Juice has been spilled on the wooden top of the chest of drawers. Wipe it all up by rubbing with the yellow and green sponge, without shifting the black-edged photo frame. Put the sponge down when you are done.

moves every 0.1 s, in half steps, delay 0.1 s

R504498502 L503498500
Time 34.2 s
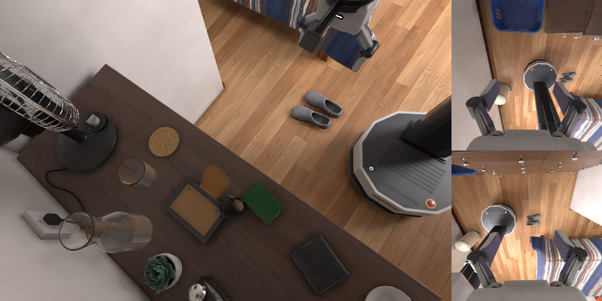C570 R532606331500600500421500562096e571529396 L658617196500600500421500562096e698517247

R504502502 L503504500
R503514500e499514493 L504516502e496520495
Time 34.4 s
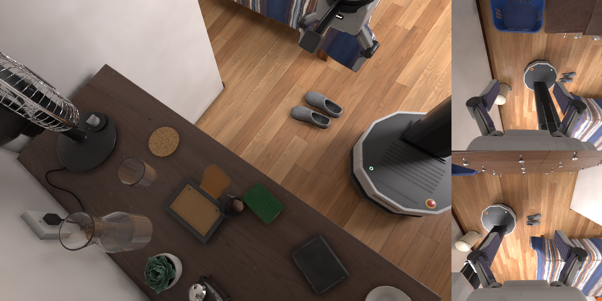C570 R532606331500600500421500562096e571529396 L658617195500600500421500562096e698517247

R503528500e501530492 L504530502e499536498
R503540500e499540493 L503542500e497546497
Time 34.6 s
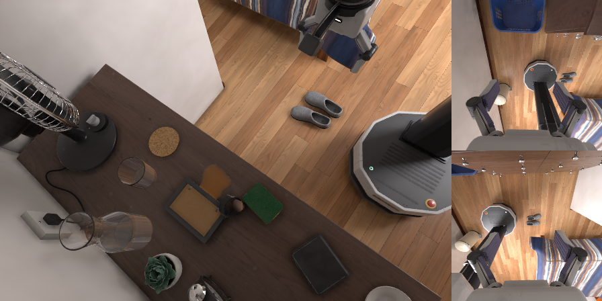C570 R532609331500600500421500562096e571530396 L658619196500600500421500562096e698519247

R503550500e495544494 L503550500e494548492
R504548502e495544494 L503550500e494548492
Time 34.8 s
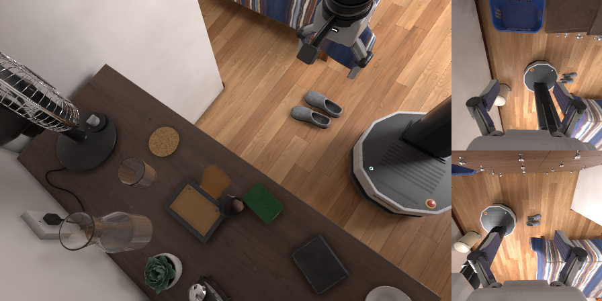C570 R532614331500600500421500562096e571535396 L658625196500600500421500562096e698523247

R504540502e498540494 L503542500e496546495
R506536500e499538493 L504536502e499544498
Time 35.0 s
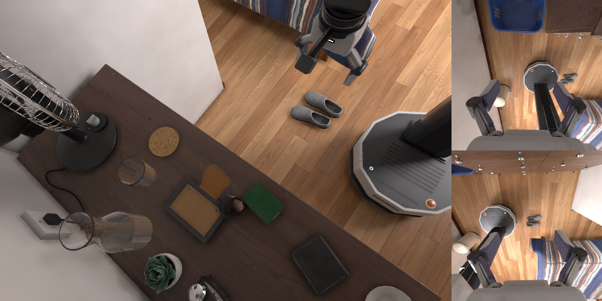C570 R532621331500600500421500562096e570542396 L658631196500600500421500562096e698531246

R506536500e501538492 L504536502e499542498
R504538502e499540493 L506540500e496546495
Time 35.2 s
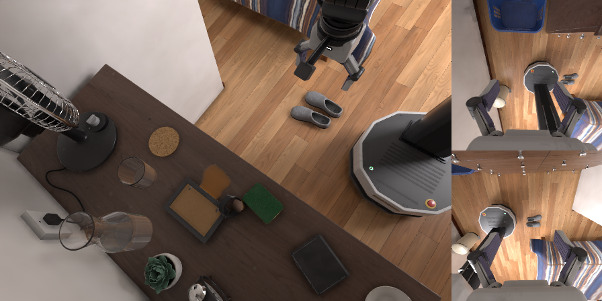C570 R532624331500600500421500562096e570544396 L658634196500600500421500562096e698533246

R503538500e499540493 L503540500e496546495
R503536500e499538493 L503538500e497544497
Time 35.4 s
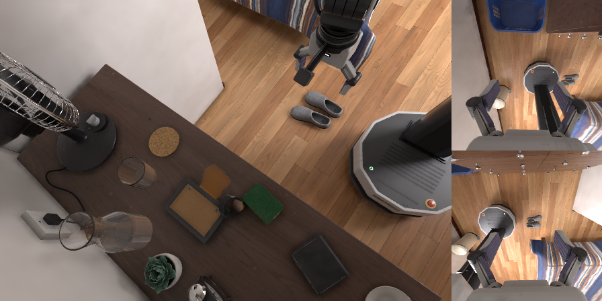C570 R533630331500600500421500562096e570551396 L658640196500600500421500562096e698539246

R503530500e502534493 L503530500e500540500
R504514502e505522493 L503516500e500528500
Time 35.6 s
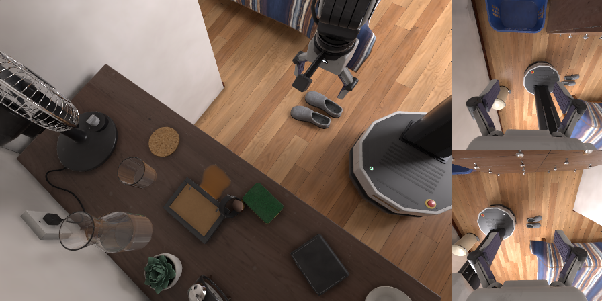C570 R532633331500600500421500562096e570553396 L658643196500600500421500562096e698542246

R504502502
L504498502
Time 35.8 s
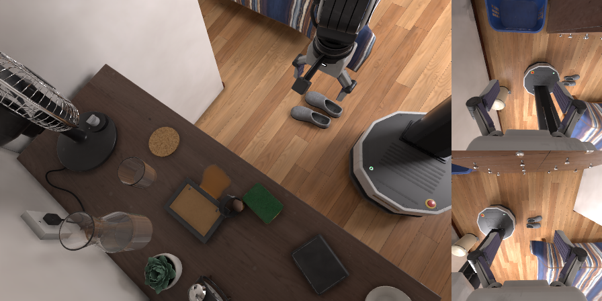C570 R532634331500600500421500562096e571556396 L658644196500600500421500562096e698545247

hold
hold
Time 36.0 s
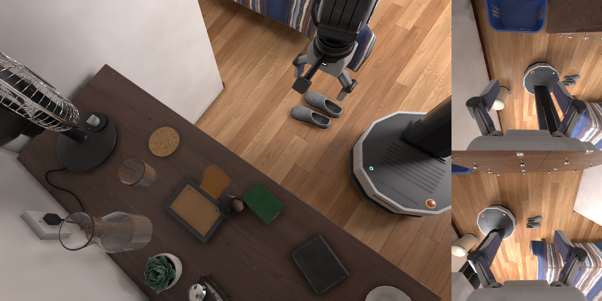C570 R533634331500600500421500562096e571556396 L658644196500600500421500562096e698545247

R500500497501502502500
R494506481500514506500
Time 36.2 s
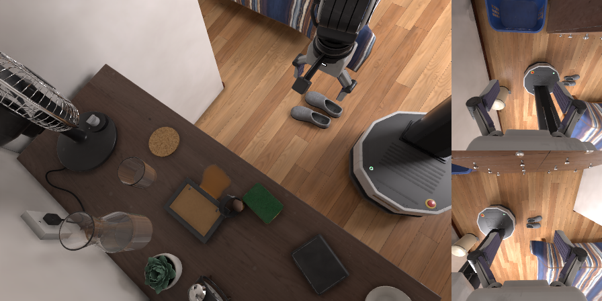C570 R532634331500600500421500562096e571556396 L658644196500600500421500562096e698545247

R487512464499526511500
R482516455500532513500
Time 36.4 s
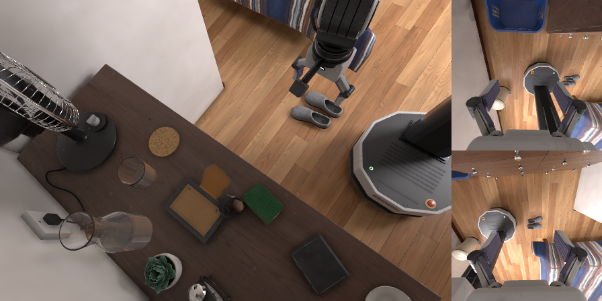C570 R531635327496600500428497569096e571553390 L658644196500600500421500562096e698545247

R480516452499534514500
R480516452499532514500
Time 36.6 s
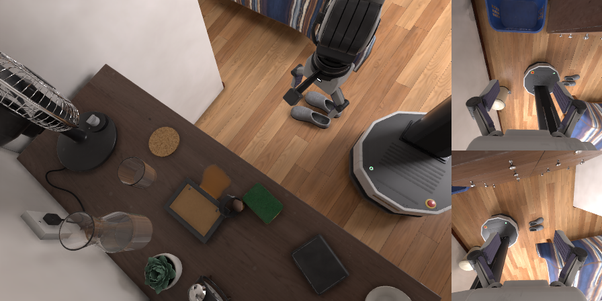C570 R529637323493600502435494576096e572552385 L658644196500600500421500562096e698545247

R478516453499534514500
R479516454499534514500
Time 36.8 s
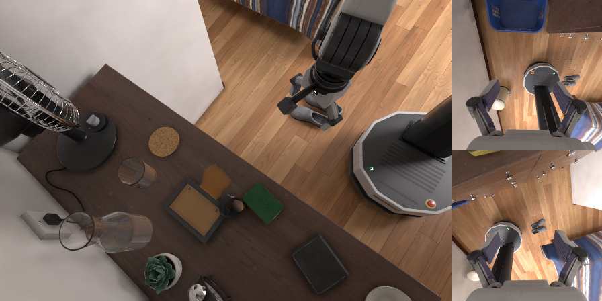C570 R526639317488599503445491583096e572550377 L658644196500600500421500562096e698545247

R479516454499534514500
R481516453497532515500
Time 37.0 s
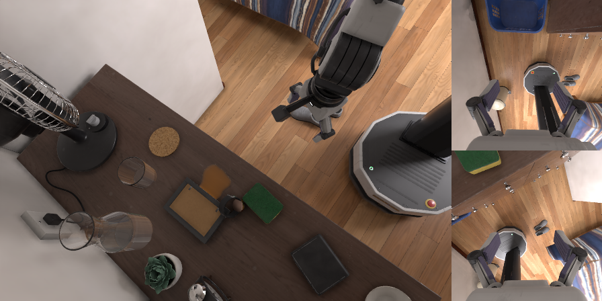C570 R523641312484599505457488590096e573549368 L658644196500600500421500562096e698545247

R480516452497532515500
R480516452499534514500
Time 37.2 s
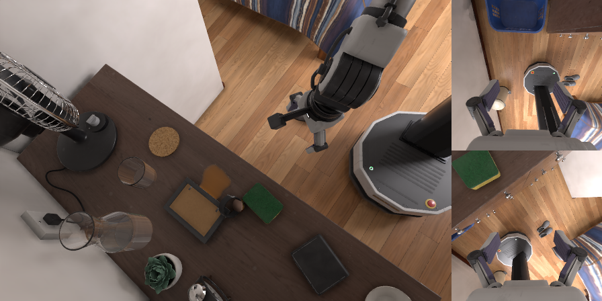C570 R521643307479598507469487594096e573549360 L658644196500600500421500562096e698545247

R479516454498534513500
R479516454497534515500
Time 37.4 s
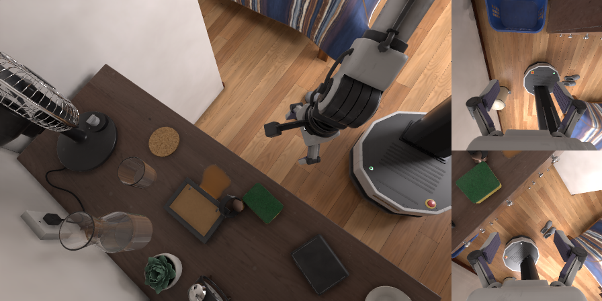C570 R518645302476597510482485597096e574550351 L658644196500600500421500562096e698545247

R479516454499532514500
R481514453499532514500
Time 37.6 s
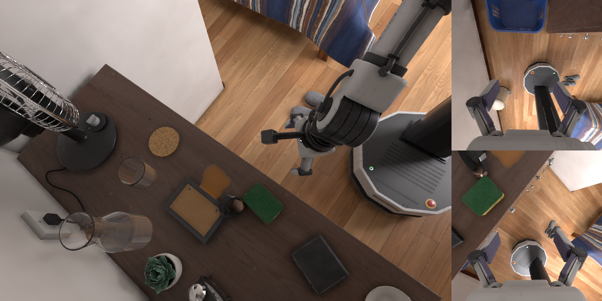C570 R516647297472595513496485599096e574552343 L658644196500600500421500562096e698545247

R481514456499534514500
R485514460499534514500
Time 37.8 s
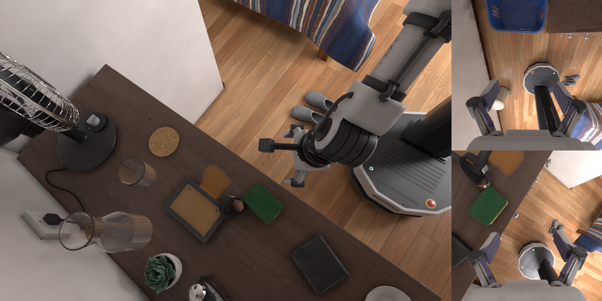C570 R513649291469593518512485598096e575558332 L658644196500600500421500562096e698545247

R484514463499532514500
R486514468499532514500
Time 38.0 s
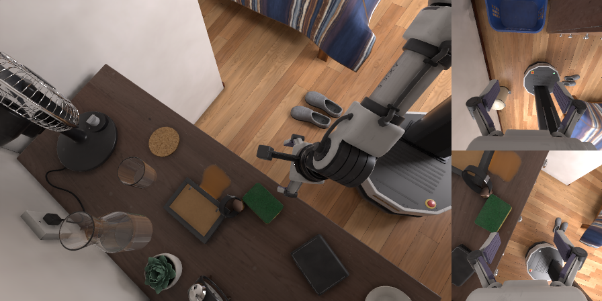C570 R511651286467592522525486596096e575561326 L658644195500600500421500562096e698544247

R485514470499532514500
R478522459499532514500
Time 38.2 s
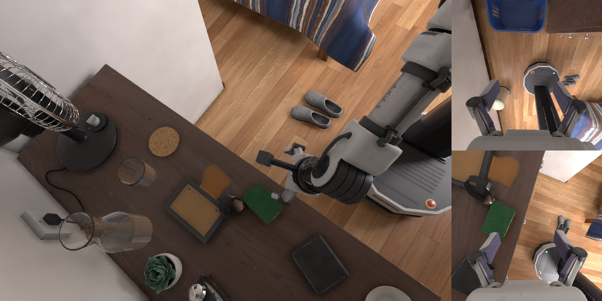C570 R509652284466591525535487593096e575564323 L658644196500600500421500562096e698544247

R472530445499532514500
R470536447500532516500
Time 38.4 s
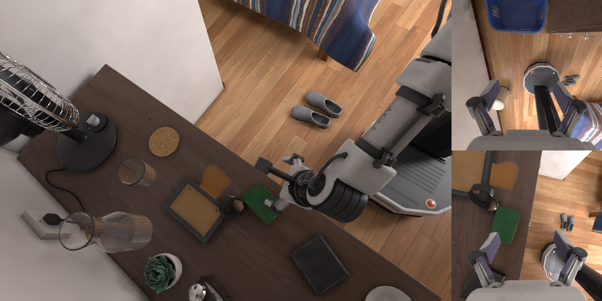C570 R506655279465589529547489588096e575570317 L658644196500600500421500562096e698544247

R474536457500532516500
R477532464499532514500
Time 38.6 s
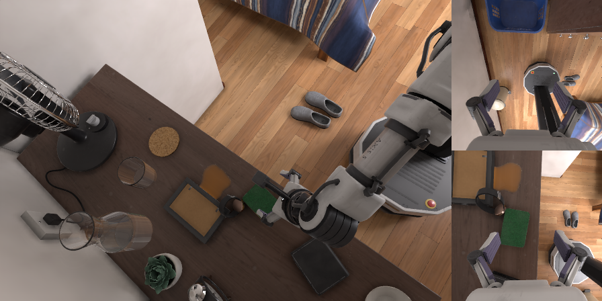C570 R503659273465587534558492581096e574580310 L658644195500600500421500562096e698544247

R481528472500528513500
R490518485499516508500
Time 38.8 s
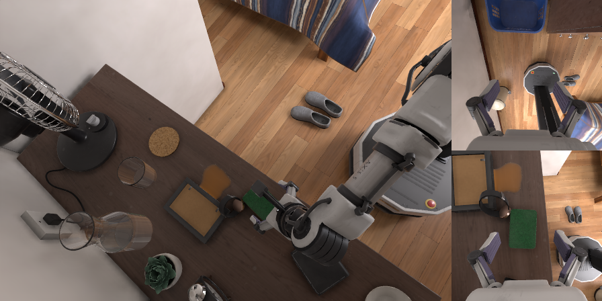C570 R500662269465586538568495573096e573592305 L658644195500600500421500562096e698544247

hold
hold
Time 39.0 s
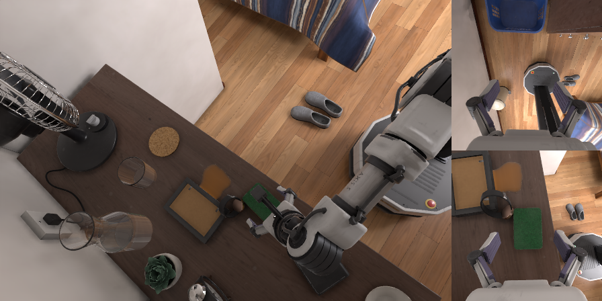C570 R499664267465585540571496570096e572602302 L658644195500600500421500562096e698544247

hold
hold
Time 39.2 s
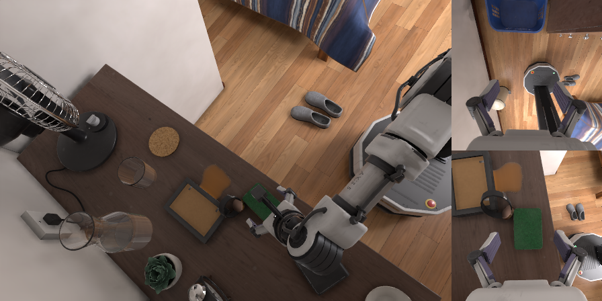C570 R499664267465585540571496570096e572601302 L658644196500600500421500562096e698544247

hold
R504498505
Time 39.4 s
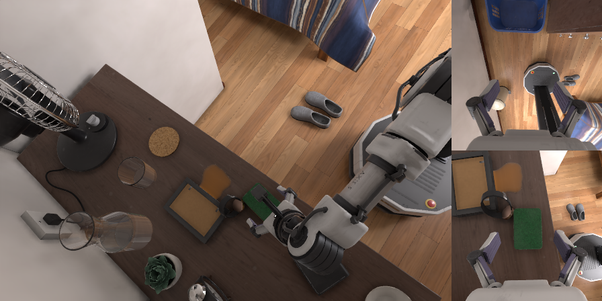C570 R499664267465585540571497570096e572601302 L658644196500600500421500562096e698544247

R508496506
hold
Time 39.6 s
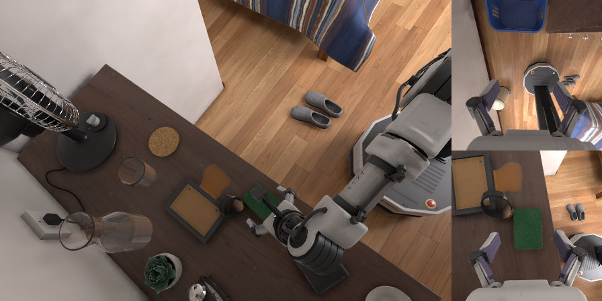C570 R499664267465585540571496570096e572601302 L658644195500600500421500562096e698544247

hold
hold
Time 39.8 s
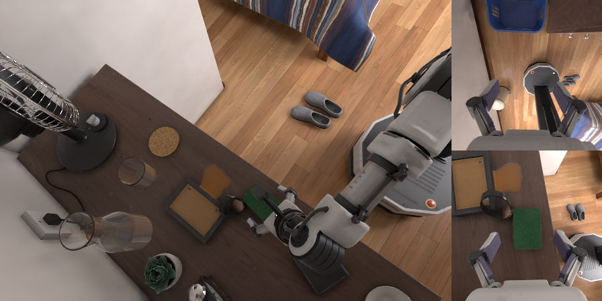C570 R500664267465585540571497570096e572600303 L658644196500600500421500562096e698544247

hold
R498516513500500500492
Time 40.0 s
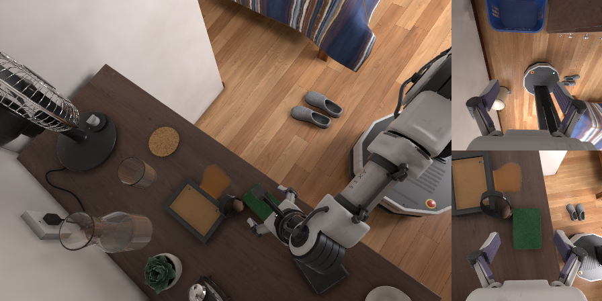C570 R500664267465585540571497570096e572600303 L658644196500600500421500562096e698544247

R494532518
R494540518
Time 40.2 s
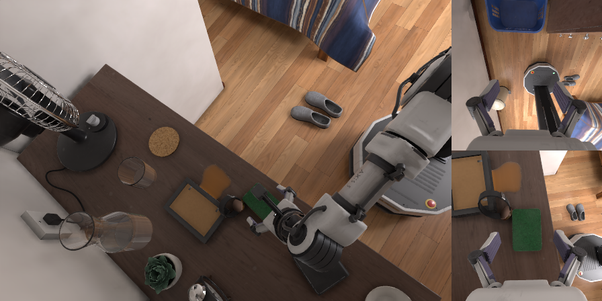C570 R499666269465585540571496570090e572600303 L658644195500600500421500562096e698544247

R496538514
R499530508
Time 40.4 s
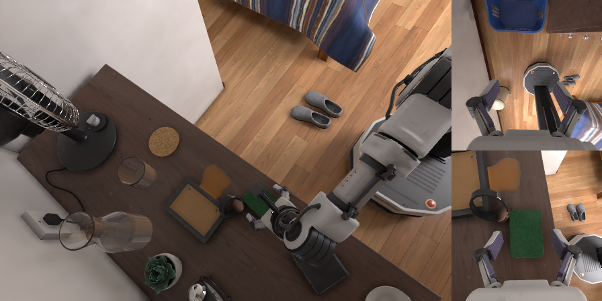C570 R498672270465585540571496570088e570603303 L658644196500600500421500562096e698544247

R502522506
R504510505
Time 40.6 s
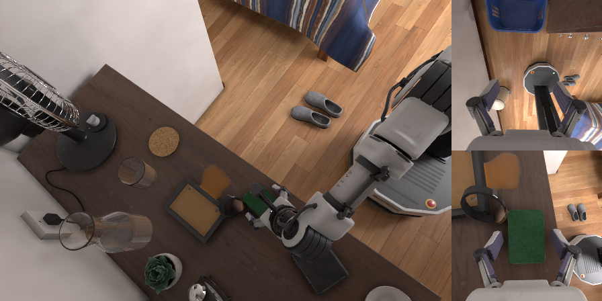C570 R498674271465585540571496570088e570604303 L658644196500600500421500562096e698544247

hold
hold
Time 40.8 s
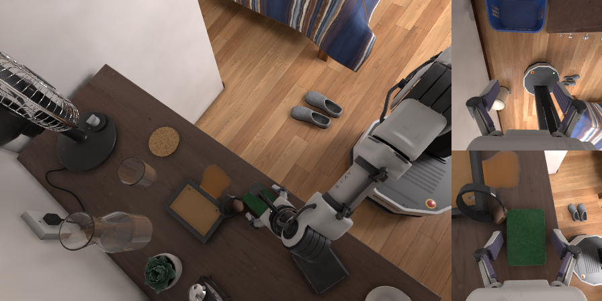C570 R498675271465585540571496570088e570605303 L658644196500600500421500562096e698544247

R503498503500500500460
R503498503500500500460
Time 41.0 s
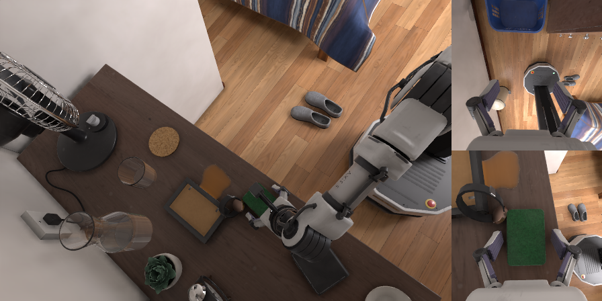C570 R498675271465585540571496570088e570605303 L658644196500600500421500562096e698544247

R505498503500500500460
R505496503500500500468
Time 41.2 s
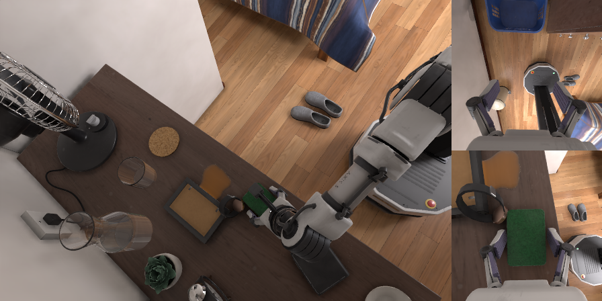C570 R497676271465585540571496570064e570606303 L658644196500600500421500562096e698544247

hold
hold
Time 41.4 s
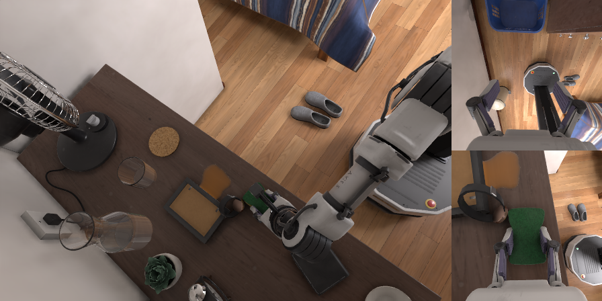C570 R498675271465585540571496570046e570605303 L658644196500600500421500562096e698544247

hold
R509494511
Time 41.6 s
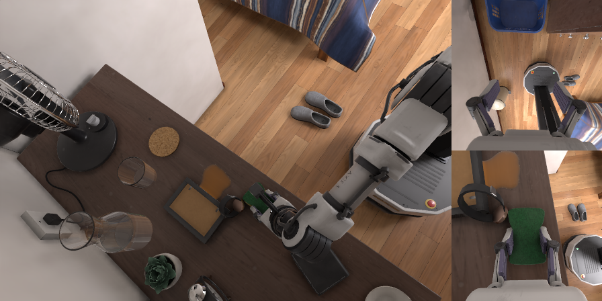C570 R498675271465585540571496570046e570605303 L658644196500600500421500562096e698544247

R517484517
R518462518
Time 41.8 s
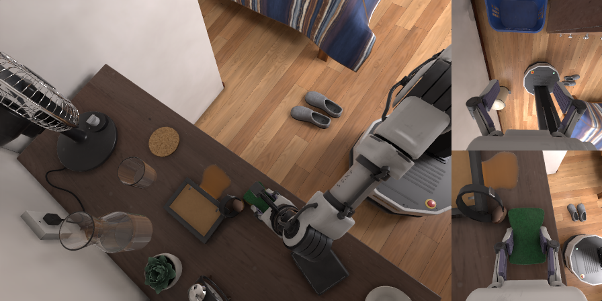C570 R498674272465585540571496570045e570603304 L658644195500600500421500562096e698544247

R517444517
R516438515
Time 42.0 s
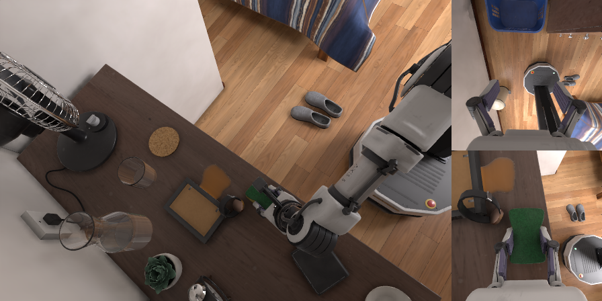C570 R500670273465585540571497570045e571597305 L658644196500600500421500562096e698544247

R513446512
R509466508
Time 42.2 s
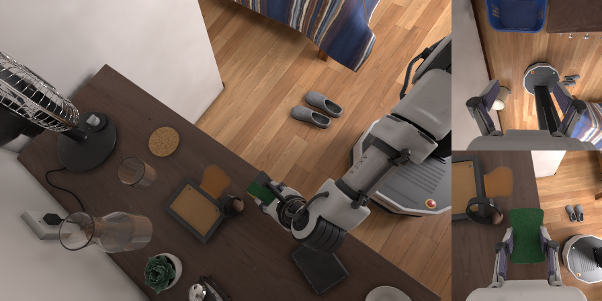C570 R502663275465585539571497571045e572590306 L658644196500600500421500562096e698544247

hold
hold
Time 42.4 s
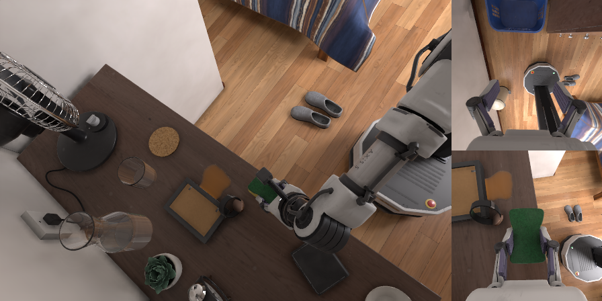C570 R502661275465585540571496570045e573586307 L658644196500600500421500562096e698544247

hold
hold
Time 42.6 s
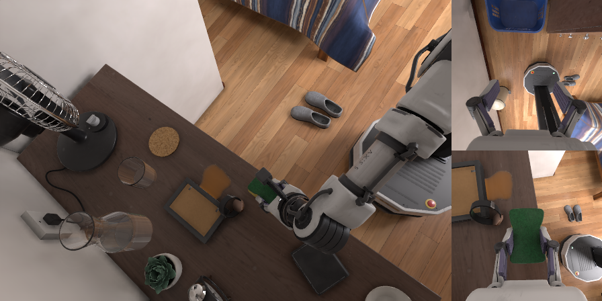C570 R502661275465585540571496570045e572587307 L658644195500600500421500562096e698544247

R491484523500484500500
R480474541500468500500
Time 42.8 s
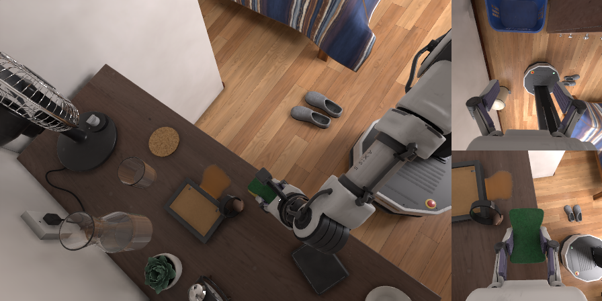C570 R502661275465585539570496571045e572587307 L658644195500600500421500562096e698544247

R475476542498464501500
R475486532500462500500
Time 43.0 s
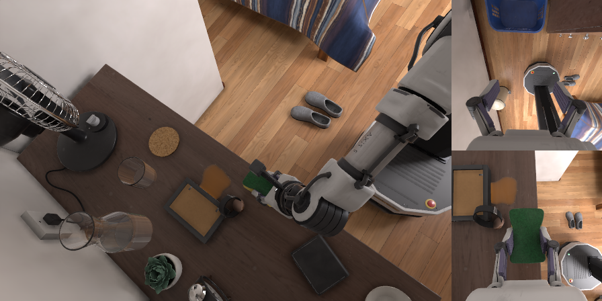C570 R499658280459585534559496580045e572580312 L658644195500600500421500562096e698544247

R468494527500462500500
R462496527500462500500
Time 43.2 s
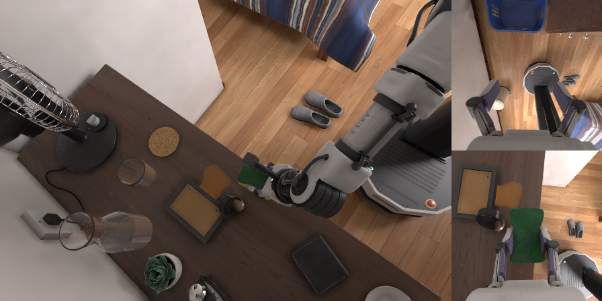C570 R495657283455585528547496588045e571575317 L658644196500600500421500562096e698544247

R461494528500462500500
R459494529500462500500
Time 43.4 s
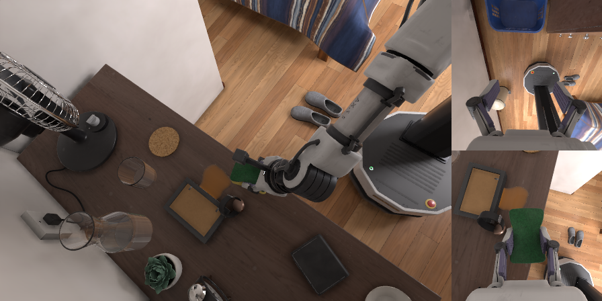C570 R490657287451585519530496595045e567572325 L658644195500600500421500562096e698545247

R459494529498462501500
R459496529498462501500
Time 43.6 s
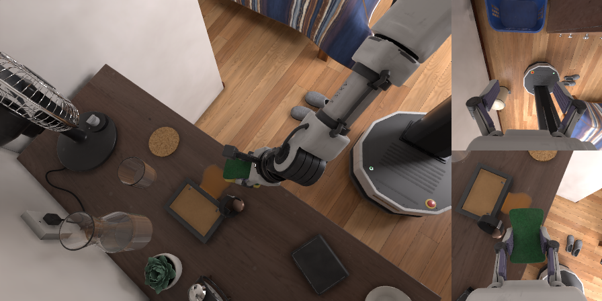C570 R486657289449585514520496598045e566572328 L658644196500600500421500562096e698545247

R458496528500462500500
R458498525500464500500
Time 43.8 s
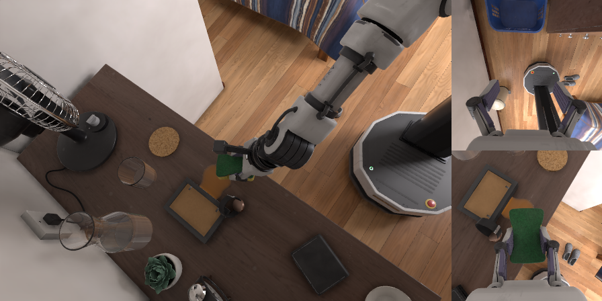C570 R481656292448585506505496600045e563571334 L658644196500600500421500562096e698544247

R457498524500464503500
R457498524500462503500
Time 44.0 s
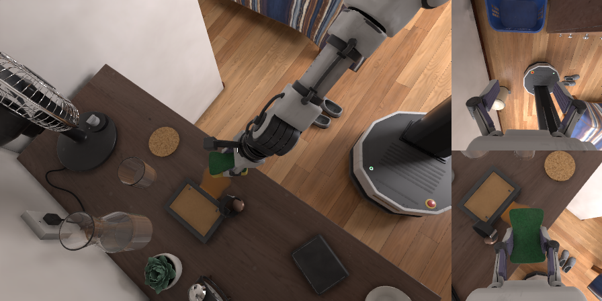C570 R476657295448585498491496600045e560573339 L658644196500600500421500562096e698545247

R459498522498462501500
R459500522500462500500
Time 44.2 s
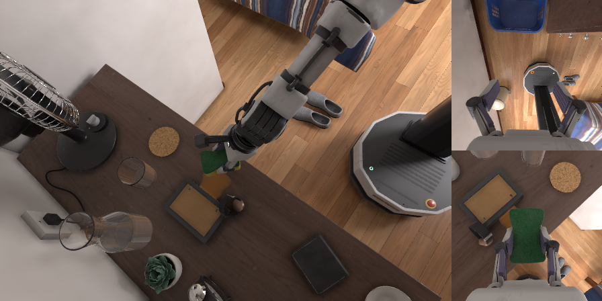C570 R470657298448585489473497596045e556575346 L658644196500600500421500562096e698545247

R463504518500462500500
R466508516498460501500
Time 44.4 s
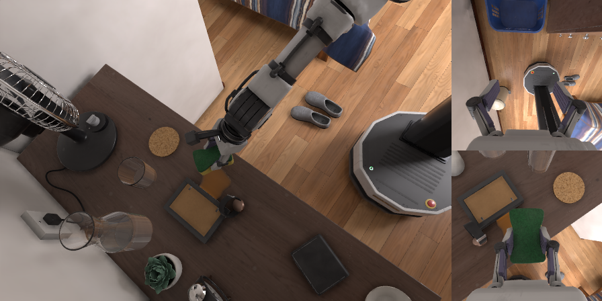C570 R465658300451585482460497592045e553579349 L658644196500600500421500562096e698545247

R468514512500460503500
R471524512501462502500
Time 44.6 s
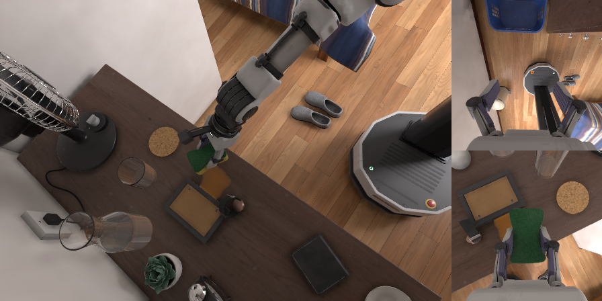C570 R462659301453585476450497586045e552581350 L658644196500600500421500562096e698545247

R478534505500462500500
R486542502498462501500
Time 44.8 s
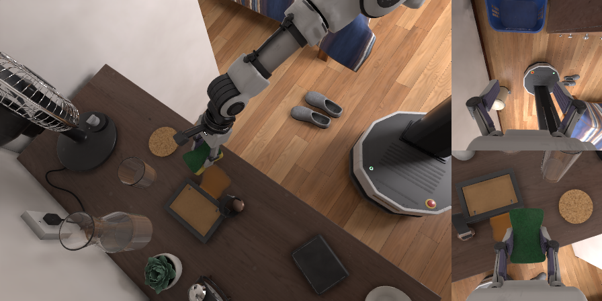C570 R458663302459585468435497576045e548589350 L658644196500600500421500562096e698545247

R492544499498466501500
R494544500498474501500
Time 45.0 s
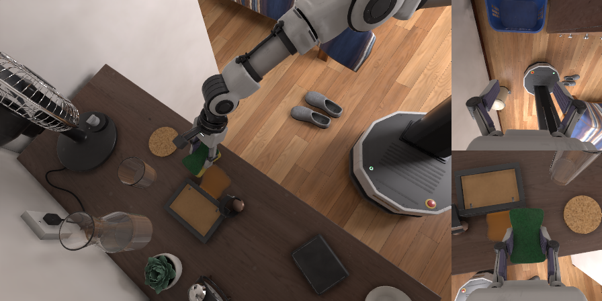C570 R456667302462585464428497569045e547593350 L658644196500600500421500562096e698545247

R500540500498484501500
R503532500
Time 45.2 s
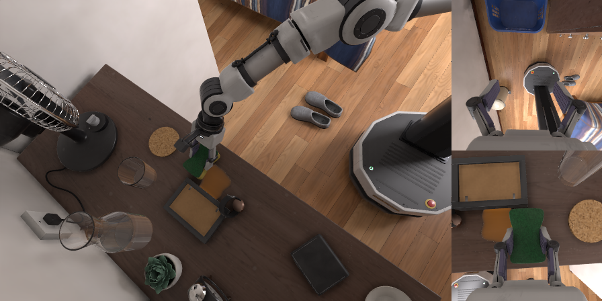C570 R455672302465585461422497563045e546600349 L658644196500600500421500562096e698544247

R504516502
R507506502
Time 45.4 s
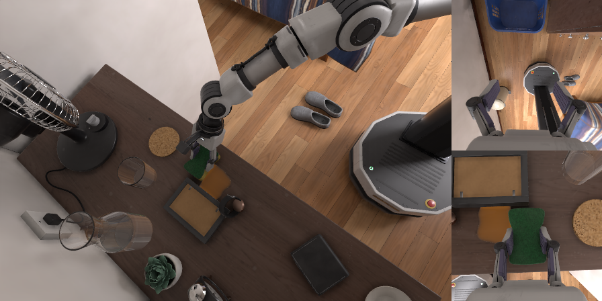C570 R455675302465585460421497562046e546603348 L658644196500600500421500562096e698544247

hold
hold
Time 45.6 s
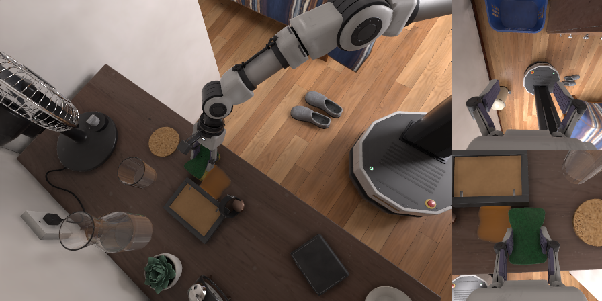C570 R455675302465584460421497562046e545603348 L658644196500600500421500562096e698544247

R509504489
R517504477
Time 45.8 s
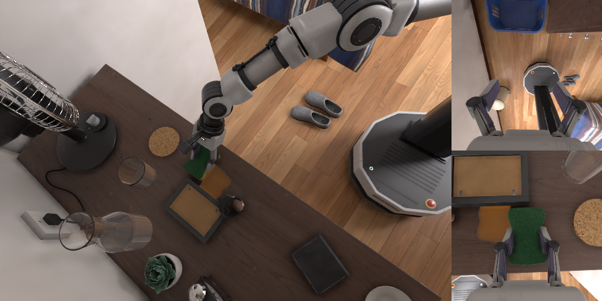C570 R456675301465584460421497562046e546603348 L658644196500600500421500562096e698545247

R522504473
R525504474
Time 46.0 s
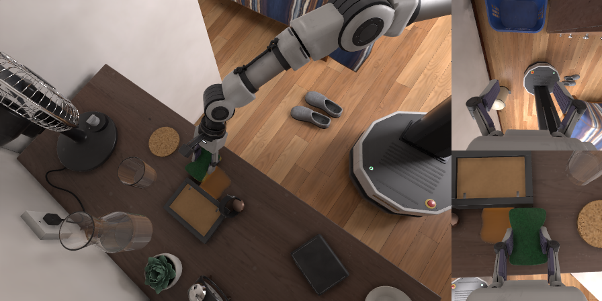C570 R457675299465584460421497562046e546603347 L658644196500600500421500562096e698545247

R526502475502500499500
R527502479
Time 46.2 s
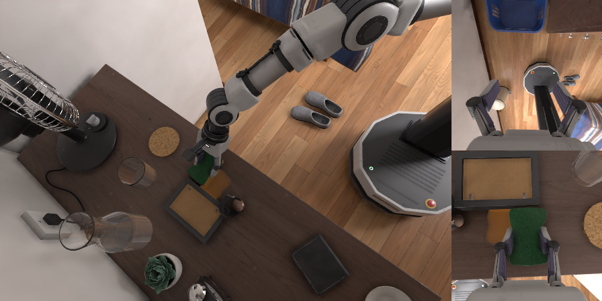C570 R459675296464584460422496562046e547600346 L658644196500600500421500562096e698545247

R528502481
R528502481
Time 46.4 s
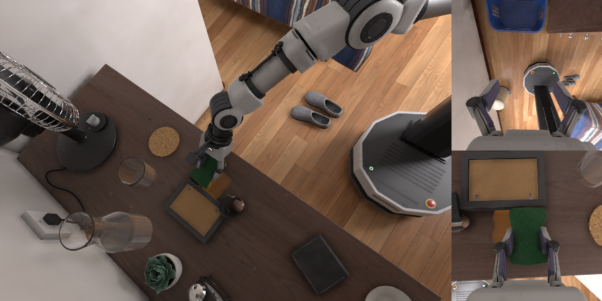C570 R461676295464585460422496562046e547599345 L658644196500600500421500562096e698545247

R527502482
R528502484
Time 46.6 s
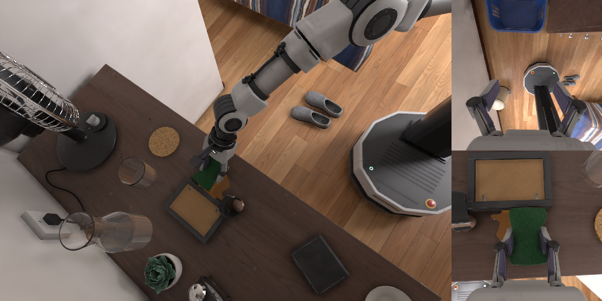C570 R463676293464585460422496562046e548597345 L658644196500600500421500562096e698545247

R528502484
R528502484
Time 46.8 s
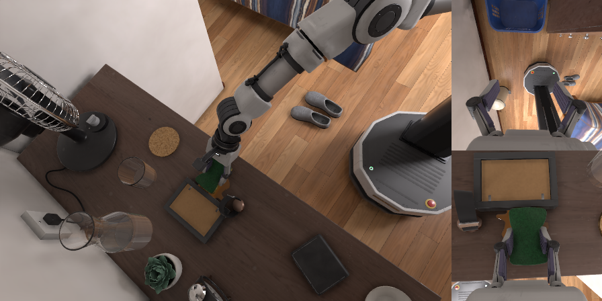C570 R465676291464585460422496562046e548595344 L658644196500600500421500562096e698545247

R525502484
R525502484
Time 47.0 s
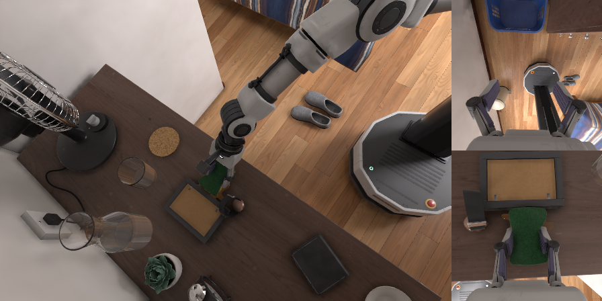C570 R467675289464585460422496562046e549593344 L658644196500600500421500562096e698545247

R524502485
R522502486
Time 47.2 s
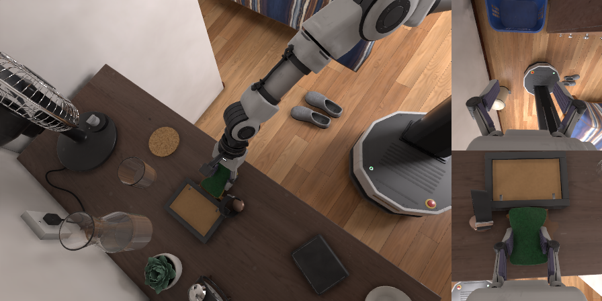C570 R469675288464585460422496562046e550592343 L658644196500600500421500562096e698545247

R519502492
R515502493
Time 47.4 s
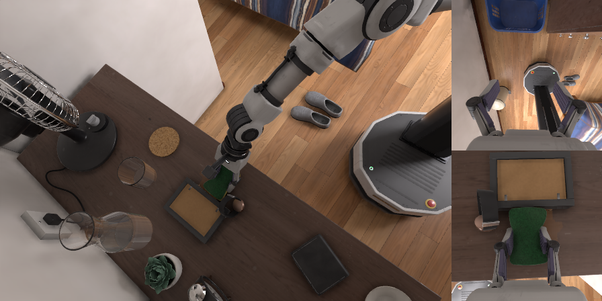C570 R471675286464585460422496562046e550591343 L658644196500600500421500562096e698545247

R512502495
hold
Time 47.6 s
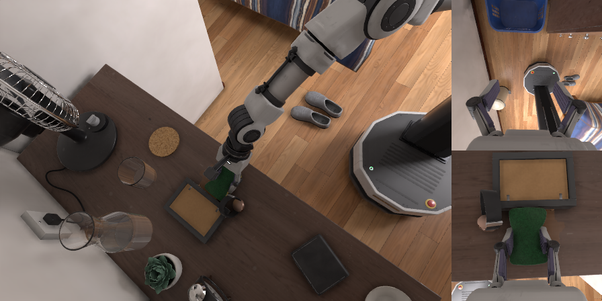C570 R472675286464585460422496562046e550590342 L658644196500600500421500562096e698545247

R497502508
R483504520
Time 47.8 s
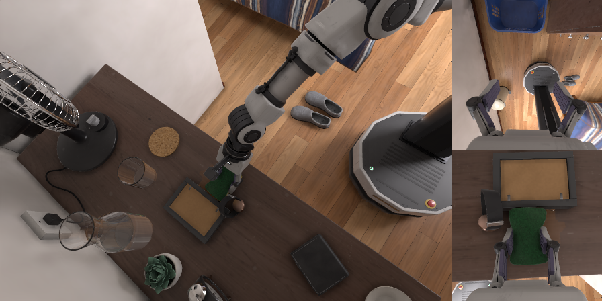C570 R471675286465585460421496562045e550590343 L658644196500600500421500562096e698545247

R463502534
R450502543
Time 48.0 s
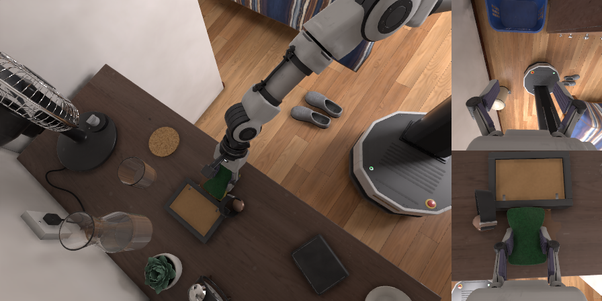C570 R469675288465585460421497562045e550591343 L658644195500600500421500562096e698545247

R454504539
R469504529 L501498502
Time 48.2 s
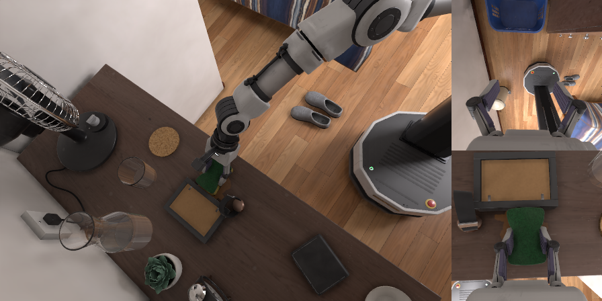C570 R463676292465585460421497562045e548596344 L658644196500600500421500562096e698545247

R498502507
R524502488
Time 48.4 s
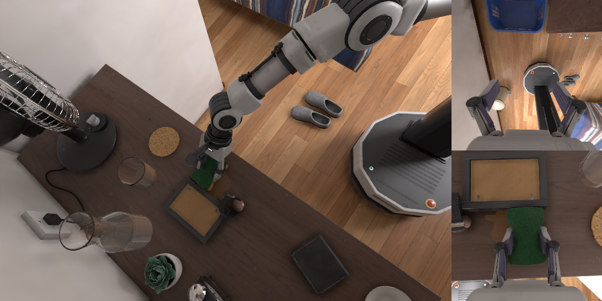C570 R460676295465585460421497562046e547599345 L658644196500600500421500562096e698545247

R545502469
R557502459
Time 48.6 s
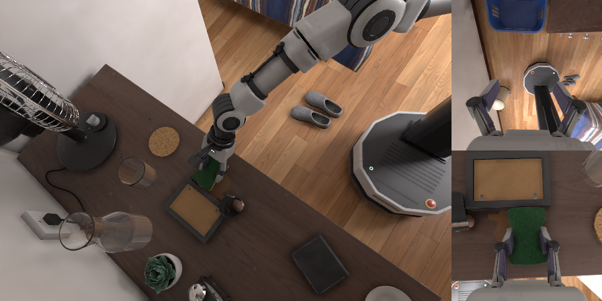C570 R464676292465585460422496562046e548595345 L658644196500600500421500562096e698545247

R554500462 L504500499
R540500473
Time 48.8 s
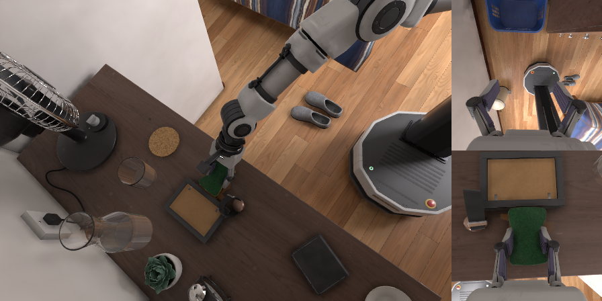C570 R468676289464584460422496562046e549593344 L658644196500600500421500562096e698545247

R515502493
R491502511
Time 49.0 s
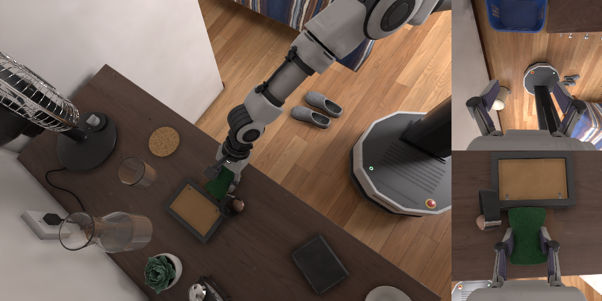C570 R471675286464585460422496562045e550590343 L658644195500600500421500562096e698545247

R469502529
R454502542
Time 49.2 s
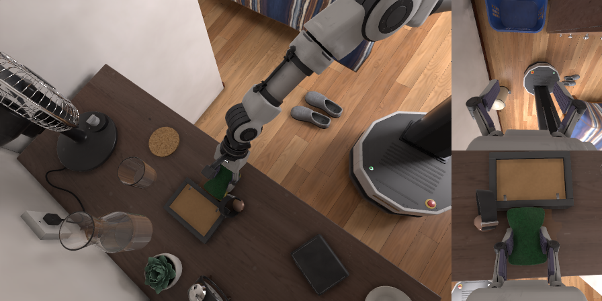C570 R469675288465585460421496562045e550591343 L658644195500600500421500562096e698545247

R448502547
R447502545
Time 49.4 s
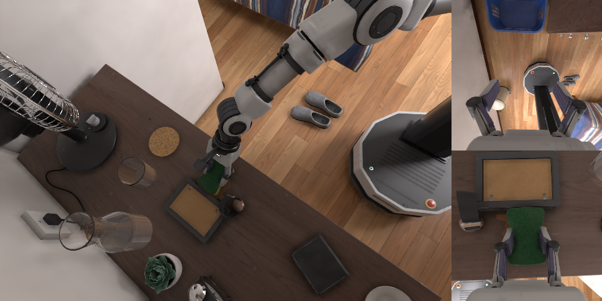C570 R462675293465585460421497562045e547598345 L658644196500600500421500562096e698545247

R459502535
R475502524 L503500500
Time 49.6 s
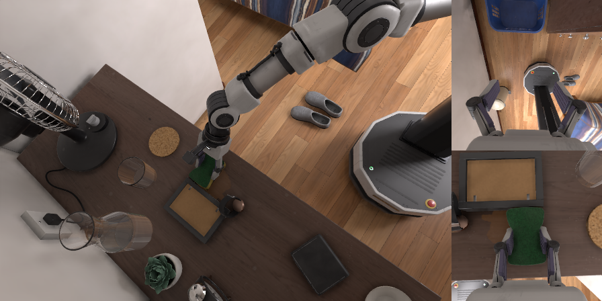C570 R458676297466585460421497562045e547601345 L658644196500600500421500562096e698545247

R489502515
hold
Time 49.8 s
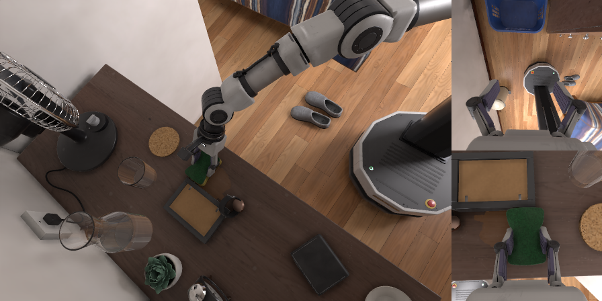C570 R456675298465585460421497562045e546605345 L658644196500600500421500562096e698545247

hold
hold
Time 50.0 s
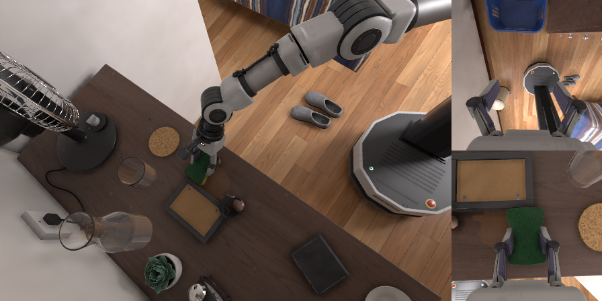C570 R455676299465585460421497562045e546606345 L658644196500600500421500562096e698545247

R511476509501504502500
R519450516501508502500
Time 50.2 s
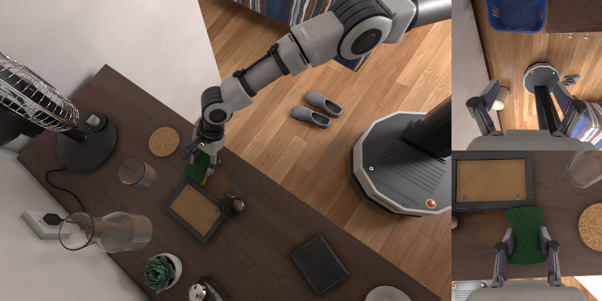C570 R455675299465585460422497562045e546606345 L658644196500600500421500562096e698545247

R521438516500520500500
R525438510502532499500
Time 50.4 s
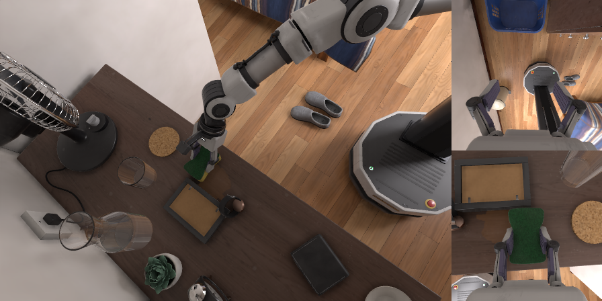C570 R457670301463585462424497565045e546598349 L657644196500600500421500562096e698545247

R528440505502538499500
R531442500501538502500
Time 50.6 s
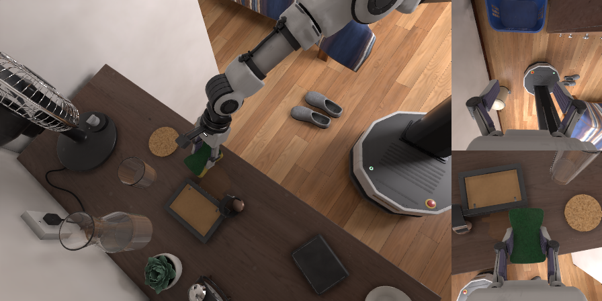C570 R460662302457585468436497577045e549586352 L658644196500600500421500562096e699545247

R537454494501538502500
R543466489502538499500
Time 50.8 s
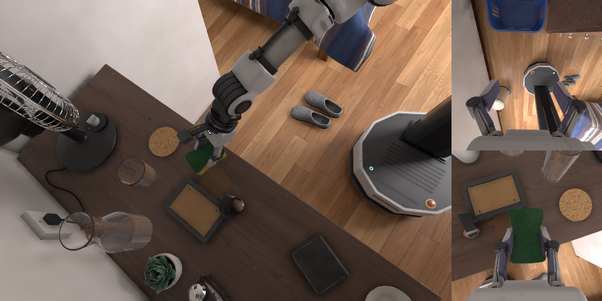C570 R462658301454584473445496583045e551583353 L658644195500600500421500562096e699545247

R548476482502540499500
R553484476502540499500
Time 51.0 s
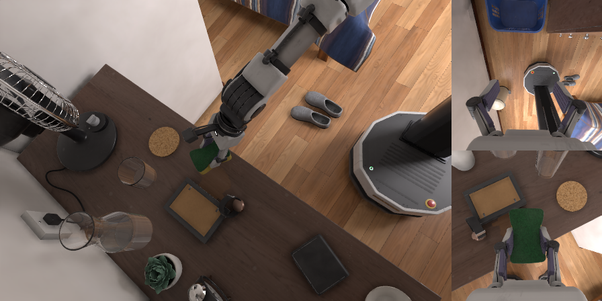C570 R468654299450585482461497592045e555575350 L658644196500600500421500562096e698545247

R558490469500538500500
R559494468500538500500
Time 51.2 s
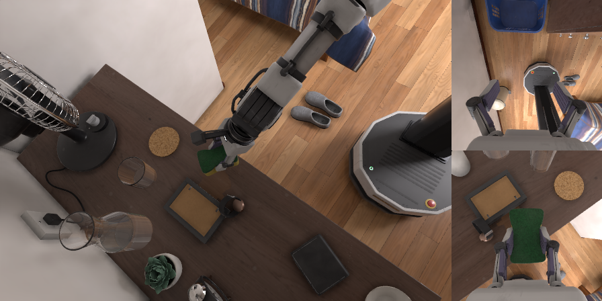C570 R474654296448585489475497597045e558571346 L658644196500600500421500562096e698545247

R559496468502538499500
R558498466502538499500
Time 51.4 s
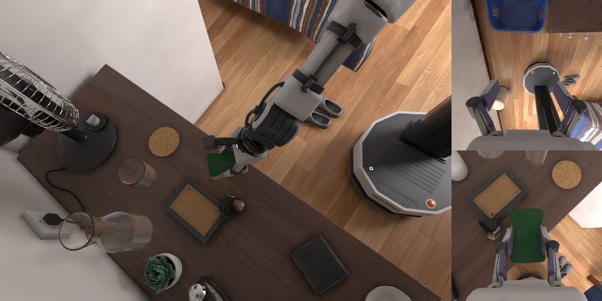C570 R479653293447585495485497599045e560570343 L658644196500600500421500562096e698545247

R555498463500538500500
R556498460500538500500
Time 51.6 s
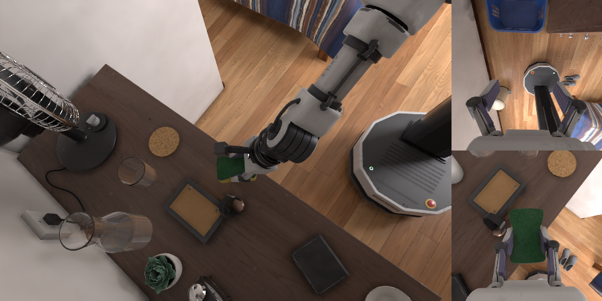C570 R484653289447585503500496600045e563569337 L658644196500600500421500562096e698545247

R551500459500538500500
R549502458500538500500
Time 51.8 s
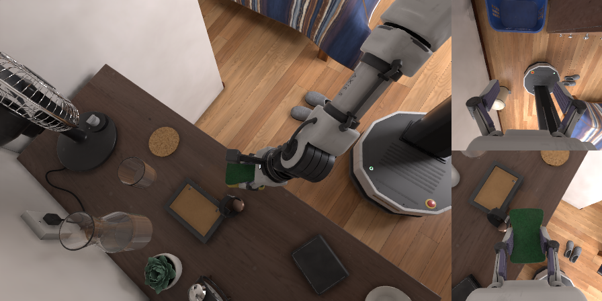C570 R491654283448585513518496598045e569569326 L658644196500600500421500562096e698545247

R547504460500538500500
R544508462500538500500
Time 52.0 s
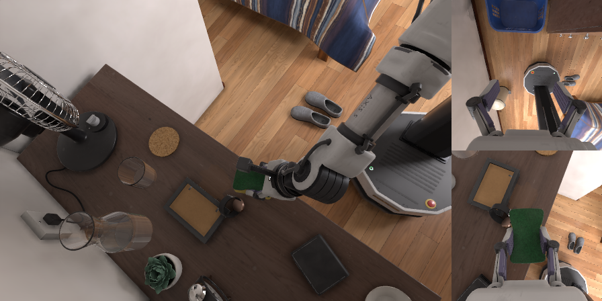C570 R496654279450584520532496595045e572571319 L658644195500600500421500562096e698545247

R538516465500536500500
R532526467500536500500
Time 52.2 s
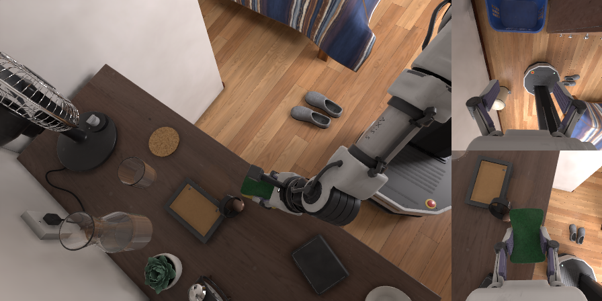C570 R499655275453584525542497591045e574573315 L658644195500600500421500562096e698544247

R522540473499538498500
R513552478499536498500
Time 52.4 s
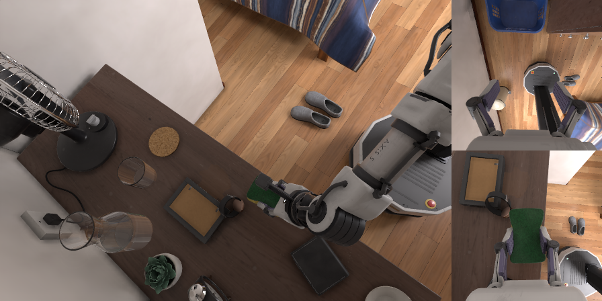C570 R503659272457585532555496584045e575579310 L658644195500600500421500562096e698544247

R507556484500530500500
R504554489500522500500
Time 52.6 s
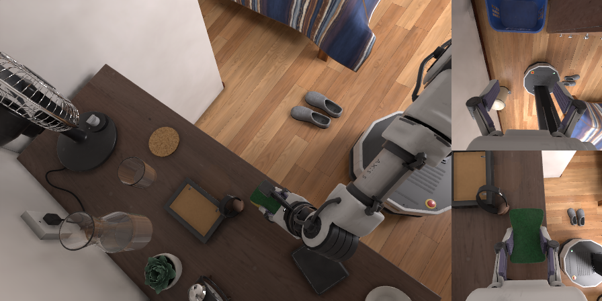C570 R503666269463585538567496574045e574592303 L658644195500600500421500562096e698544247

R505546496500512500500
R504536502
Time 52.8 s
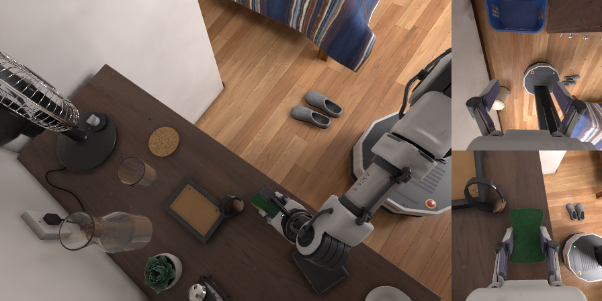C570 R503671268466585540571496570045e573597302 L658644195500600500421500562096e698544247

R503518503
R503504503
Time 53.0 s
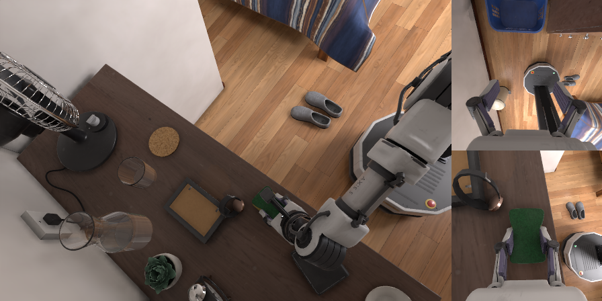C570 R504674268466585540571496570045e573601301 L658644196500600500421500562096e698544247

hold
hold
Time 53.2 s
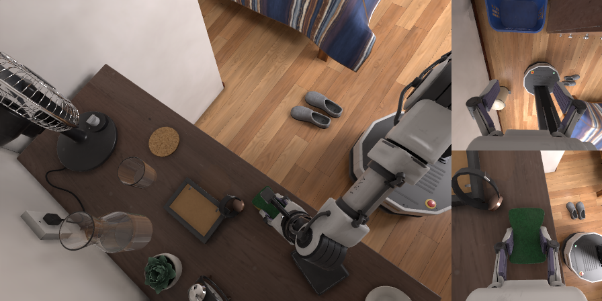C570 R504675268465585540571496570045e573601301 L658644196500600500421500562096e698544247

R501500502498500501540
L501498502
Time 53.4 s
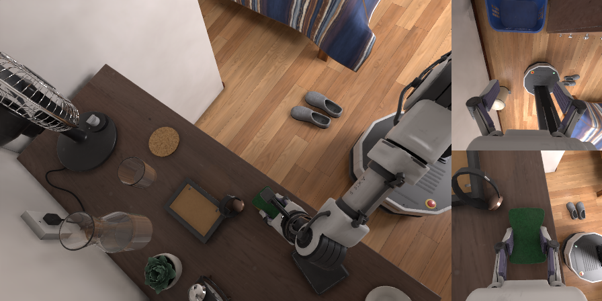C570 R504675268465585540571496570045e573601301 L658644195500600500421500562096e698544247

hold
R501498504
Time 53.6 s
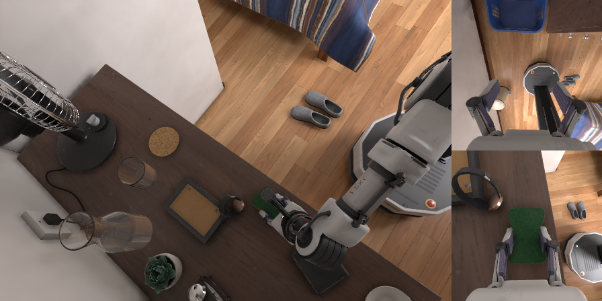C570 R504675268465585540571497570045e573601301 L658644195500600500421500562096e698544247

hold
hold
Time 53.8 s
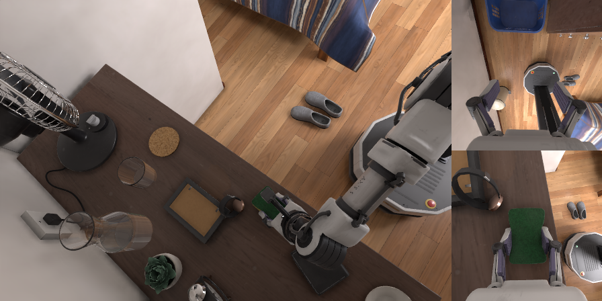C570 R504675268465585540571497570059e573601301 L658644195500600500421500562096e698544247

hold
hold
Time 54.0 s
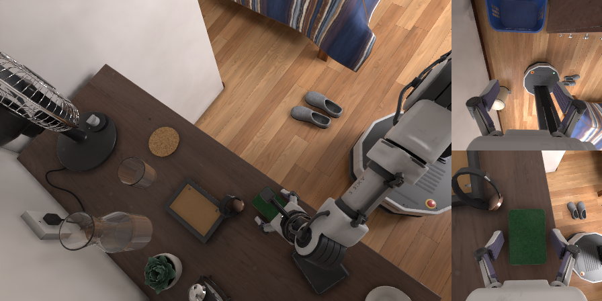C570 R503675268465585540571497570085e573601301 L658644195500600500421500562096e698544247

R505492503
R507470499
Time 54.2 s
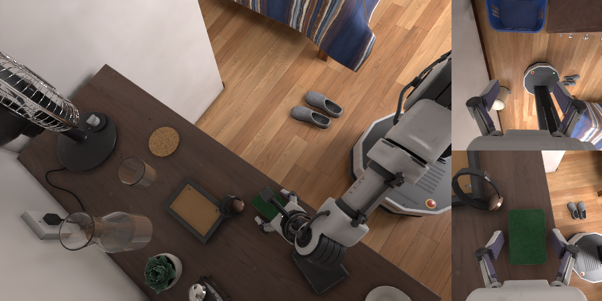C570 R504674268465585540571497570085e573600302 L658644195500600500421500562096e698544247

R510446497
R518426503
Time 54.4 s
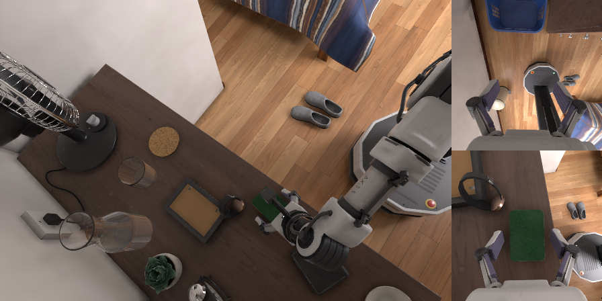C570 R504671267465585540571497570085e573599302 L658644195500600500421500562096e698544247

R526414509
R536414517
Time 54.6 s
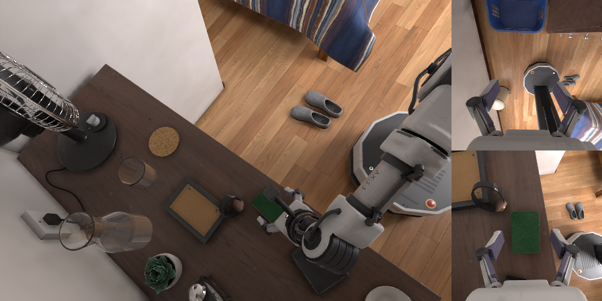C570 R506662267465585539571497570085e575593302 L658644195500600500421500562096e698544247

R541422523
R538434523502500499500
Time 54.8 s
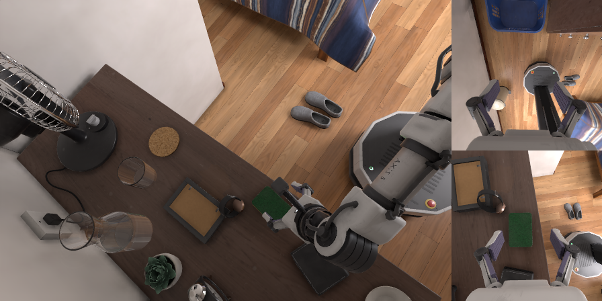C570 R511651270464585539571497570085e579579306 L658644196500600500421500562096e698544247

R530448519
R518468511
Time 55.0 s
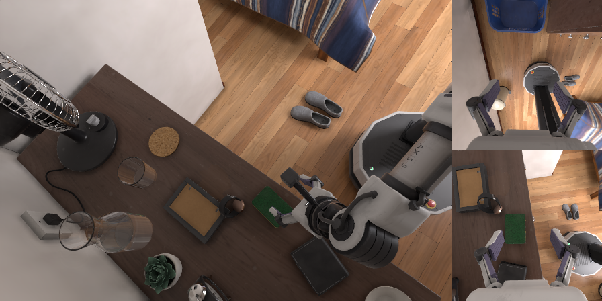C570 R513647271464585539571497571085e580575307 L658644196500600500421500562096e698544247

hold
hold
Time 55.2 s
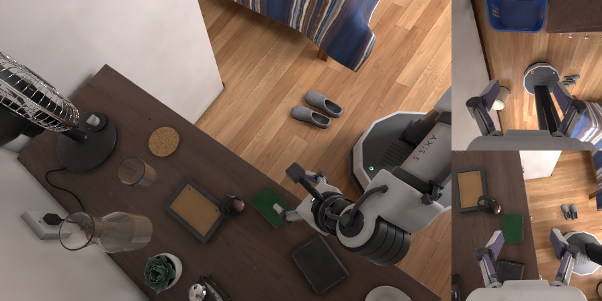C570 R515644272465585539571497571085e582571308 L658644195500600500421500562096e698545247

R503500503
hold
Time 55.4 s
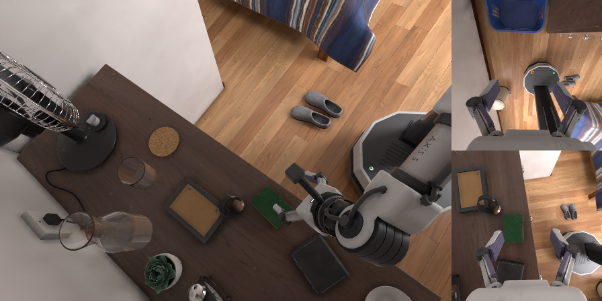C570 R515644272465585540571496570085e582571308 L658644195500600500421500562096e698545247

hold
hold
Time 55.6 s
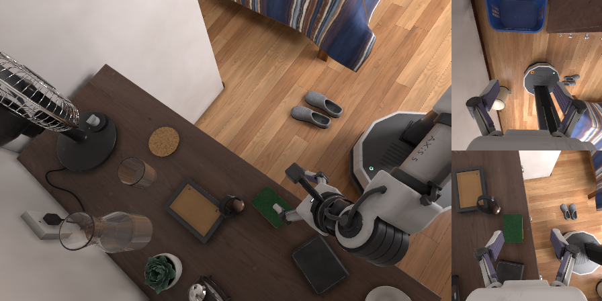C570 R515645272465585540571496570085e582571308 L658644195500600500421500562096e698544247

hold
R500498500
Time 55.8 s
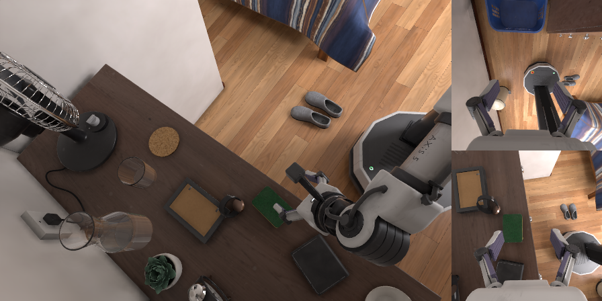C570 R515644272465585540571496570085e582571308 L658644195500600500421500562096e698544247

hold
hold
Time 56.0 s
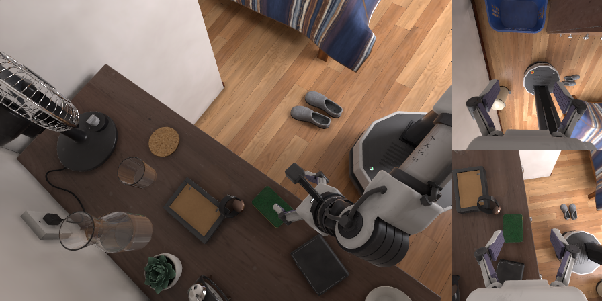C570 R515644272465585540571496570085e582572308 L658644195500600500421500562096e698544247

hold
hold
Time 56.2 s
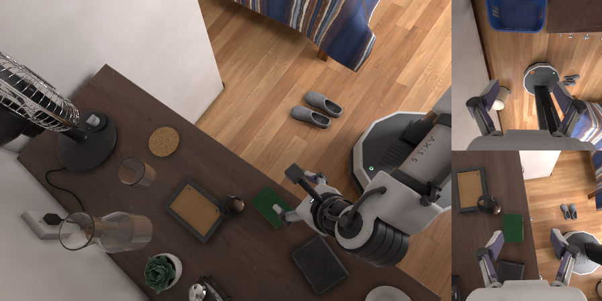C570 R515644272465585540571496570085e582572308 L658644195500600500421500562096e698544247

hold
hold
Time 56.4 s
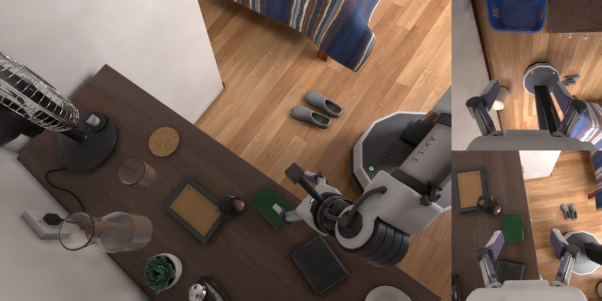C570 R515644272465585540571496570085e582572308 L658644195500600500421500562096e698544247

hold
hold
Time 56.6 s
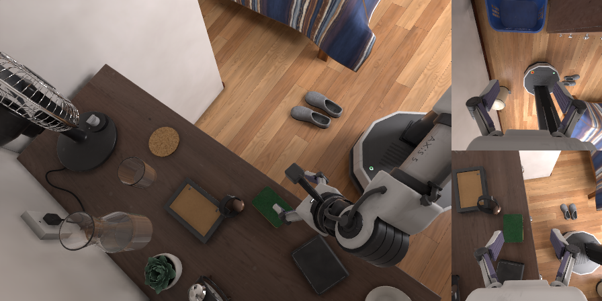C570 R515644272465585540571496570085e582572308 L658644195500600500421500562096e698544247

hold
hold
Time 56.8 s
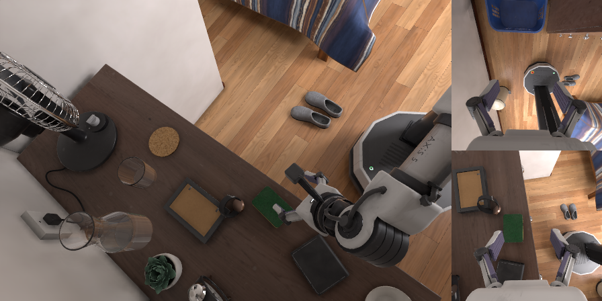C570 R515644272465585540571496570085e582572308 L658644195500600500421500562096e698544247

hold
hold
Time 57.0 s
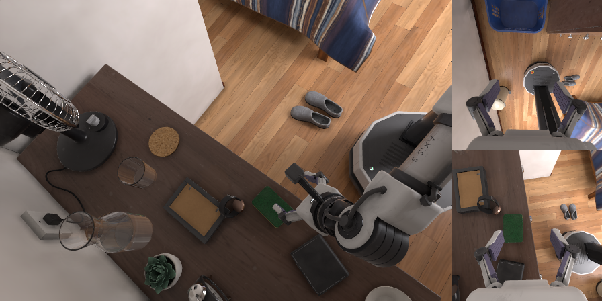C570 R515644272465585540571496570085e582572308 L658644195500600500421500562096e698544247

hold
hold
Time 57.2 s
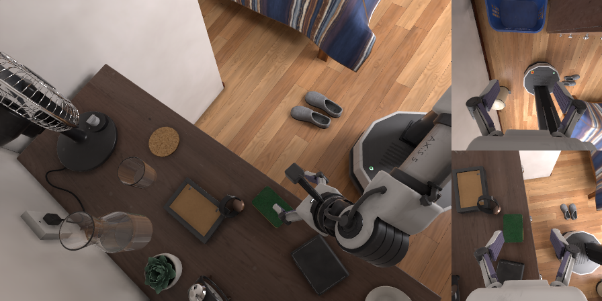C570 R515644272465585540571496570085e582572308 L658644195500600500421500562096e698544247

hold
hold
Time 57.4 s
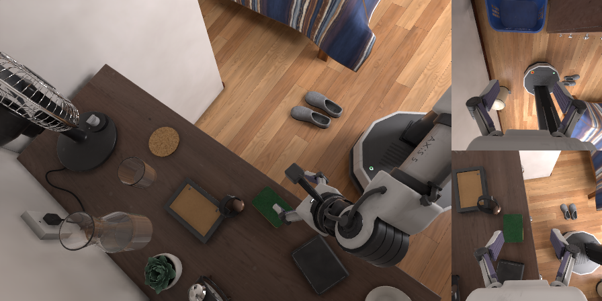C570 R515644272465585540571496570085e582572308 L658644195500600500421500562096e698544247

done
